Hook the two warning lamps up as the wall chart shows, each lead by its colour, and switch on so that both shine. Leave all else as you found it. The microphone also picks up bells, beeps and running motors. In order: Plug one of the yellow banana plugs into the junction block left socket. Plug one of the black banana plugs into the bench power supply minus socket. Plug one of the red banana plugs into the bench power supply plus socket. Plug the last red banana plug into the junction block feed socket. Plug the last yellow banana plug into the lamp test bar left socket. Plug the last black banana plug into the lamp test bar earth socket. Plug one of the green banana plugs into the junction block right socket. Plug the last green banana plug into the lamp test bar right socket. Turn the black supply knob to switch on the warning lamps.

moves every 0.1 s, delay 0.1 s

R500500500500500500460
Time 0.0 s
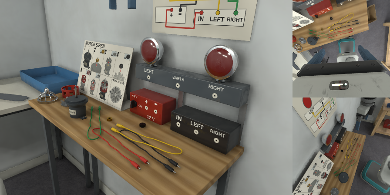C520 R481494417500600499553500415110e423480359

R499503501500498500460
R498508504501495499460
R496518508502489497460
R494531513504481495460
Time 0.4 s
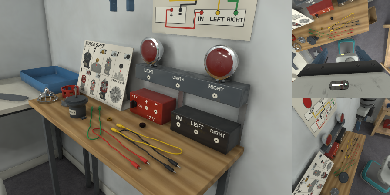C520 R481496418500600500557500418088e422479359

R492543517505473494460
R491552520507468494460
R492557520508466494460
R492559519509466495466
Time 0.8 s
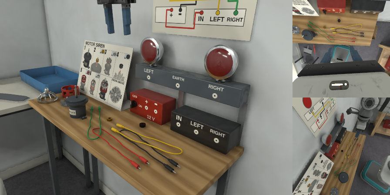C520 R477515425506599509584500445052e414475352

R492559518510465496500
R492560518510465497500
R493560516511465498500
R494561516511465500500
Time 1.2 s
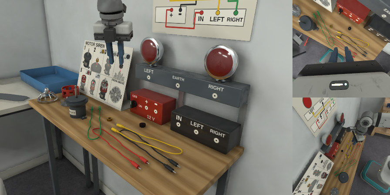C520 R474539432502597525600500490022e410474348

R494561514511465501500
R495561514510465502500
R495559512509466503500
R496557511508468504500
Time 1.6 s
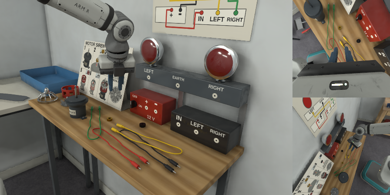C520 R471563438485592536592500538022e417476353

R496552509508471504500
R496545507507474504500
R497540505504482503500
R498538504502491502500
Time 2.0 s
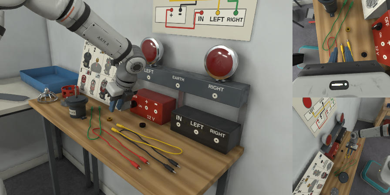C520 R470583441466587535571500570022e430484364

R498530503
R499519501
R500509500
R500504500
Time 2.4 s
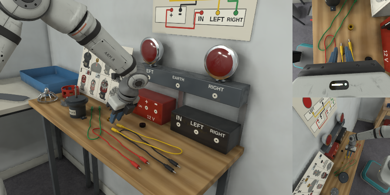C520 R469594442463586534568500573022e436489369

hold
R500501500
hold
hold
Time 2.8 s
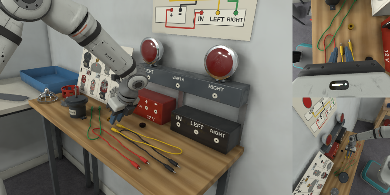C520 R469595442463586534568500573022e436489370

hold
R501505499
R501511499
R501518499
R500520499
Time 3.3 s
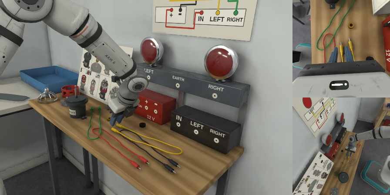C520 R469597442463586534568500573022e437490371

R500517499499500499500
R500511500
R500504500
R500501500
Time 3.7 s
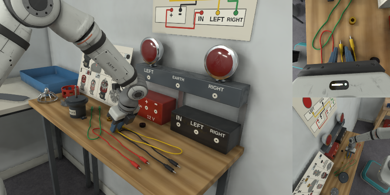C520 R469604442464587533568500573022e439492373

hold
hold
R500500500500500500478
hold
hold
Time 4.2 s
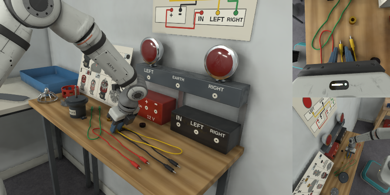C520 R469604442464587533568500573020e439492373

hold
hold
hold
R500497500
R500492499
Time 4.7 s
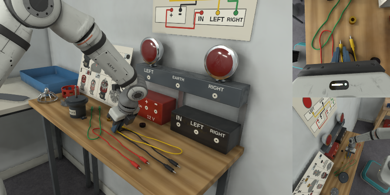C520 R469604442464587533568500573010e439492373

R503483497500504500500
R507473494500512500500
R515466488500520500500
R525465481500526500500
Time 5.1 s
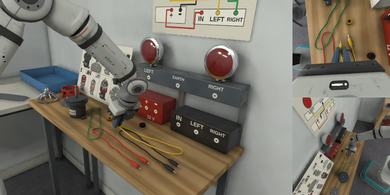C520 R471596440467587537575500566010e437489370

R535471475500531500500
R543479471500534500500
R548487469500535500500
R552494468500535500500
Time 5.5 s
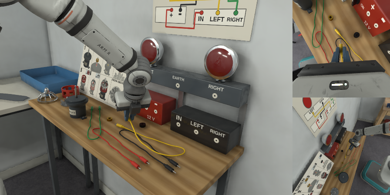C520 R486586430486587547596500528010e432482358

R553500470500535500500
R554505472500535500500
R554509476500535499500
R554513480500534499500
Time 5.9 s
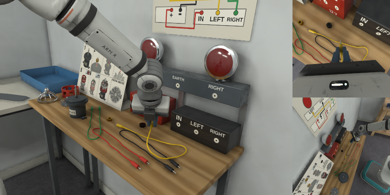C520 R508586419509587549598501480010e434482353

R551515487500532499500
R547516494500529499500
R539515501500524499500
R531514507500518500500
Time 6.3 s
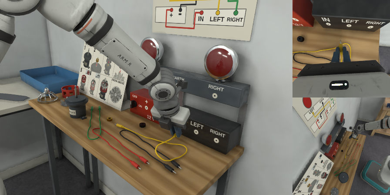C520 R528592414529587540580500441010e442486355

R522511509500511500500
R513507508
R506503505
R502501503
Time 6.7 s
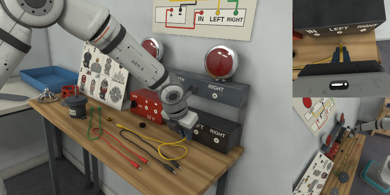C520 R535596417534587536572500430010e448491359

R501501502
hold
R500500500
hold
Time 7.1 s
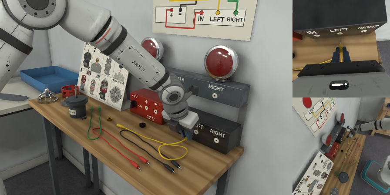C520 R536596418534587536572500430010e449492360

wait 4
R501499500
R502499502
R503499503
R503500504
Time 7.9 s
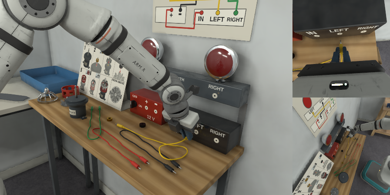C520 R536596418534587536572500430010e449492360

R503499503
R503499503
R503499504
R503500504
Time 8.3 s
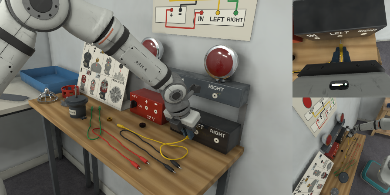C520 R538596419534587536572500430010e450493360

R504500504500501500500
R504499503
R504499504
R504500504
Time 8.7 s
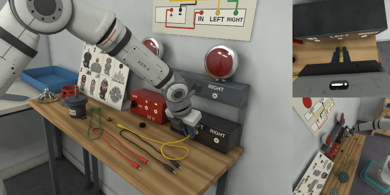C520 R539596421535587536571500430010e451494362

R504500504
R504500503
R504499503
R505499504
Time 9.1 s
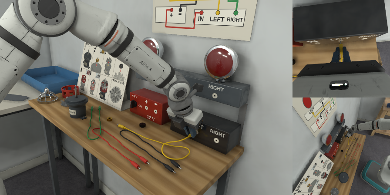C520 R540596422534587535571500430010e452495362

R506499505
R505499505
R506500505
R507500506
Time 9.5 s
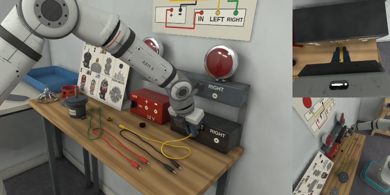C520 R541596423534587535571501430010e453496363

R508500507
R508500507
R509500508501500498500
R501500501501500499500
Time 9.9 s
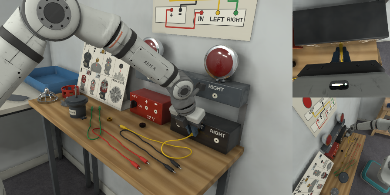C520 R542596424533588535572501430010e454497364

hold
hold
hold
R501500501500500499500
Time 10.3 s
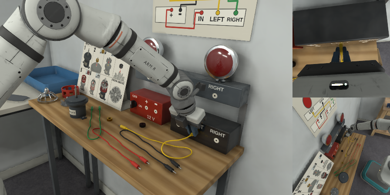C520 R542596424533588535572501430010e453497364

hold
R500500500500500500500
hold
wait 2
R500500500500500500515
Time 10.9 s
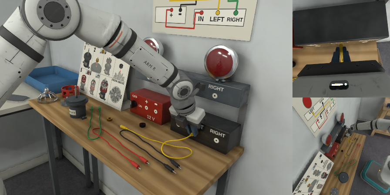C520 R542596424533588535572501430010e453497364

R500500500500500500512
hold
hold
R499499499
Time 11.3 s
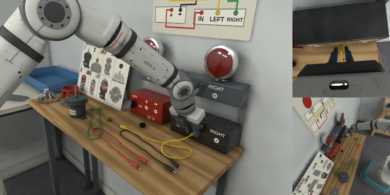C520 R542596424533588535572501430022e453497364

R498495498
R495490495500501500500
R491485490500505500500
R487482486500510500500
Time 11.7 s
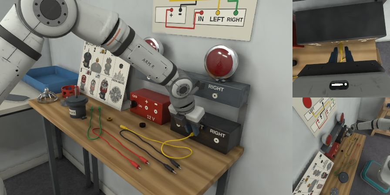C520 R541594423534588535571501430022e452496363

R486483484500518500500
R486485482500524500500
R486489481500528500500
R485490479500530500500
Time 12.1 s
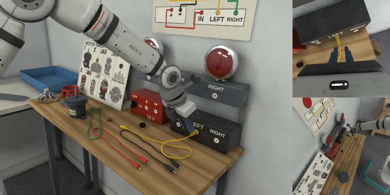C520 R536587416542587525550500414022e444489360

R485493478500531500500
R485495476500532500500
R485498474500534500500
R484499473500535500500
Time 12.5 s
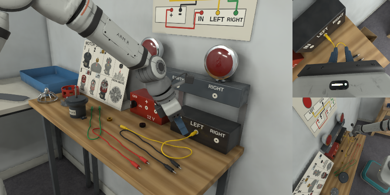C520 R530585407548587505510500400022e437485359

R484502472500535500500
R484505473500534499500
R485508474500534499500
R486511476500533500500
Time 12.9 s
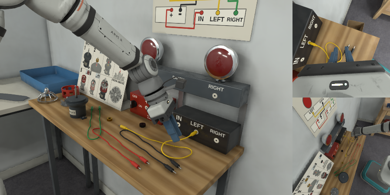C520 R523586396546587482463501407022e434484359

R488513479500530500500
R490514483499527500500
R492514487499521500500
R495514492500515501500
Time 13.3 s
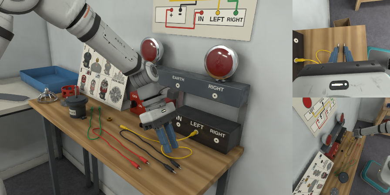C520 R519591388536586465429500429022e436486362

R497511495500508500500
R499507498500503500500
hold
R500501500
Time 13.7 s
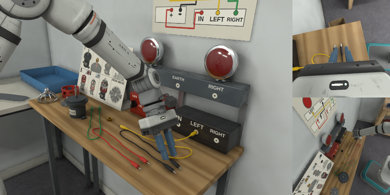C520 R518595386532587461422500437022e439488364

R500501500
hold
hold
hold
R499505501
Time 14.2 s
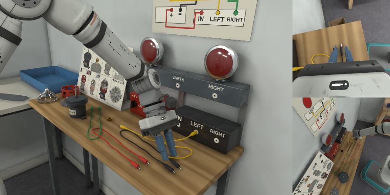C520 R518595386532587461423500437022e440488364

R498511503
R498519503
R499521502
R500518500500501500500
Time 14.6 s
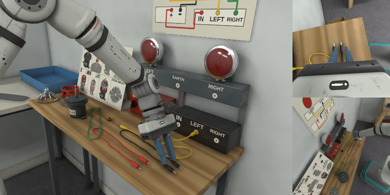C520 R517601387532587461423500437022e441490366

R500511500
hold
hold
hold
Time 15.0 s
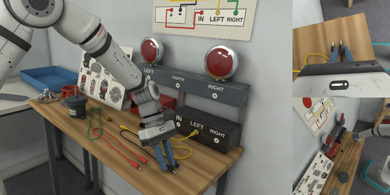C520 R517605387531587461422500437022e443492367

R500500500500500500478
hold
hold
hold
hold
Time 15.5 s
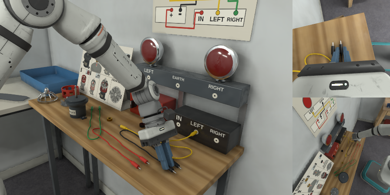C520 R517605387531587461422500437011e443492367

hold
R500499500
R500494501
R499488502500499500500
R497477506499492501500
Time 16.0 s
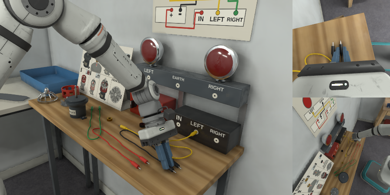C520 R517604387531587461422500437010e443492367

R494469511498483501500
R488465521498474502500
R483467531498469502500
R479473542497466502500
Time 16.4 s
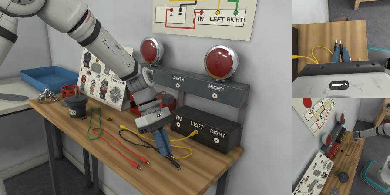C520 R515593392538586467437498423010e435486364

R477481547496464501500
R478489551496463501500
R478495552497464501500
R480500554497464501500
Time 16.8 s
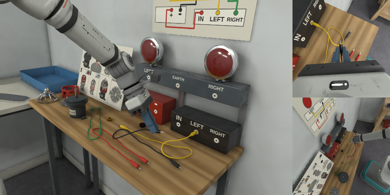C520 R506585410548586484481492402010e425481363

R482503555497464500500
R487507555497464499500
R490510553497465499500
R496512549497467499500
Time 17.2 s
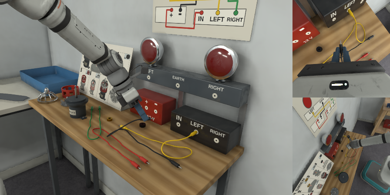C520 R499586431551586505530487406010e422482367

R501513544498471499500
R506513535499478499500
R509512527500484499500
R510508518500491499500
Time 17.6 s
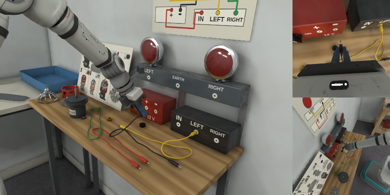C520 R498591449547586522565483426010e426487374

R508505510
R504502504
R502501502
hold
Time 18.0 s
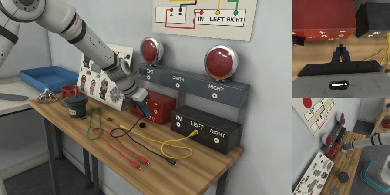C520 R501593454546585525570483431010e429490378

hold
hold
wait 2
R502499500
R503498501
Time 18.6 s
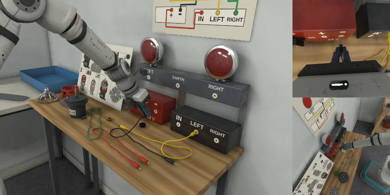C520 R501593455546585525570483431010e429490378

R505498502
R504498502
R504499503
R504499503
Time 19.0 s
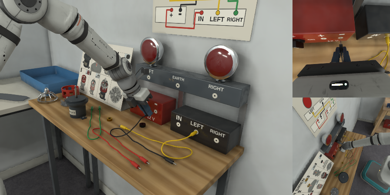C520 R503593455546585525570483431010e430490378

R504500504
R504500503
R504500504
R504499504
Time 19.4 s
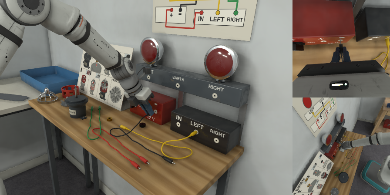C520 R504593457546585525570483431010e431491379

R504499504
R505499505
R505499505
R505499505
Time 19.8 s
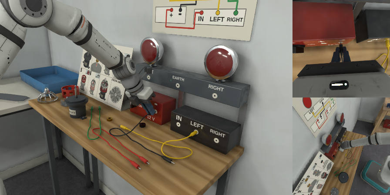C520 R506593458545586525570483431010e432493380

R506500506
R507500507
R508500507
R508499508
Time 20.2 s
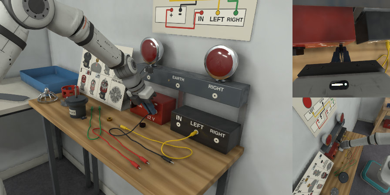C520 R507593459545586524570483431010e433494381

R501501501500500500500
R501500501501500499500
hold
hold
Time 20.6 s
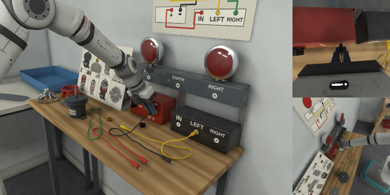C520 R507593459545586524570483431010e432493381

hold
hold
R500500500500500500500
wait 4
R500500500500500500514
R500500500500500500512
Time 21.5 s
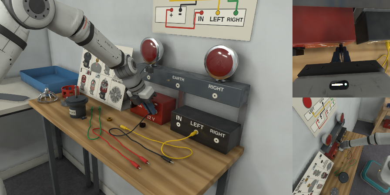C520 R507593459545586524570482431010e432493381

hold
hold
R499498499
R496493498
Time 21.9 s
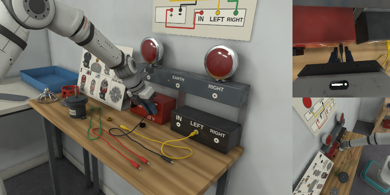C520 R507593459545586524570482431022e433493381

R492487493500503500500
R487481486501508501500
R485479477502515501500
R486480469502523502500
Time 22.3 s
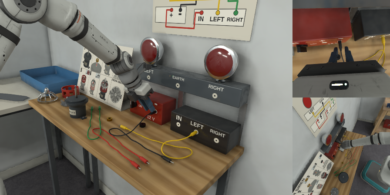C520 R503587455546586522565484426022e430490378

R488485462503530502500
R491489456503534502500
R493493451503536501500
R495497449503537501500
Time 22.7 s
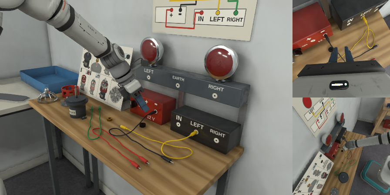C520 R499581440550586505530488405022e423484371

R497501448504537500500
R499504448504537500500
R500508449503536500500
R500512451503536499500
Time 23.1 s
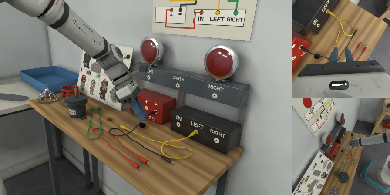C520 R498582419548587485480494402022e421481366

R501515454502535499500
R501517459502532498500
R501520467502527498500
R500521477502522498500
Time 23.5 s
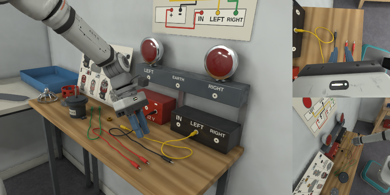C520 R498588401538587468438498421022e425482364

R500518485501516499500
R500514493
R500508498
R500504499
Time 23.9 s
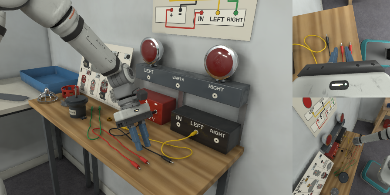C520 R498595396533587463425500434022e429484366

R500502500
hold
hold
hold
R500505500
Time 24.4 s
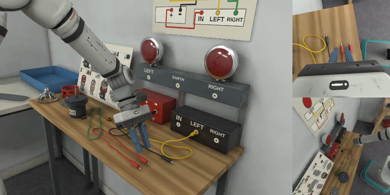C520 R498596396533587463425500434022e430484366

R499511500500501500500
R499518500
R500520500
R500517500
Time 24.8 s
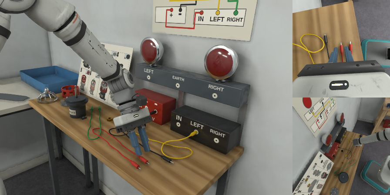C520 R498599396533587462424500435022e431486368

R500511500
hold
hold
hold
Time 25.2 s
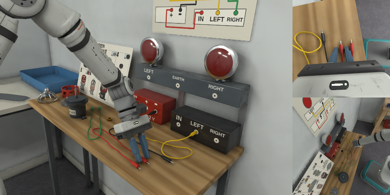C520 R498605396533587462424500435022e433488370

R500500500500500500478
hold
hold
hold
hold
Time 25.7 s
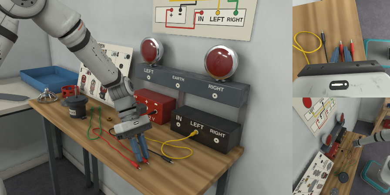C520 R498605396533587462424500435012e433488370

hold
R499499500
R500494500
R500488502500499500500
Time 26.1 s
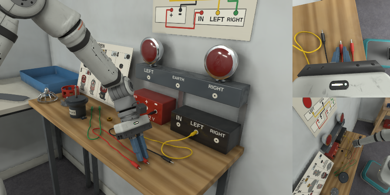C520 R498604396533587462424500434010e433488370

R499478506500492500500
R496470513500483500500
R491465523500475500500
R488466533500470500500
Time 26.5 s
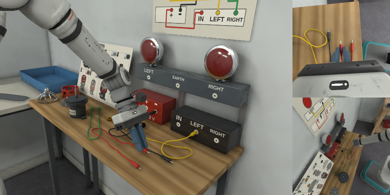C520 R497595400538587468435500424010e429484367

R486473544500466500500
R484479551500465500500
R484486555500464500500
R485491557500464500500
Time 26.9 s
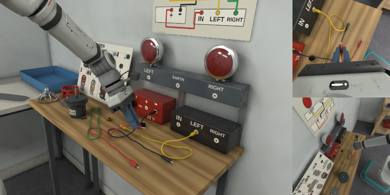C520 R491585418549587488477499403010e419480363

R487496558501464500500
R489501558501464500500
R493506556501464500500
R497510553500465500500
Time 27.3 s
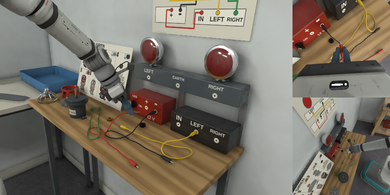C520 R486584441548587513527499404010e417480366

R503513547501468500500
R508515540501472500500
R513515530501479500500
R514515523501485500500
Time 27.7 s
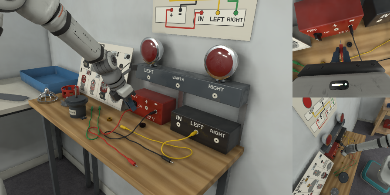C520 R487589459539587532564500423010e422485374

R511512514501492500500
R508507507500497500500
R505503503
hold
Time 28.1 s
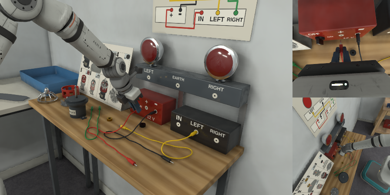C520 R491593464535586536572500430010e427489378

R501501500
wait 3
R501499501
R503499501
R505499502
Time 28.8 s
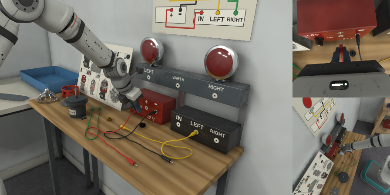C520 R492593464535586536571500430010e428490379

R505499502
R505498503
R504499503
R504500504
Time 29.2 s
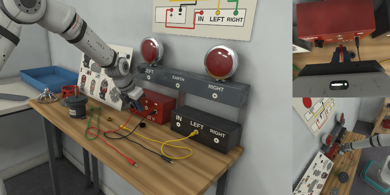C520 R494593465535587536571500430010e429491380

R504500504
R504499504
R504499504
R505500504
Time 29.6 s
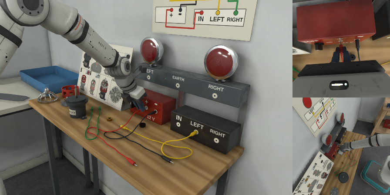C520 R495593467535587536571500430010e430492381

R505500504
R505500504
R506500505
R507500506501500499500
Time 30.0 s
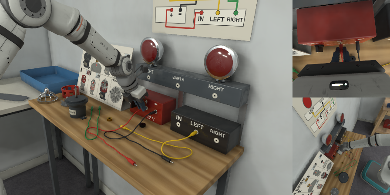C520 R496593468534587535571500430010e430493382

R508500507
R507500507
R508500507
R501501501500500500500
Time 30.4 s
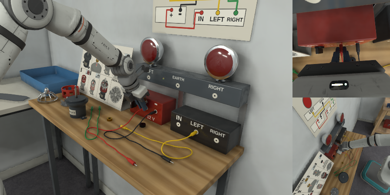C520 R497593469534587535572500430010e431494383

R501501501501500499500
hold
hold
hold
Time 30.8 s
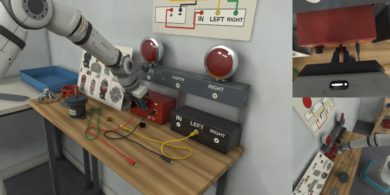C520 R497593469535587535571500430010e431494382

hold
R500500500
hold
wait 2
R500500500500500500514
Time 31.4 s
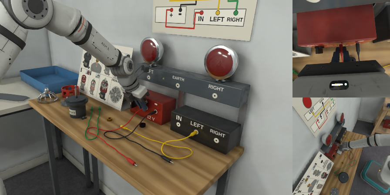C520 R497593469535587535571500430010e431493382

R500500500500500500512
hold
hold
hold
R498496499
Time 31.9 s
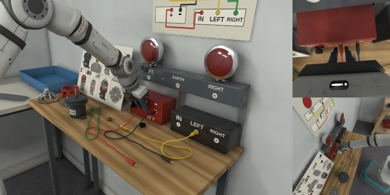C520 R497593469535587535571500430022e431493382

R496492496
R492485489500504500500
R488480479500510500500
R486478468500518500500
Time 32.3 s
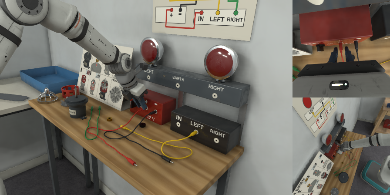C520 R495589466536587534569500428022e429491380

R487480459500526500500
R491485451500532501500
R493489446500535501500
R494493442500536500500
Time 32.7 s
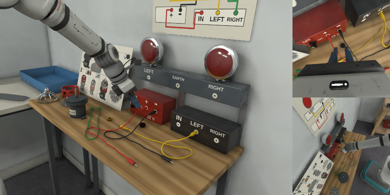C520 R490582449545587520539501408022e421483371

R495497440499537500500
R497502440499537500500
R498505440499537500500
R499509441499537500500
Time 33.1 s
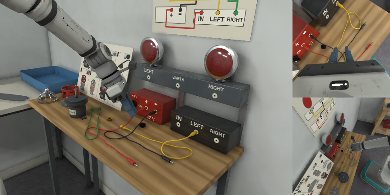C520 R489581426550587495490501401022e417479364

R499512442499537501500
R499517447499534501500
R499520453500531500500
R499522463500527500500
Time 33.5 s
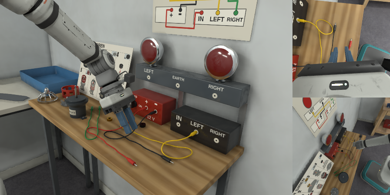C520 R489586404541587473445500417022e418478361

R500523473499522500500
R501519485499513500500
R500513494
R499507498500501500500
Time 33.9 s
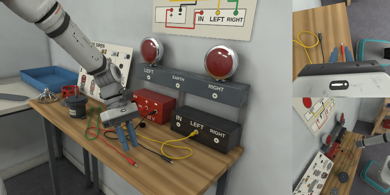C520 R489594394533586462425500434022e423481363

hold
R500502500
hold
hold
R501506499
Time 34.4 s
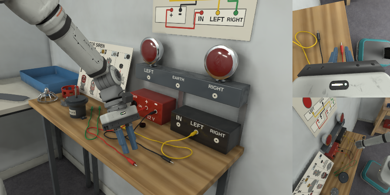C520 R489595394533586462425500434022e424481364

R501512498
R500519498
R499520500
R499517500
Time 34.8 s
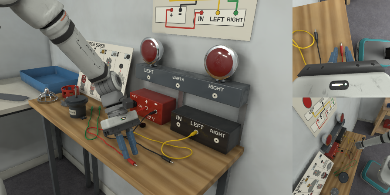C520 R489601393533586462425500434022e426483366

R500510500
R500505500
hold
hold
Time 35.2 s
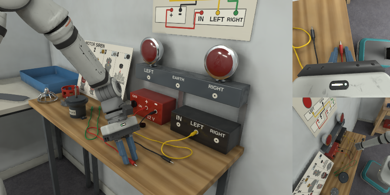C520 R489605393533586462425500434022e428485368

R500500500501501501477
hold
hold
hold
hold
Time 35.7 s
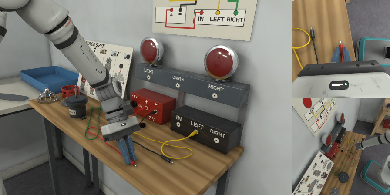C520 R489605393532587463424500435011e428485368

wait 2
R501495501499499499500
R502489502499498499500
R504481505498491501500
R507477508497483503500
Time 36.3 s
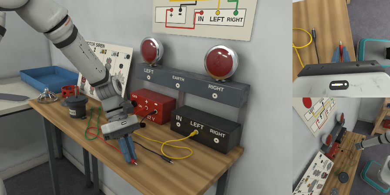C520 R489603394533586462425500434010e427484368

R512477515496475503500
R517480521495470503500
R522485526494467503500
R524490528493465502500
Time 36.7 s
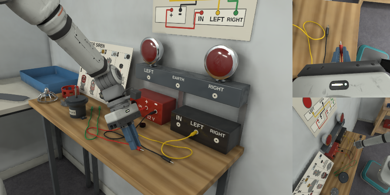C520 R493594399540586469449493414010e424482364

R525495529493464501500
R525499530492464501500
R526501530492465500500
R526504530493465499500
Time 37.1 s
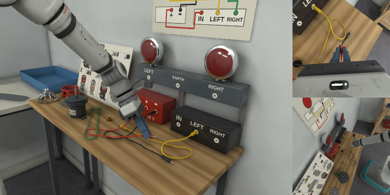C520 R503592411550585483496483402010e426483366

R525505529493465498500
R524505528494465497500
R522506526494468496500
R520506523495472496500
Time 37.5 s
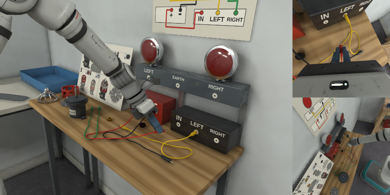C520 R513594423555583500542473413010e431486369

R517506520497478497500
R516505517498484498500
R512504511499491499500
R507503508
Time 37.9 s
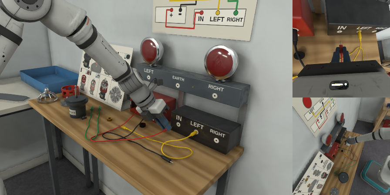C520 R521596431556581514565466432010e436490372

R503501504
R502500502
hold
R500500500
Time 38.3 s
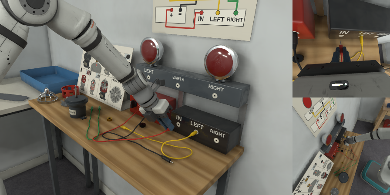C520 R523597434556581516567466435010e438491373

hold
hold
hold
R501499500
R503499501
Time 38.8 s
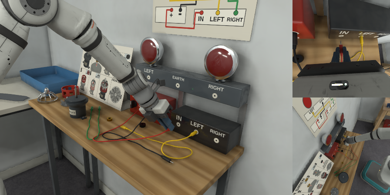C520 R523597434556581516567466434010e438491373

R504499502
R505499503
R504498503
R504499503
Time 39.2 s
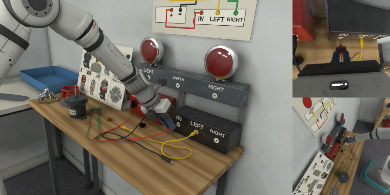C520 R524597435556581516567466434010e439492373

R504499504
R504500504
R504500504
R504500504
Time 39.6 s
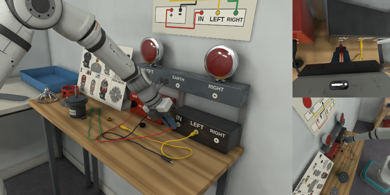C520 R526597436556581516567466434010e439493374

R504499504
R504499504
R504499505
R505500505
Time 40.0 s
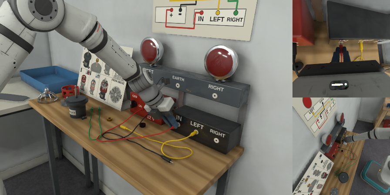C520 R527597437556581515567466434010e440494375

R505500506
R506500507
R507500507
R507500507
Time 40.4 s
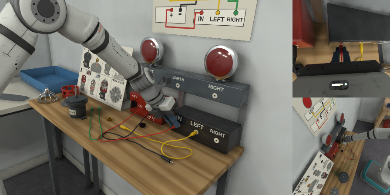C520 R528597439556582515567466434010e441495376

R507500508
R501501501500500500500
R501501501501499499500
hold
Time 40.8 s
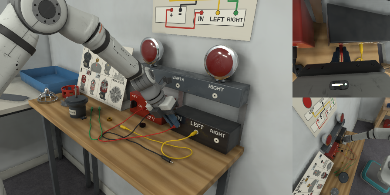C520 R529597439555582514567466434010e442496376

hold
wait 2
R500500500
hold
hold
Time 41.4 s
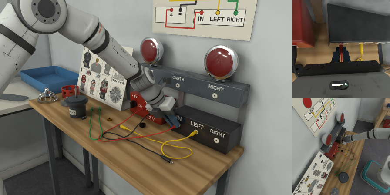C520 R529597439556582515567466435010e441495376

hold
hold
R500500500500500500514
R500500500500500500512
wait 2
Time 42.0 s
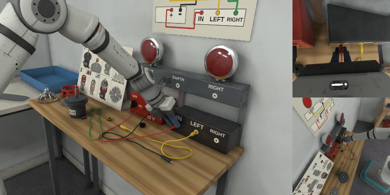C520 R529597439556582515568466435017e441495376

hold
hold
R498497500
R495493499500500501500
R489487498500497502500
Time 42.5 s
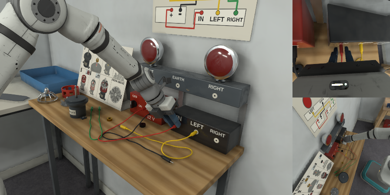C520 R528596439556582515568466435022e441495376

R483481497500492503500
R477478498501486504500
R474480500502481504500
R473484502502477504500
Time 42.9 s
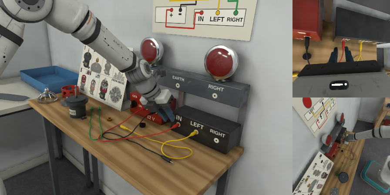C520 R521589438549584523577470444022e436490371

R473487503501476504500
R472489504501475504500
R469492506502473504500
R467494508503470504500
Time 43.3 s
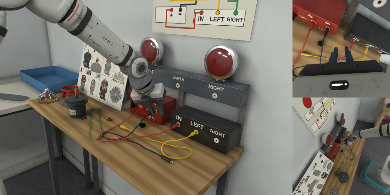C520 R510584439535586539593475472022e431484364

R465496510503468505500
R464499511503466505500
R463502512503464506500
R464506512503463506500
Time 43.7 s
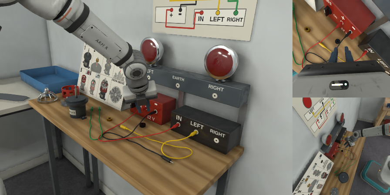C520 R496583443509585552597481514022e430482361

R466510511502463507500
R470514510501465507500
R474517508500468506500
R480519507499472505500
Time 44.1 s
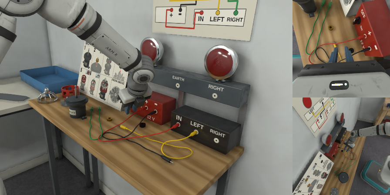C520 R483587447476583550581488558022e436487365

R486520505499477505500
R492517502499485503500
R496512501500493502500
R498506500
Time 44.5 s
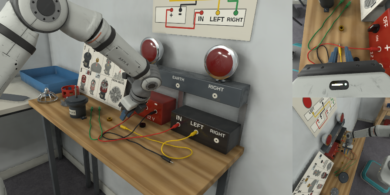C520 R478594449459582540562493578022e443494373

R500504500
hold
hold
R499500500
hold
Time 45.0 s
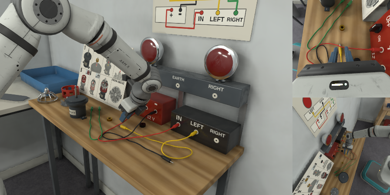C520 R477595449458581540562493578022e444495374

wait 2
R500505499
R499512498499499499500
R499518498
R499520499
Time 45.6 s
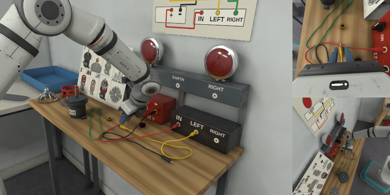C520 R477598448458582539561493579022e444496374

R500517499
R500511500
R500504500
hold
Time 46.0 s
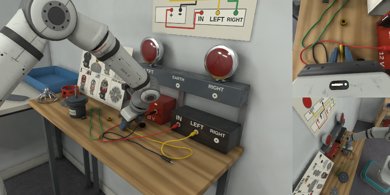C520 R477604448458582539561493579022e446498376

hold
R500500500500500500478
hold
hold
hold
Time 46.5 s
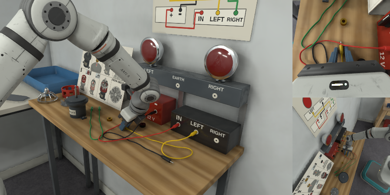C520 R477604448459582539561493579017e446499376

hold
hold
R501499499
R503499497
R506496495
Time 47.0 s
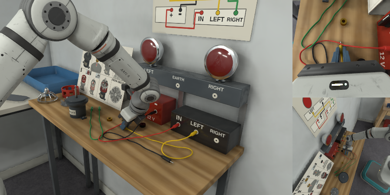C520 R477604448458582539561493579010e446499376

R509489490500501500500
R511480486500503500500
R509472487499511501500
R506468493498520502500
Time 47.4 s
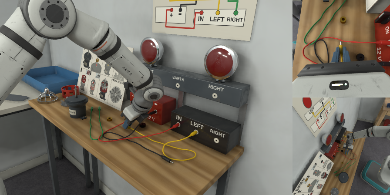C520 R481600445459582540563493578010e446497373

R502465500497528503500
R500464503498532503500
R499464508498534504500
R498464511498535505500
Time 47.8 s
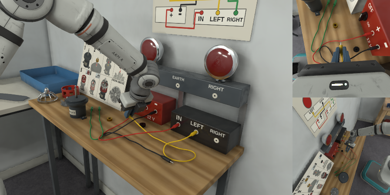C520 R482587443472582549586498552010e438488365

R499465516499535506500
R500466518500536505500
R501468521500536505500
R503470525501535506500
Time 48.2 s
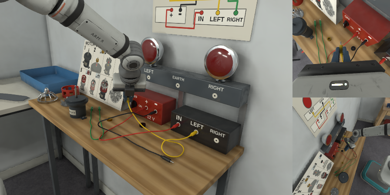C520 R482573449493582556600505505010e426481360

R508475528502535506500
R512480529502534505500
R514486527503531504500
R515490525503528503500
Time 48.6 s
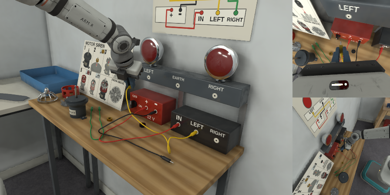C520 R485563460514582555590512459010e420479361

R516495521503522503500
R514497518502516502500
R511499512501509501500
R507499508
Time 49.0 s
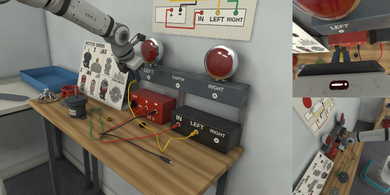C520 R491560469528581551573517433010e422482367

R504500504
hold
R501500500
hold
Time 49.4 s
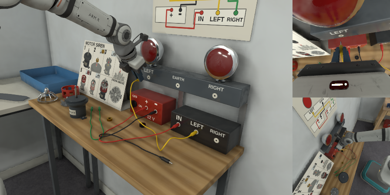C520 R493560471530581550570517431010e423483369

hold
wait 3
R501499500
R502499501
R504499502
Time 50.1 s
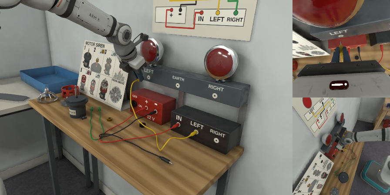C520 R493560471530581550570517431010e423483370

R504499503
R504499503
R503499502
R504500502
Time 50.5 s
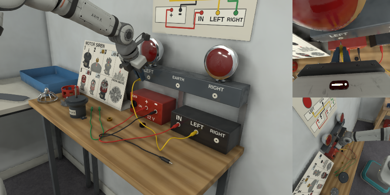C520 R495560472530581550570517431010e424484370

R504499503
R504499504
R504499504
R504500504
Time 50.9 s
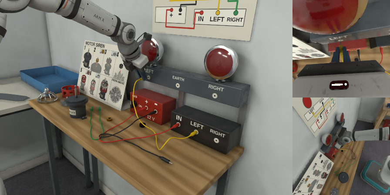C520 R496560474530581550570517431010e425485372

R504500504
R503500504
R504500504
R505500505
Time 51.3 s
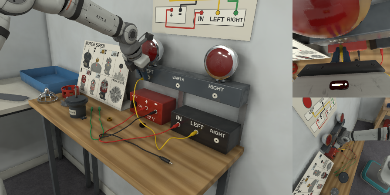C520 R497560475529581550570517431010e426486373

R505500505
R505500505
R506500506
R507500507
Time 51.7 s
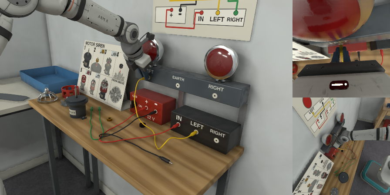C520 R498560476529582550570517431010e428487374

R507500507
R507500507
R509500509
R501501501501500499500
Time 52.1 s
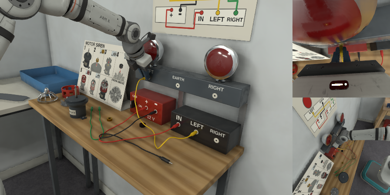C520 R499560476528582549570517431010e429488376

hold
R501500501
hold
hold
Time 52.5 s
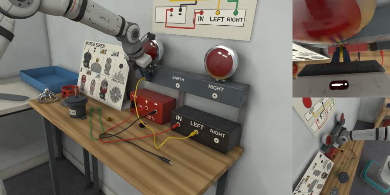C520 R499560476529582550571517431010e428488375

hold
R500500500500500500500
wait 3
R500500500500500500515
R500500500500500500512
hold
hold
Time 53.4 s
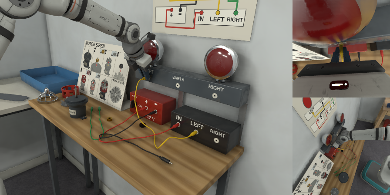C520 R499560476529582550571517431016e428488375

R499498499
R497495496
R493490489500502500500
R489485476499507500500
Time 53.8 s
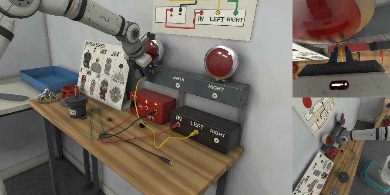C520 R499559476529582550571517431022e428487374

R488484462498513500500
R491488448497521501500
R498497440496528501500
R505508436495531502500
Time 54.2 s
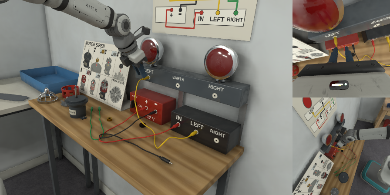C520 R495554462536583543558516420022e420480365

R511517435495532502500
R517524436495533503500
R520528438495533503500
R521532441495533503500
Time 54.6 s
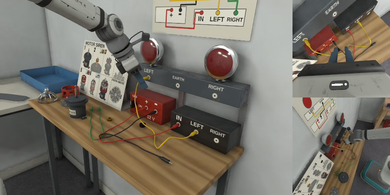C520 R499559437548586519519511402022e416477357

R522535443496533504500
R522539446496533504500
R522541449497532504500
R520543455497530504500
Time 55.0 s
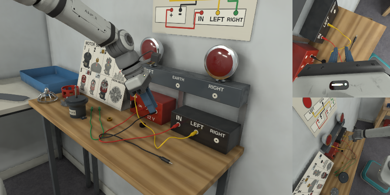C520 R507572414546589493474506404022e422479358

R517542462498528504500
R512539474499523504500
R508532483499517503500
R503521491499509501500
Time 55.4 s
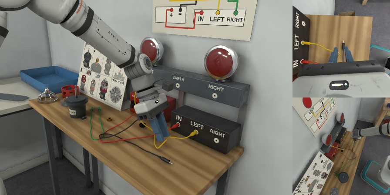C520 R514589399534590475439501421022e434485363

R501512497
R500505500
R500503500500500500500
hold
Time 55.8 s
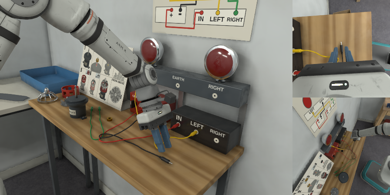C520 R515595397531591471433500426022e438488365

hold
hold
R499505500
R499511500
R499518500501500500500
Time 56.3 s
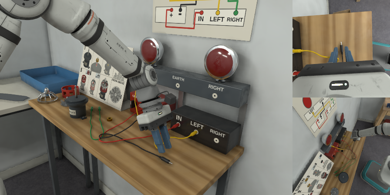C520 R515596397531591471433500426022e438488366

R499521500
R499517500
R500511501
hold
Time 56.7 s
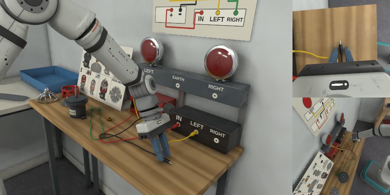C520 R515604397531591472433500426022e441490368

hold
hold
R500500500500500500478
hold
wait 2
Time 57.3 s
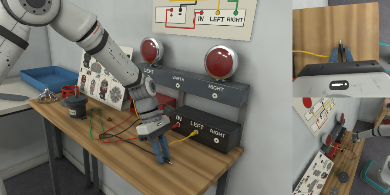C520 R515605397531591472433500426022e441491368

hold
hold
R500499500
R500495500
R500489501500499500500
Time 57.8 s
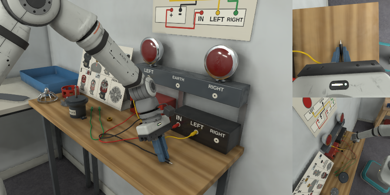C520 R515605397531591472433500426010e441491368

R500480503500493500500
R499471506500486500500
R496463510500478500500
R494459515500472500500
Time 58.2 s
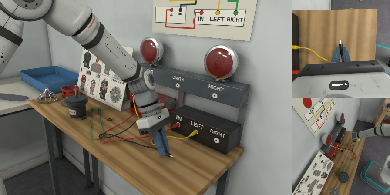C520 R515598398534591475440500420010e438488365

R493458522499468500500
R493459527499467500500
R494462532500466500500
R495464536500466500500
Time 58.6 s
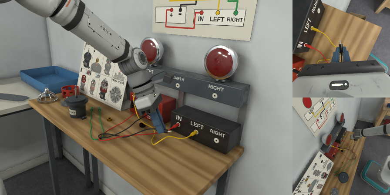C520 R512582406541591490478500402010e428481359

R498468540500465500500
R501471542500466500500
R506476543500466500500
R510480542500467500500
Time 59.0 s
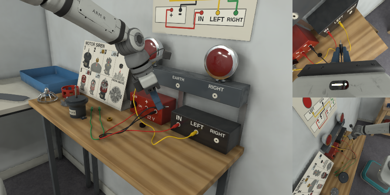C520 R511568422541591510525500403010e424479357

R513486539501470500500
R515490533501474500500
R516494526500480499500
R516497521500486499500
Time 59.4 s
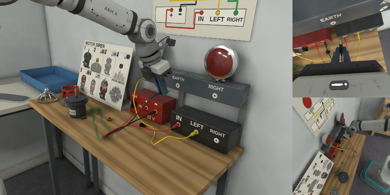C520 R516562437532591526562500422010e430483362

R511499515
R507499509
R503499504
R502499501
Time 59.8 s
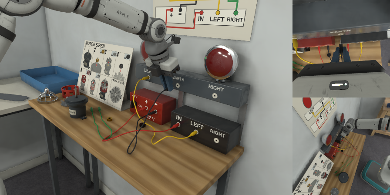C520 R520561444530591530571500430010e435487366

R501500500
hold
R500500500500499500500
hold
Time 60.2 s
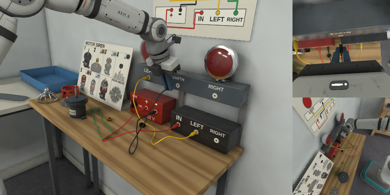C520 R521561445530591530571500430010e435487366

hold
hold
R501499500
R502499501499500502500
R504499502498500503500
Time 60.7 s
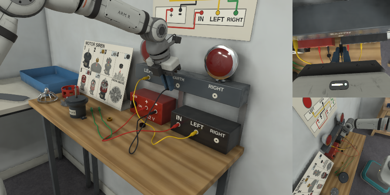C520 R521561445529591530572500430010e436487366

R505499503497500503500
R504498503497501502500
R503498503
R504499503
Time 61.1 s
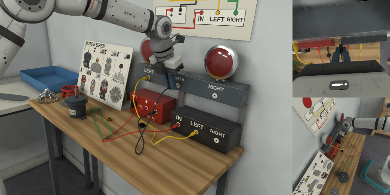C520 R523561446526593526571500430010e438490369

R504499504
R504500504
R504500504
R505501505
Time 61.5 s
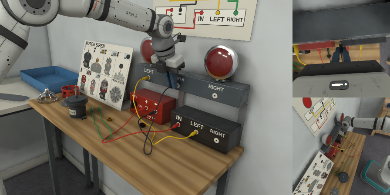C520 R524560447526593526571500430010e440491370

R505501505
R505501505
R505501505
R506502506
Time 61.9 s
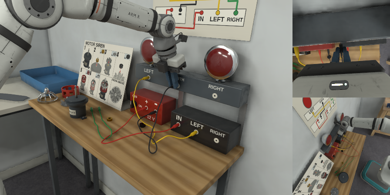C520 R525560448525593526571500430010e441493372

R507502507
R508502508
R508501508
R501501501500500500500
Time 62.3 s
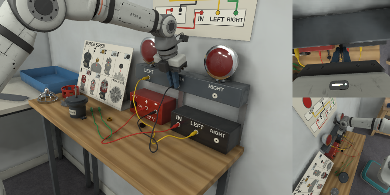C520 R526560449525593525571500430010e443494373

R501501501501500499500
hold
hold
hold
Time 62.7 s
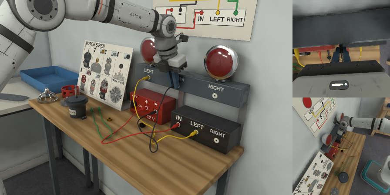C520 R526560449525593526571500430010e442494372

hold
R500500500
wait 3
R500500500500500500515
R500500500500500500512
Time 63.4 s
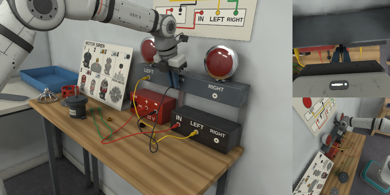C520 R526560449526593526571500430010e442493372

hold
hold
hold
R499497498
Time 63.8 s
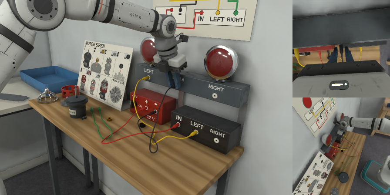C520 R526560449526593526571500430022e442493372

R496492496
R485484492500499500500
R472477490499496501500
R457476495499493502500
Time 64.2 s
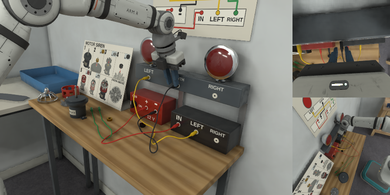C520 R523557447525593526572500431022e440491370

R446480503499490503500
R440488512499488503500
R438494518498488503500
R439500523498488504500
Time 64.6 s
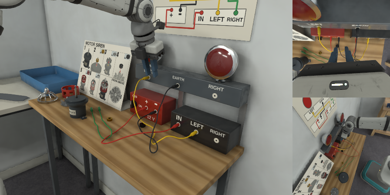C520 R501549449518594528581502441022e428483365

R440504527498488504500
R443508529498487504500
R445512531498487504500
R448519533498486504500
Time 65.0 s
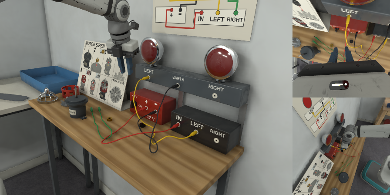C520 R477551459509596527590504456022e420481366

R451523535498485504500
R456529536498484504500
R461534538498484504500
R467540538498484504500
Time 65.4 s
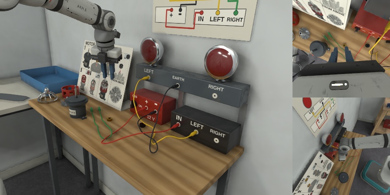C520 R458561473499597525597507475022e418484375

R472544537498484503500
R477548534498484503500
R481550532498485503500
R485547525498487503500
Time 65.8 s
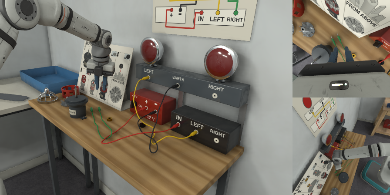C520 R447579487490597520599511497022e419495390

R490542518498489502500
R495530510499493501500
R498518505
R499507501
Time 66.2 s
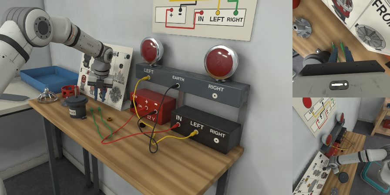C520 R443595494485598516599514510022e421506402

R500503500
hold
hold
hold
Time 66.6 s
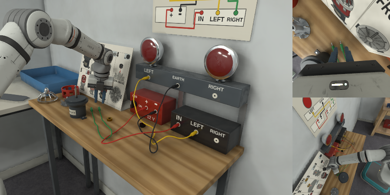C520 R443596494485598516599514510022e422507402

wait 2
R499505497500499500500
R498511495500497500500
R498518496500497500500
R499520498500498500500
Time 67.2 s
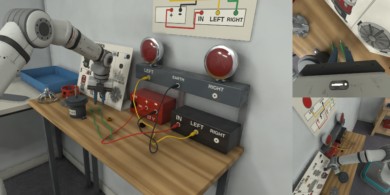C520 R443599493484598516598514512022e422507402

R500517499
R500511500500499500500
hold
hold
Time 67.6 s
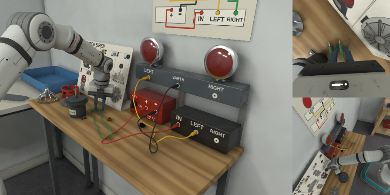C520 R443605492484598515598514514022e422509404

R500500500
hold
hold
R500500500500500500478
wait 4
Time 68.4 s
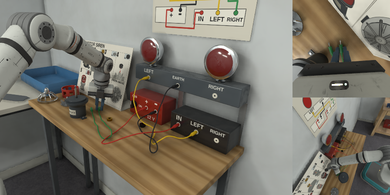C520 R443605493484598515598514514011e422509404

hold
R500497500
R501493501
R501482499
R500470496
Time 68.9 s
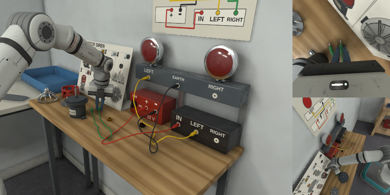C520 R443604493484598515598514514010e422509404

R500457488500501500500
R501449478500504500500
R505450465500506501500
R509456454500508501500
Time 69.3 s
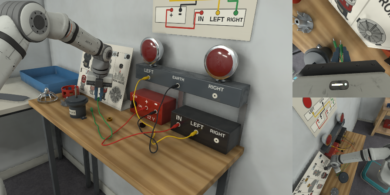C520 R443589488485598516598514512010e421501397

R513466447499509501500
R518474443499509500500
R523482441499509500500
R527488440499509500500
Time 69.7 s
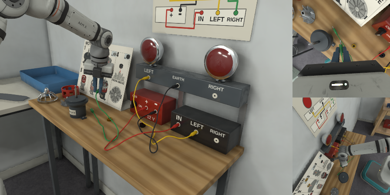C520 R448574469486597518599515500010e418487379

R530493440499509501500
R532496441499509501500
R535499442499509500500
R537500444499509500500
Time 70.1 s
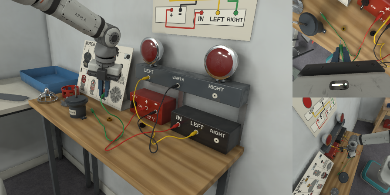C520 R460570445487597519598516487010e418479363

R539502445500509500500
R540504447500510500500
R542506448499510500500
R543507449499509500500
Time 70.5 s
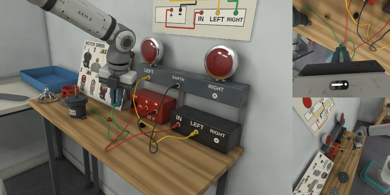C520 R476571423489597521595516475010e419476352

R546508450499509500500
R547509452500509500500
R549510454500510500500
R550512456499510500500
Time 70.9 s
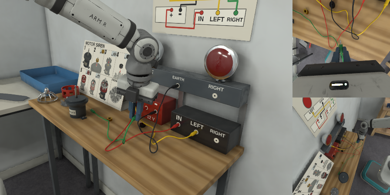C520 R493573403491597522591517463010e425477348

R552514458499509499500
R554515462500509499500
R556518467500509500500
R558521474500510500500
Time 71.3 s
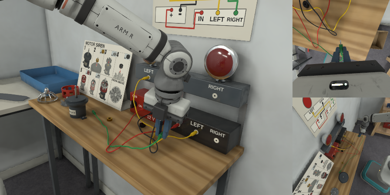C520 R514579387494597523586517451010e437482345

R557525490500510500500
R554528510500509500500
R547528530500509500500
R537525546500509499500
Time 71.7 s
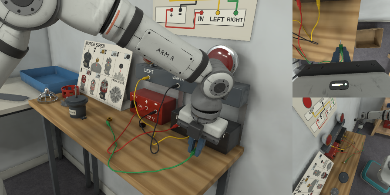C520 R536588382496597524578518441010e455493346

R527519551500508499500
R521513548500506499500
R517509536501504499500
R511505522
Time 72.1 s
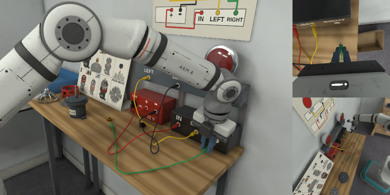C520 R548596400499597523572517432010e466506356

R506502511
R503500505
R501500503500500500500
hold
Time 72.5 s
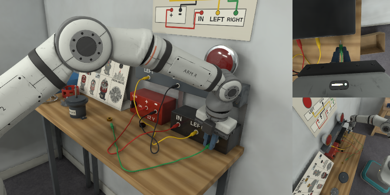C520 R551597406500597524571517431010e469511359

hold
hold
R501499500
R503499501
R504499502
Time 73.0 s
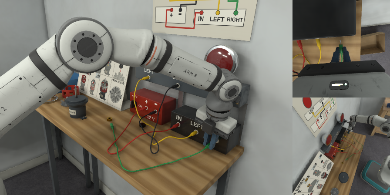C520 R552597406500597524571517431010e469511359

R505500503
R504499503
R504499504
R504499504
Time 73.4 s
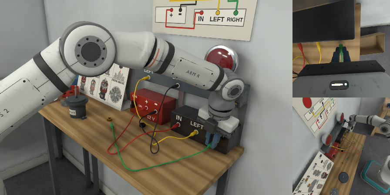C520 R553597407500597524571517431010e470513360

R504500504
R504500504
R504500505
R504501506
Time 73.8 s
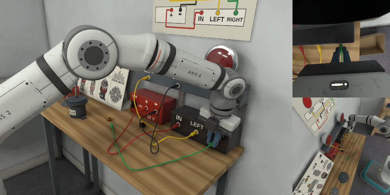C520 R555597409500597524570517431010e472515361

R504501505
R504501505
R505501506
R506501507
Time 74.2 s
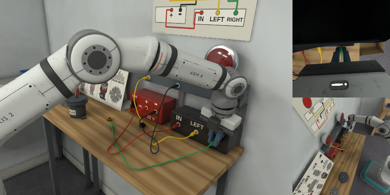C520 R556597410499597524570517431010e473517362

R506501508
R506501507
R507501509
R501501501501500499500
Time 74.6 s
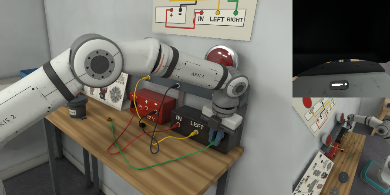C520 R557597411498597523570517431010e474519363

hold
hold
hold
hold
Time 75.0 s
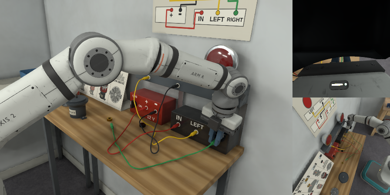C520 R557597411499597524571517431010e473518362

hold
R500500500500500500500
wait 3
R500500500500500500514
R500500500500500500512
hold
R500500500
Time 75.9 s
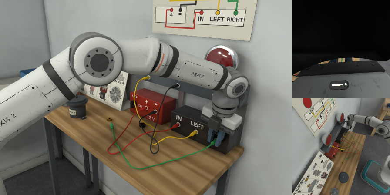C520 R557597411499597524571517431022e473518362

R500498499
R499494498
R495486496
R485473494501497499500
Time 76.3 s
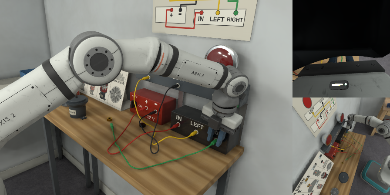C520 R557596410499597524571517431022e473518362

R474463494501494497500
R460459497502490496500
R450462502502488495500
R445466506503486494500
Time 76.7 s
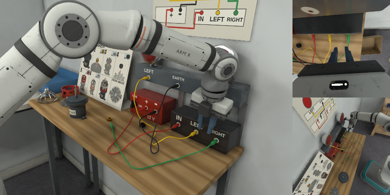C520 R545582409501597526578516439022e463504359

R442470509503486494500
R441475512504485495500
R440480516505485495500
R440486520505484495500
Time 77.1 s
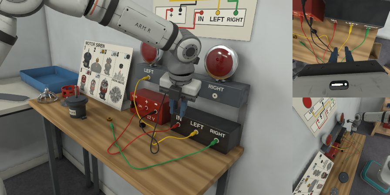C520 R522570412503595531589511456022e443487354

R441492524505484495500
R443499529506483496500
R445506532507483496500
R448513536507483496500
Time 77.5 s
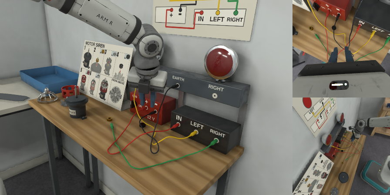C520 R498568422502592539597507478022e427478351

R452519539508483496500
R456525540508482497500
R459530540508482498500
R462534539508483499500
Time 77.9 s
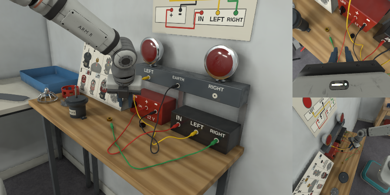C520 R479576437496587548600503503022e421477353

R467536535507484499500
R475536527506486499500
R483533518505489500500
R492523510
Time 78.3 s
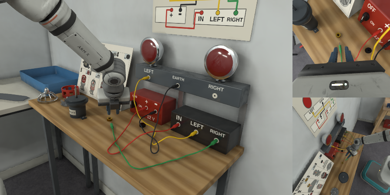C520 R466590450487583554597500524022e425481363

R498513504
R500505501
R500503500
R500501500500499500500
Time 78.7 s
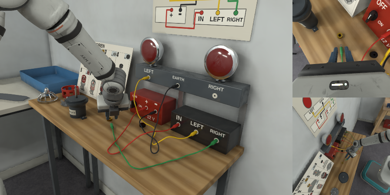C520 R465595451485582555596500527022e428484367

hold
hold
R500505499
R499511498
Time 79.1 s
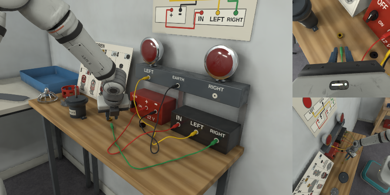C520 R465596451484582555596500528022e428484368

R499518498
R500520499
R500517500
R500511500
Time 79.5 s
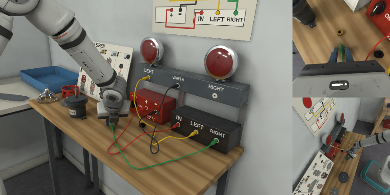C520 R465603451484582555596500528022e430486370

hold
hold
hold
R500500500501500500477
hold
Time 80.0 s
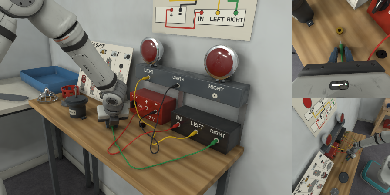C520 R465605451484582555596500528022e432488371

hold
hold
hold
hold
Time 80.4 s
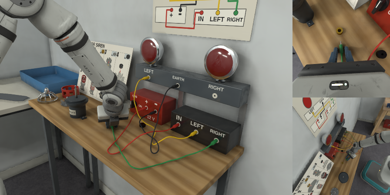C520 R465605451484581556596500528022e432488371

hold
hold
R500499500
R500494500499500500500
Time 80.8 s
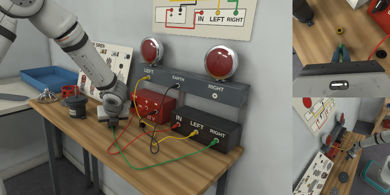C520 R465605451484582556596500528010e432488371

R502486499499501500500
R506471494500506500500
R511459486500511500500
R519452476500515500500
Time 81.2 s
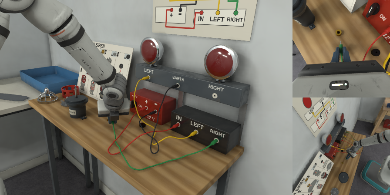C520 R466597449487582556597500523010e429485368

R527453468500517500500
R534458462500518500500
R537463459500518500500
R540468458500518500500
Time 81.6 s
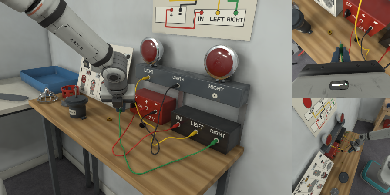C520 R478579436500582558600500499010e421477354

R544472458500518500500
R548476459500519500500
R551480462499519500500
R555483466499519500500
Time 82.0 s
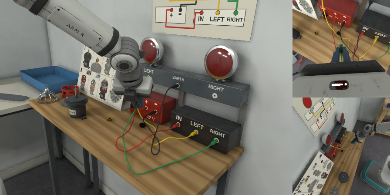C520 R496568420514581556597501474010e417475345

R559485471499519499500
R562488478500519499500
R564491486500519499500
R565494497500518500500
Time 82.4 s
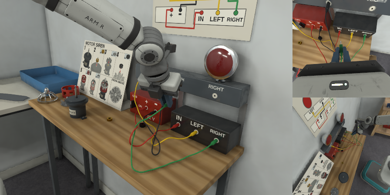C520 R519562409529582550586500450010e423476344

R563495507500517500500
R554497516500514499500
R542499521500510499500
R526500518500506499500
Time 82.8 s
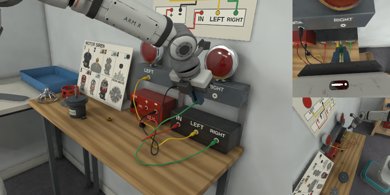C520 R543561413538582542574500432010e438483350

R514500513
R505499506
R502500503
hold
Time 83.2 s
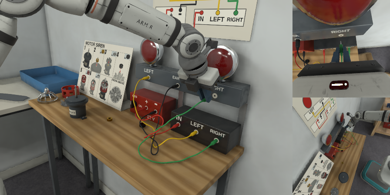C520 R548561417540582541571500430010e443487354

hold
hold
R500499500
R502499501
R503499502
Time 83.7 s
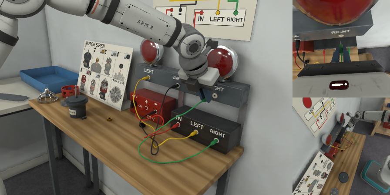C520 R548561417540582541571500430010e444487354

R504499502
R504499502
R504498502
R504498503
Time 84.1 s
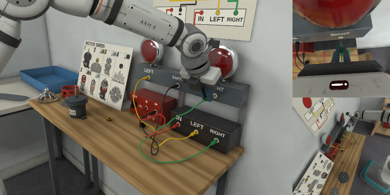C520 R550560418540582541571500430010e445488355

R504499504
R504500504
R504500504
R503500504
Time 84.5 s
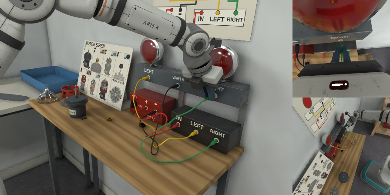C520 R552560420540582541571500430010e446489355

R503500504
R504499504
R504499505
R505499505
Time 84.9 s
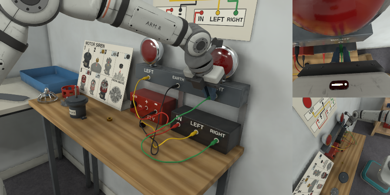C520 R553560421540582541571500430010e448490356

R504499505
R505499506
R506499507
R507500508
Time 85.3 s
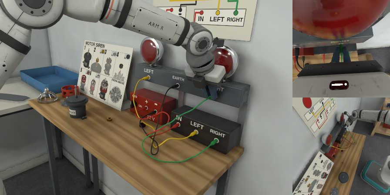C520 R554560422540583540571500430010e449491357

R507499508
R508499509
R501501501500500500500
R501500502502500498500
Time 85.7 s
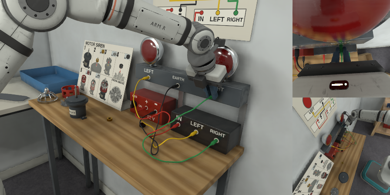C520 R554560422539583539571500430010e450493358

hold
R501500502
R501500502500500500500
hold
R500500500
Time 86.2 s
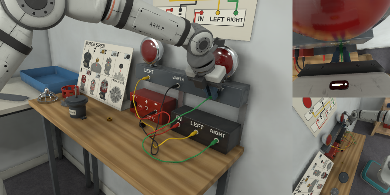C520 R554560422540582540571500430010e449492358

hold
hold
hold
R500500500500500500514
R500500500500500500512
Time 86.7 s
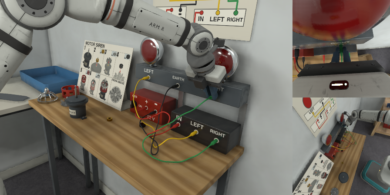C520 R554560422540582541571500430010e449492357

hold
hold
hold
R498496498
R495490496
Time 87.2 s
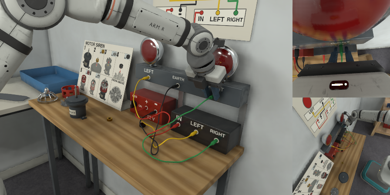C520 R554560422540582541571500430022e449492357

R485482494500499499500
R473476495
R461474503
R455477514
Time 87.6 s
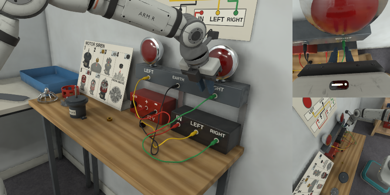C520 R547553420540582541572500430022e444487355

R453484524
R452488530
R453491533
R454493535
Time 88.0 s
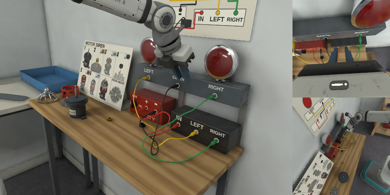C520 R528546430541582541572499430022e430480354

R455495536
R456496537
R456497538
R457499539500501500500
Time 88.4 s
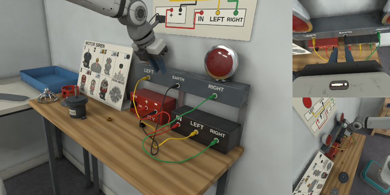C520 R510544444541582541572499430022e422478356

R457501540
R458502541
R460506541
R461510541
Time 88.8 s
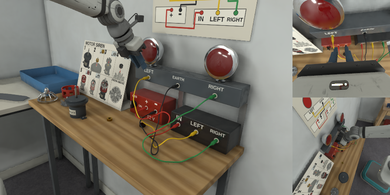C520 R493545460541582540571499429022e417478361

R463516540
R466522539
R472532536501499501500
R480540532
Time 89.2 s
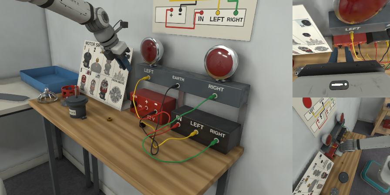C520 R478552476541582540571499430022e414481369

R491547524
R499552517
R506549509501499500500
R510543503
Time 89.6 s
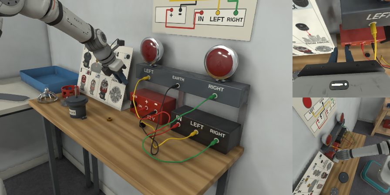C520 R475572485541582541571500430022e416487380

R510528499
R506517498
R502507499
R501503499
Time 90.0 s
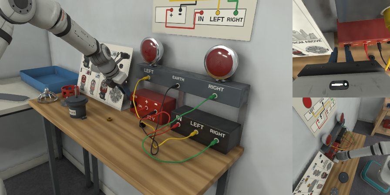C520 R478582485540581542572500431022e420491385

hold
hold
R500500500
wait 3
R501509501500500500478
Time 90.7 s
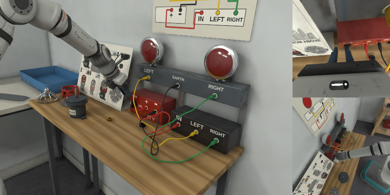C520 R478583485540581542572500431022e420491385

R502517503
R503521502
R504515500500501501500
R506508495
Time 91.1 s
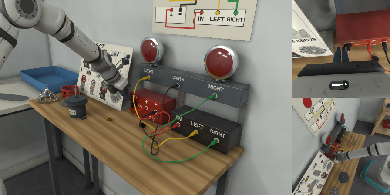C520 R479589486540582542572500430000e421493388

R509502492500500500500
R508499492
R505498494
R506499494
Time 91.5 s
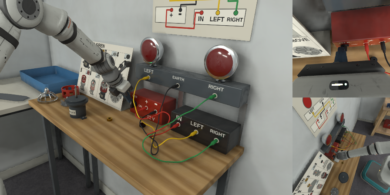C520 R481590484540582542572501430000e423494388

R506500493
R506501494
R505502494
R505504494
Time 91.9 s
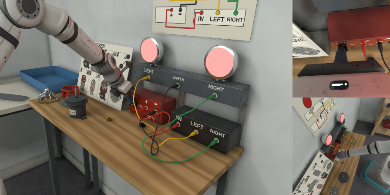C520 R483590482540582542572501430000e423493387

R504505496
R503504498
R503505498
hold
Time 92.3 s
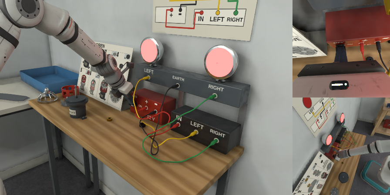C520 R484591481540582542572501430000e424493386

hold
hold
R501502498499500500533
R498496497
R491485494499501500500
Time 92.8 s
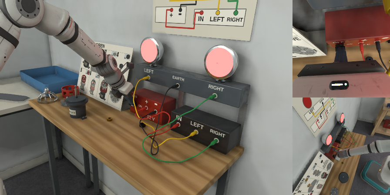C520 R484591480540582542572501430000e424493386

R482473491
R473465486
R468463483
R463462482
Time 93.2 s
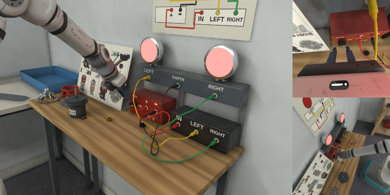C520 R476580476540582541571500430033e419488380

R461463482499499500500
R463467482
R468473484
R477482489
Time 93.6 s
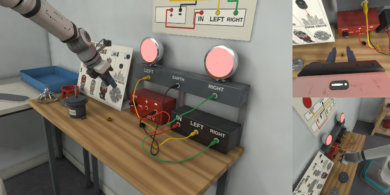C520 R462566469540582541572499430033e409479367

R486489495
R494496498
R498498499
hold
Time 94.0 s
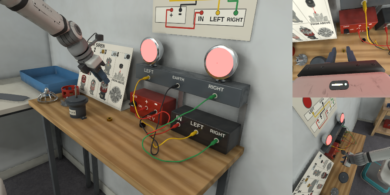C520 R457562466540582541572499430033e405476362

hold
hold
hold
hold
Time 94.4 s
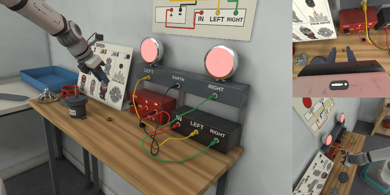C520 R457562466540582541572499430033e405476361

hold
hold
hold
hold
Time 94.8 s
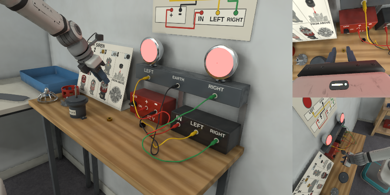C520 R457562466540582541572499430033e405476361

done
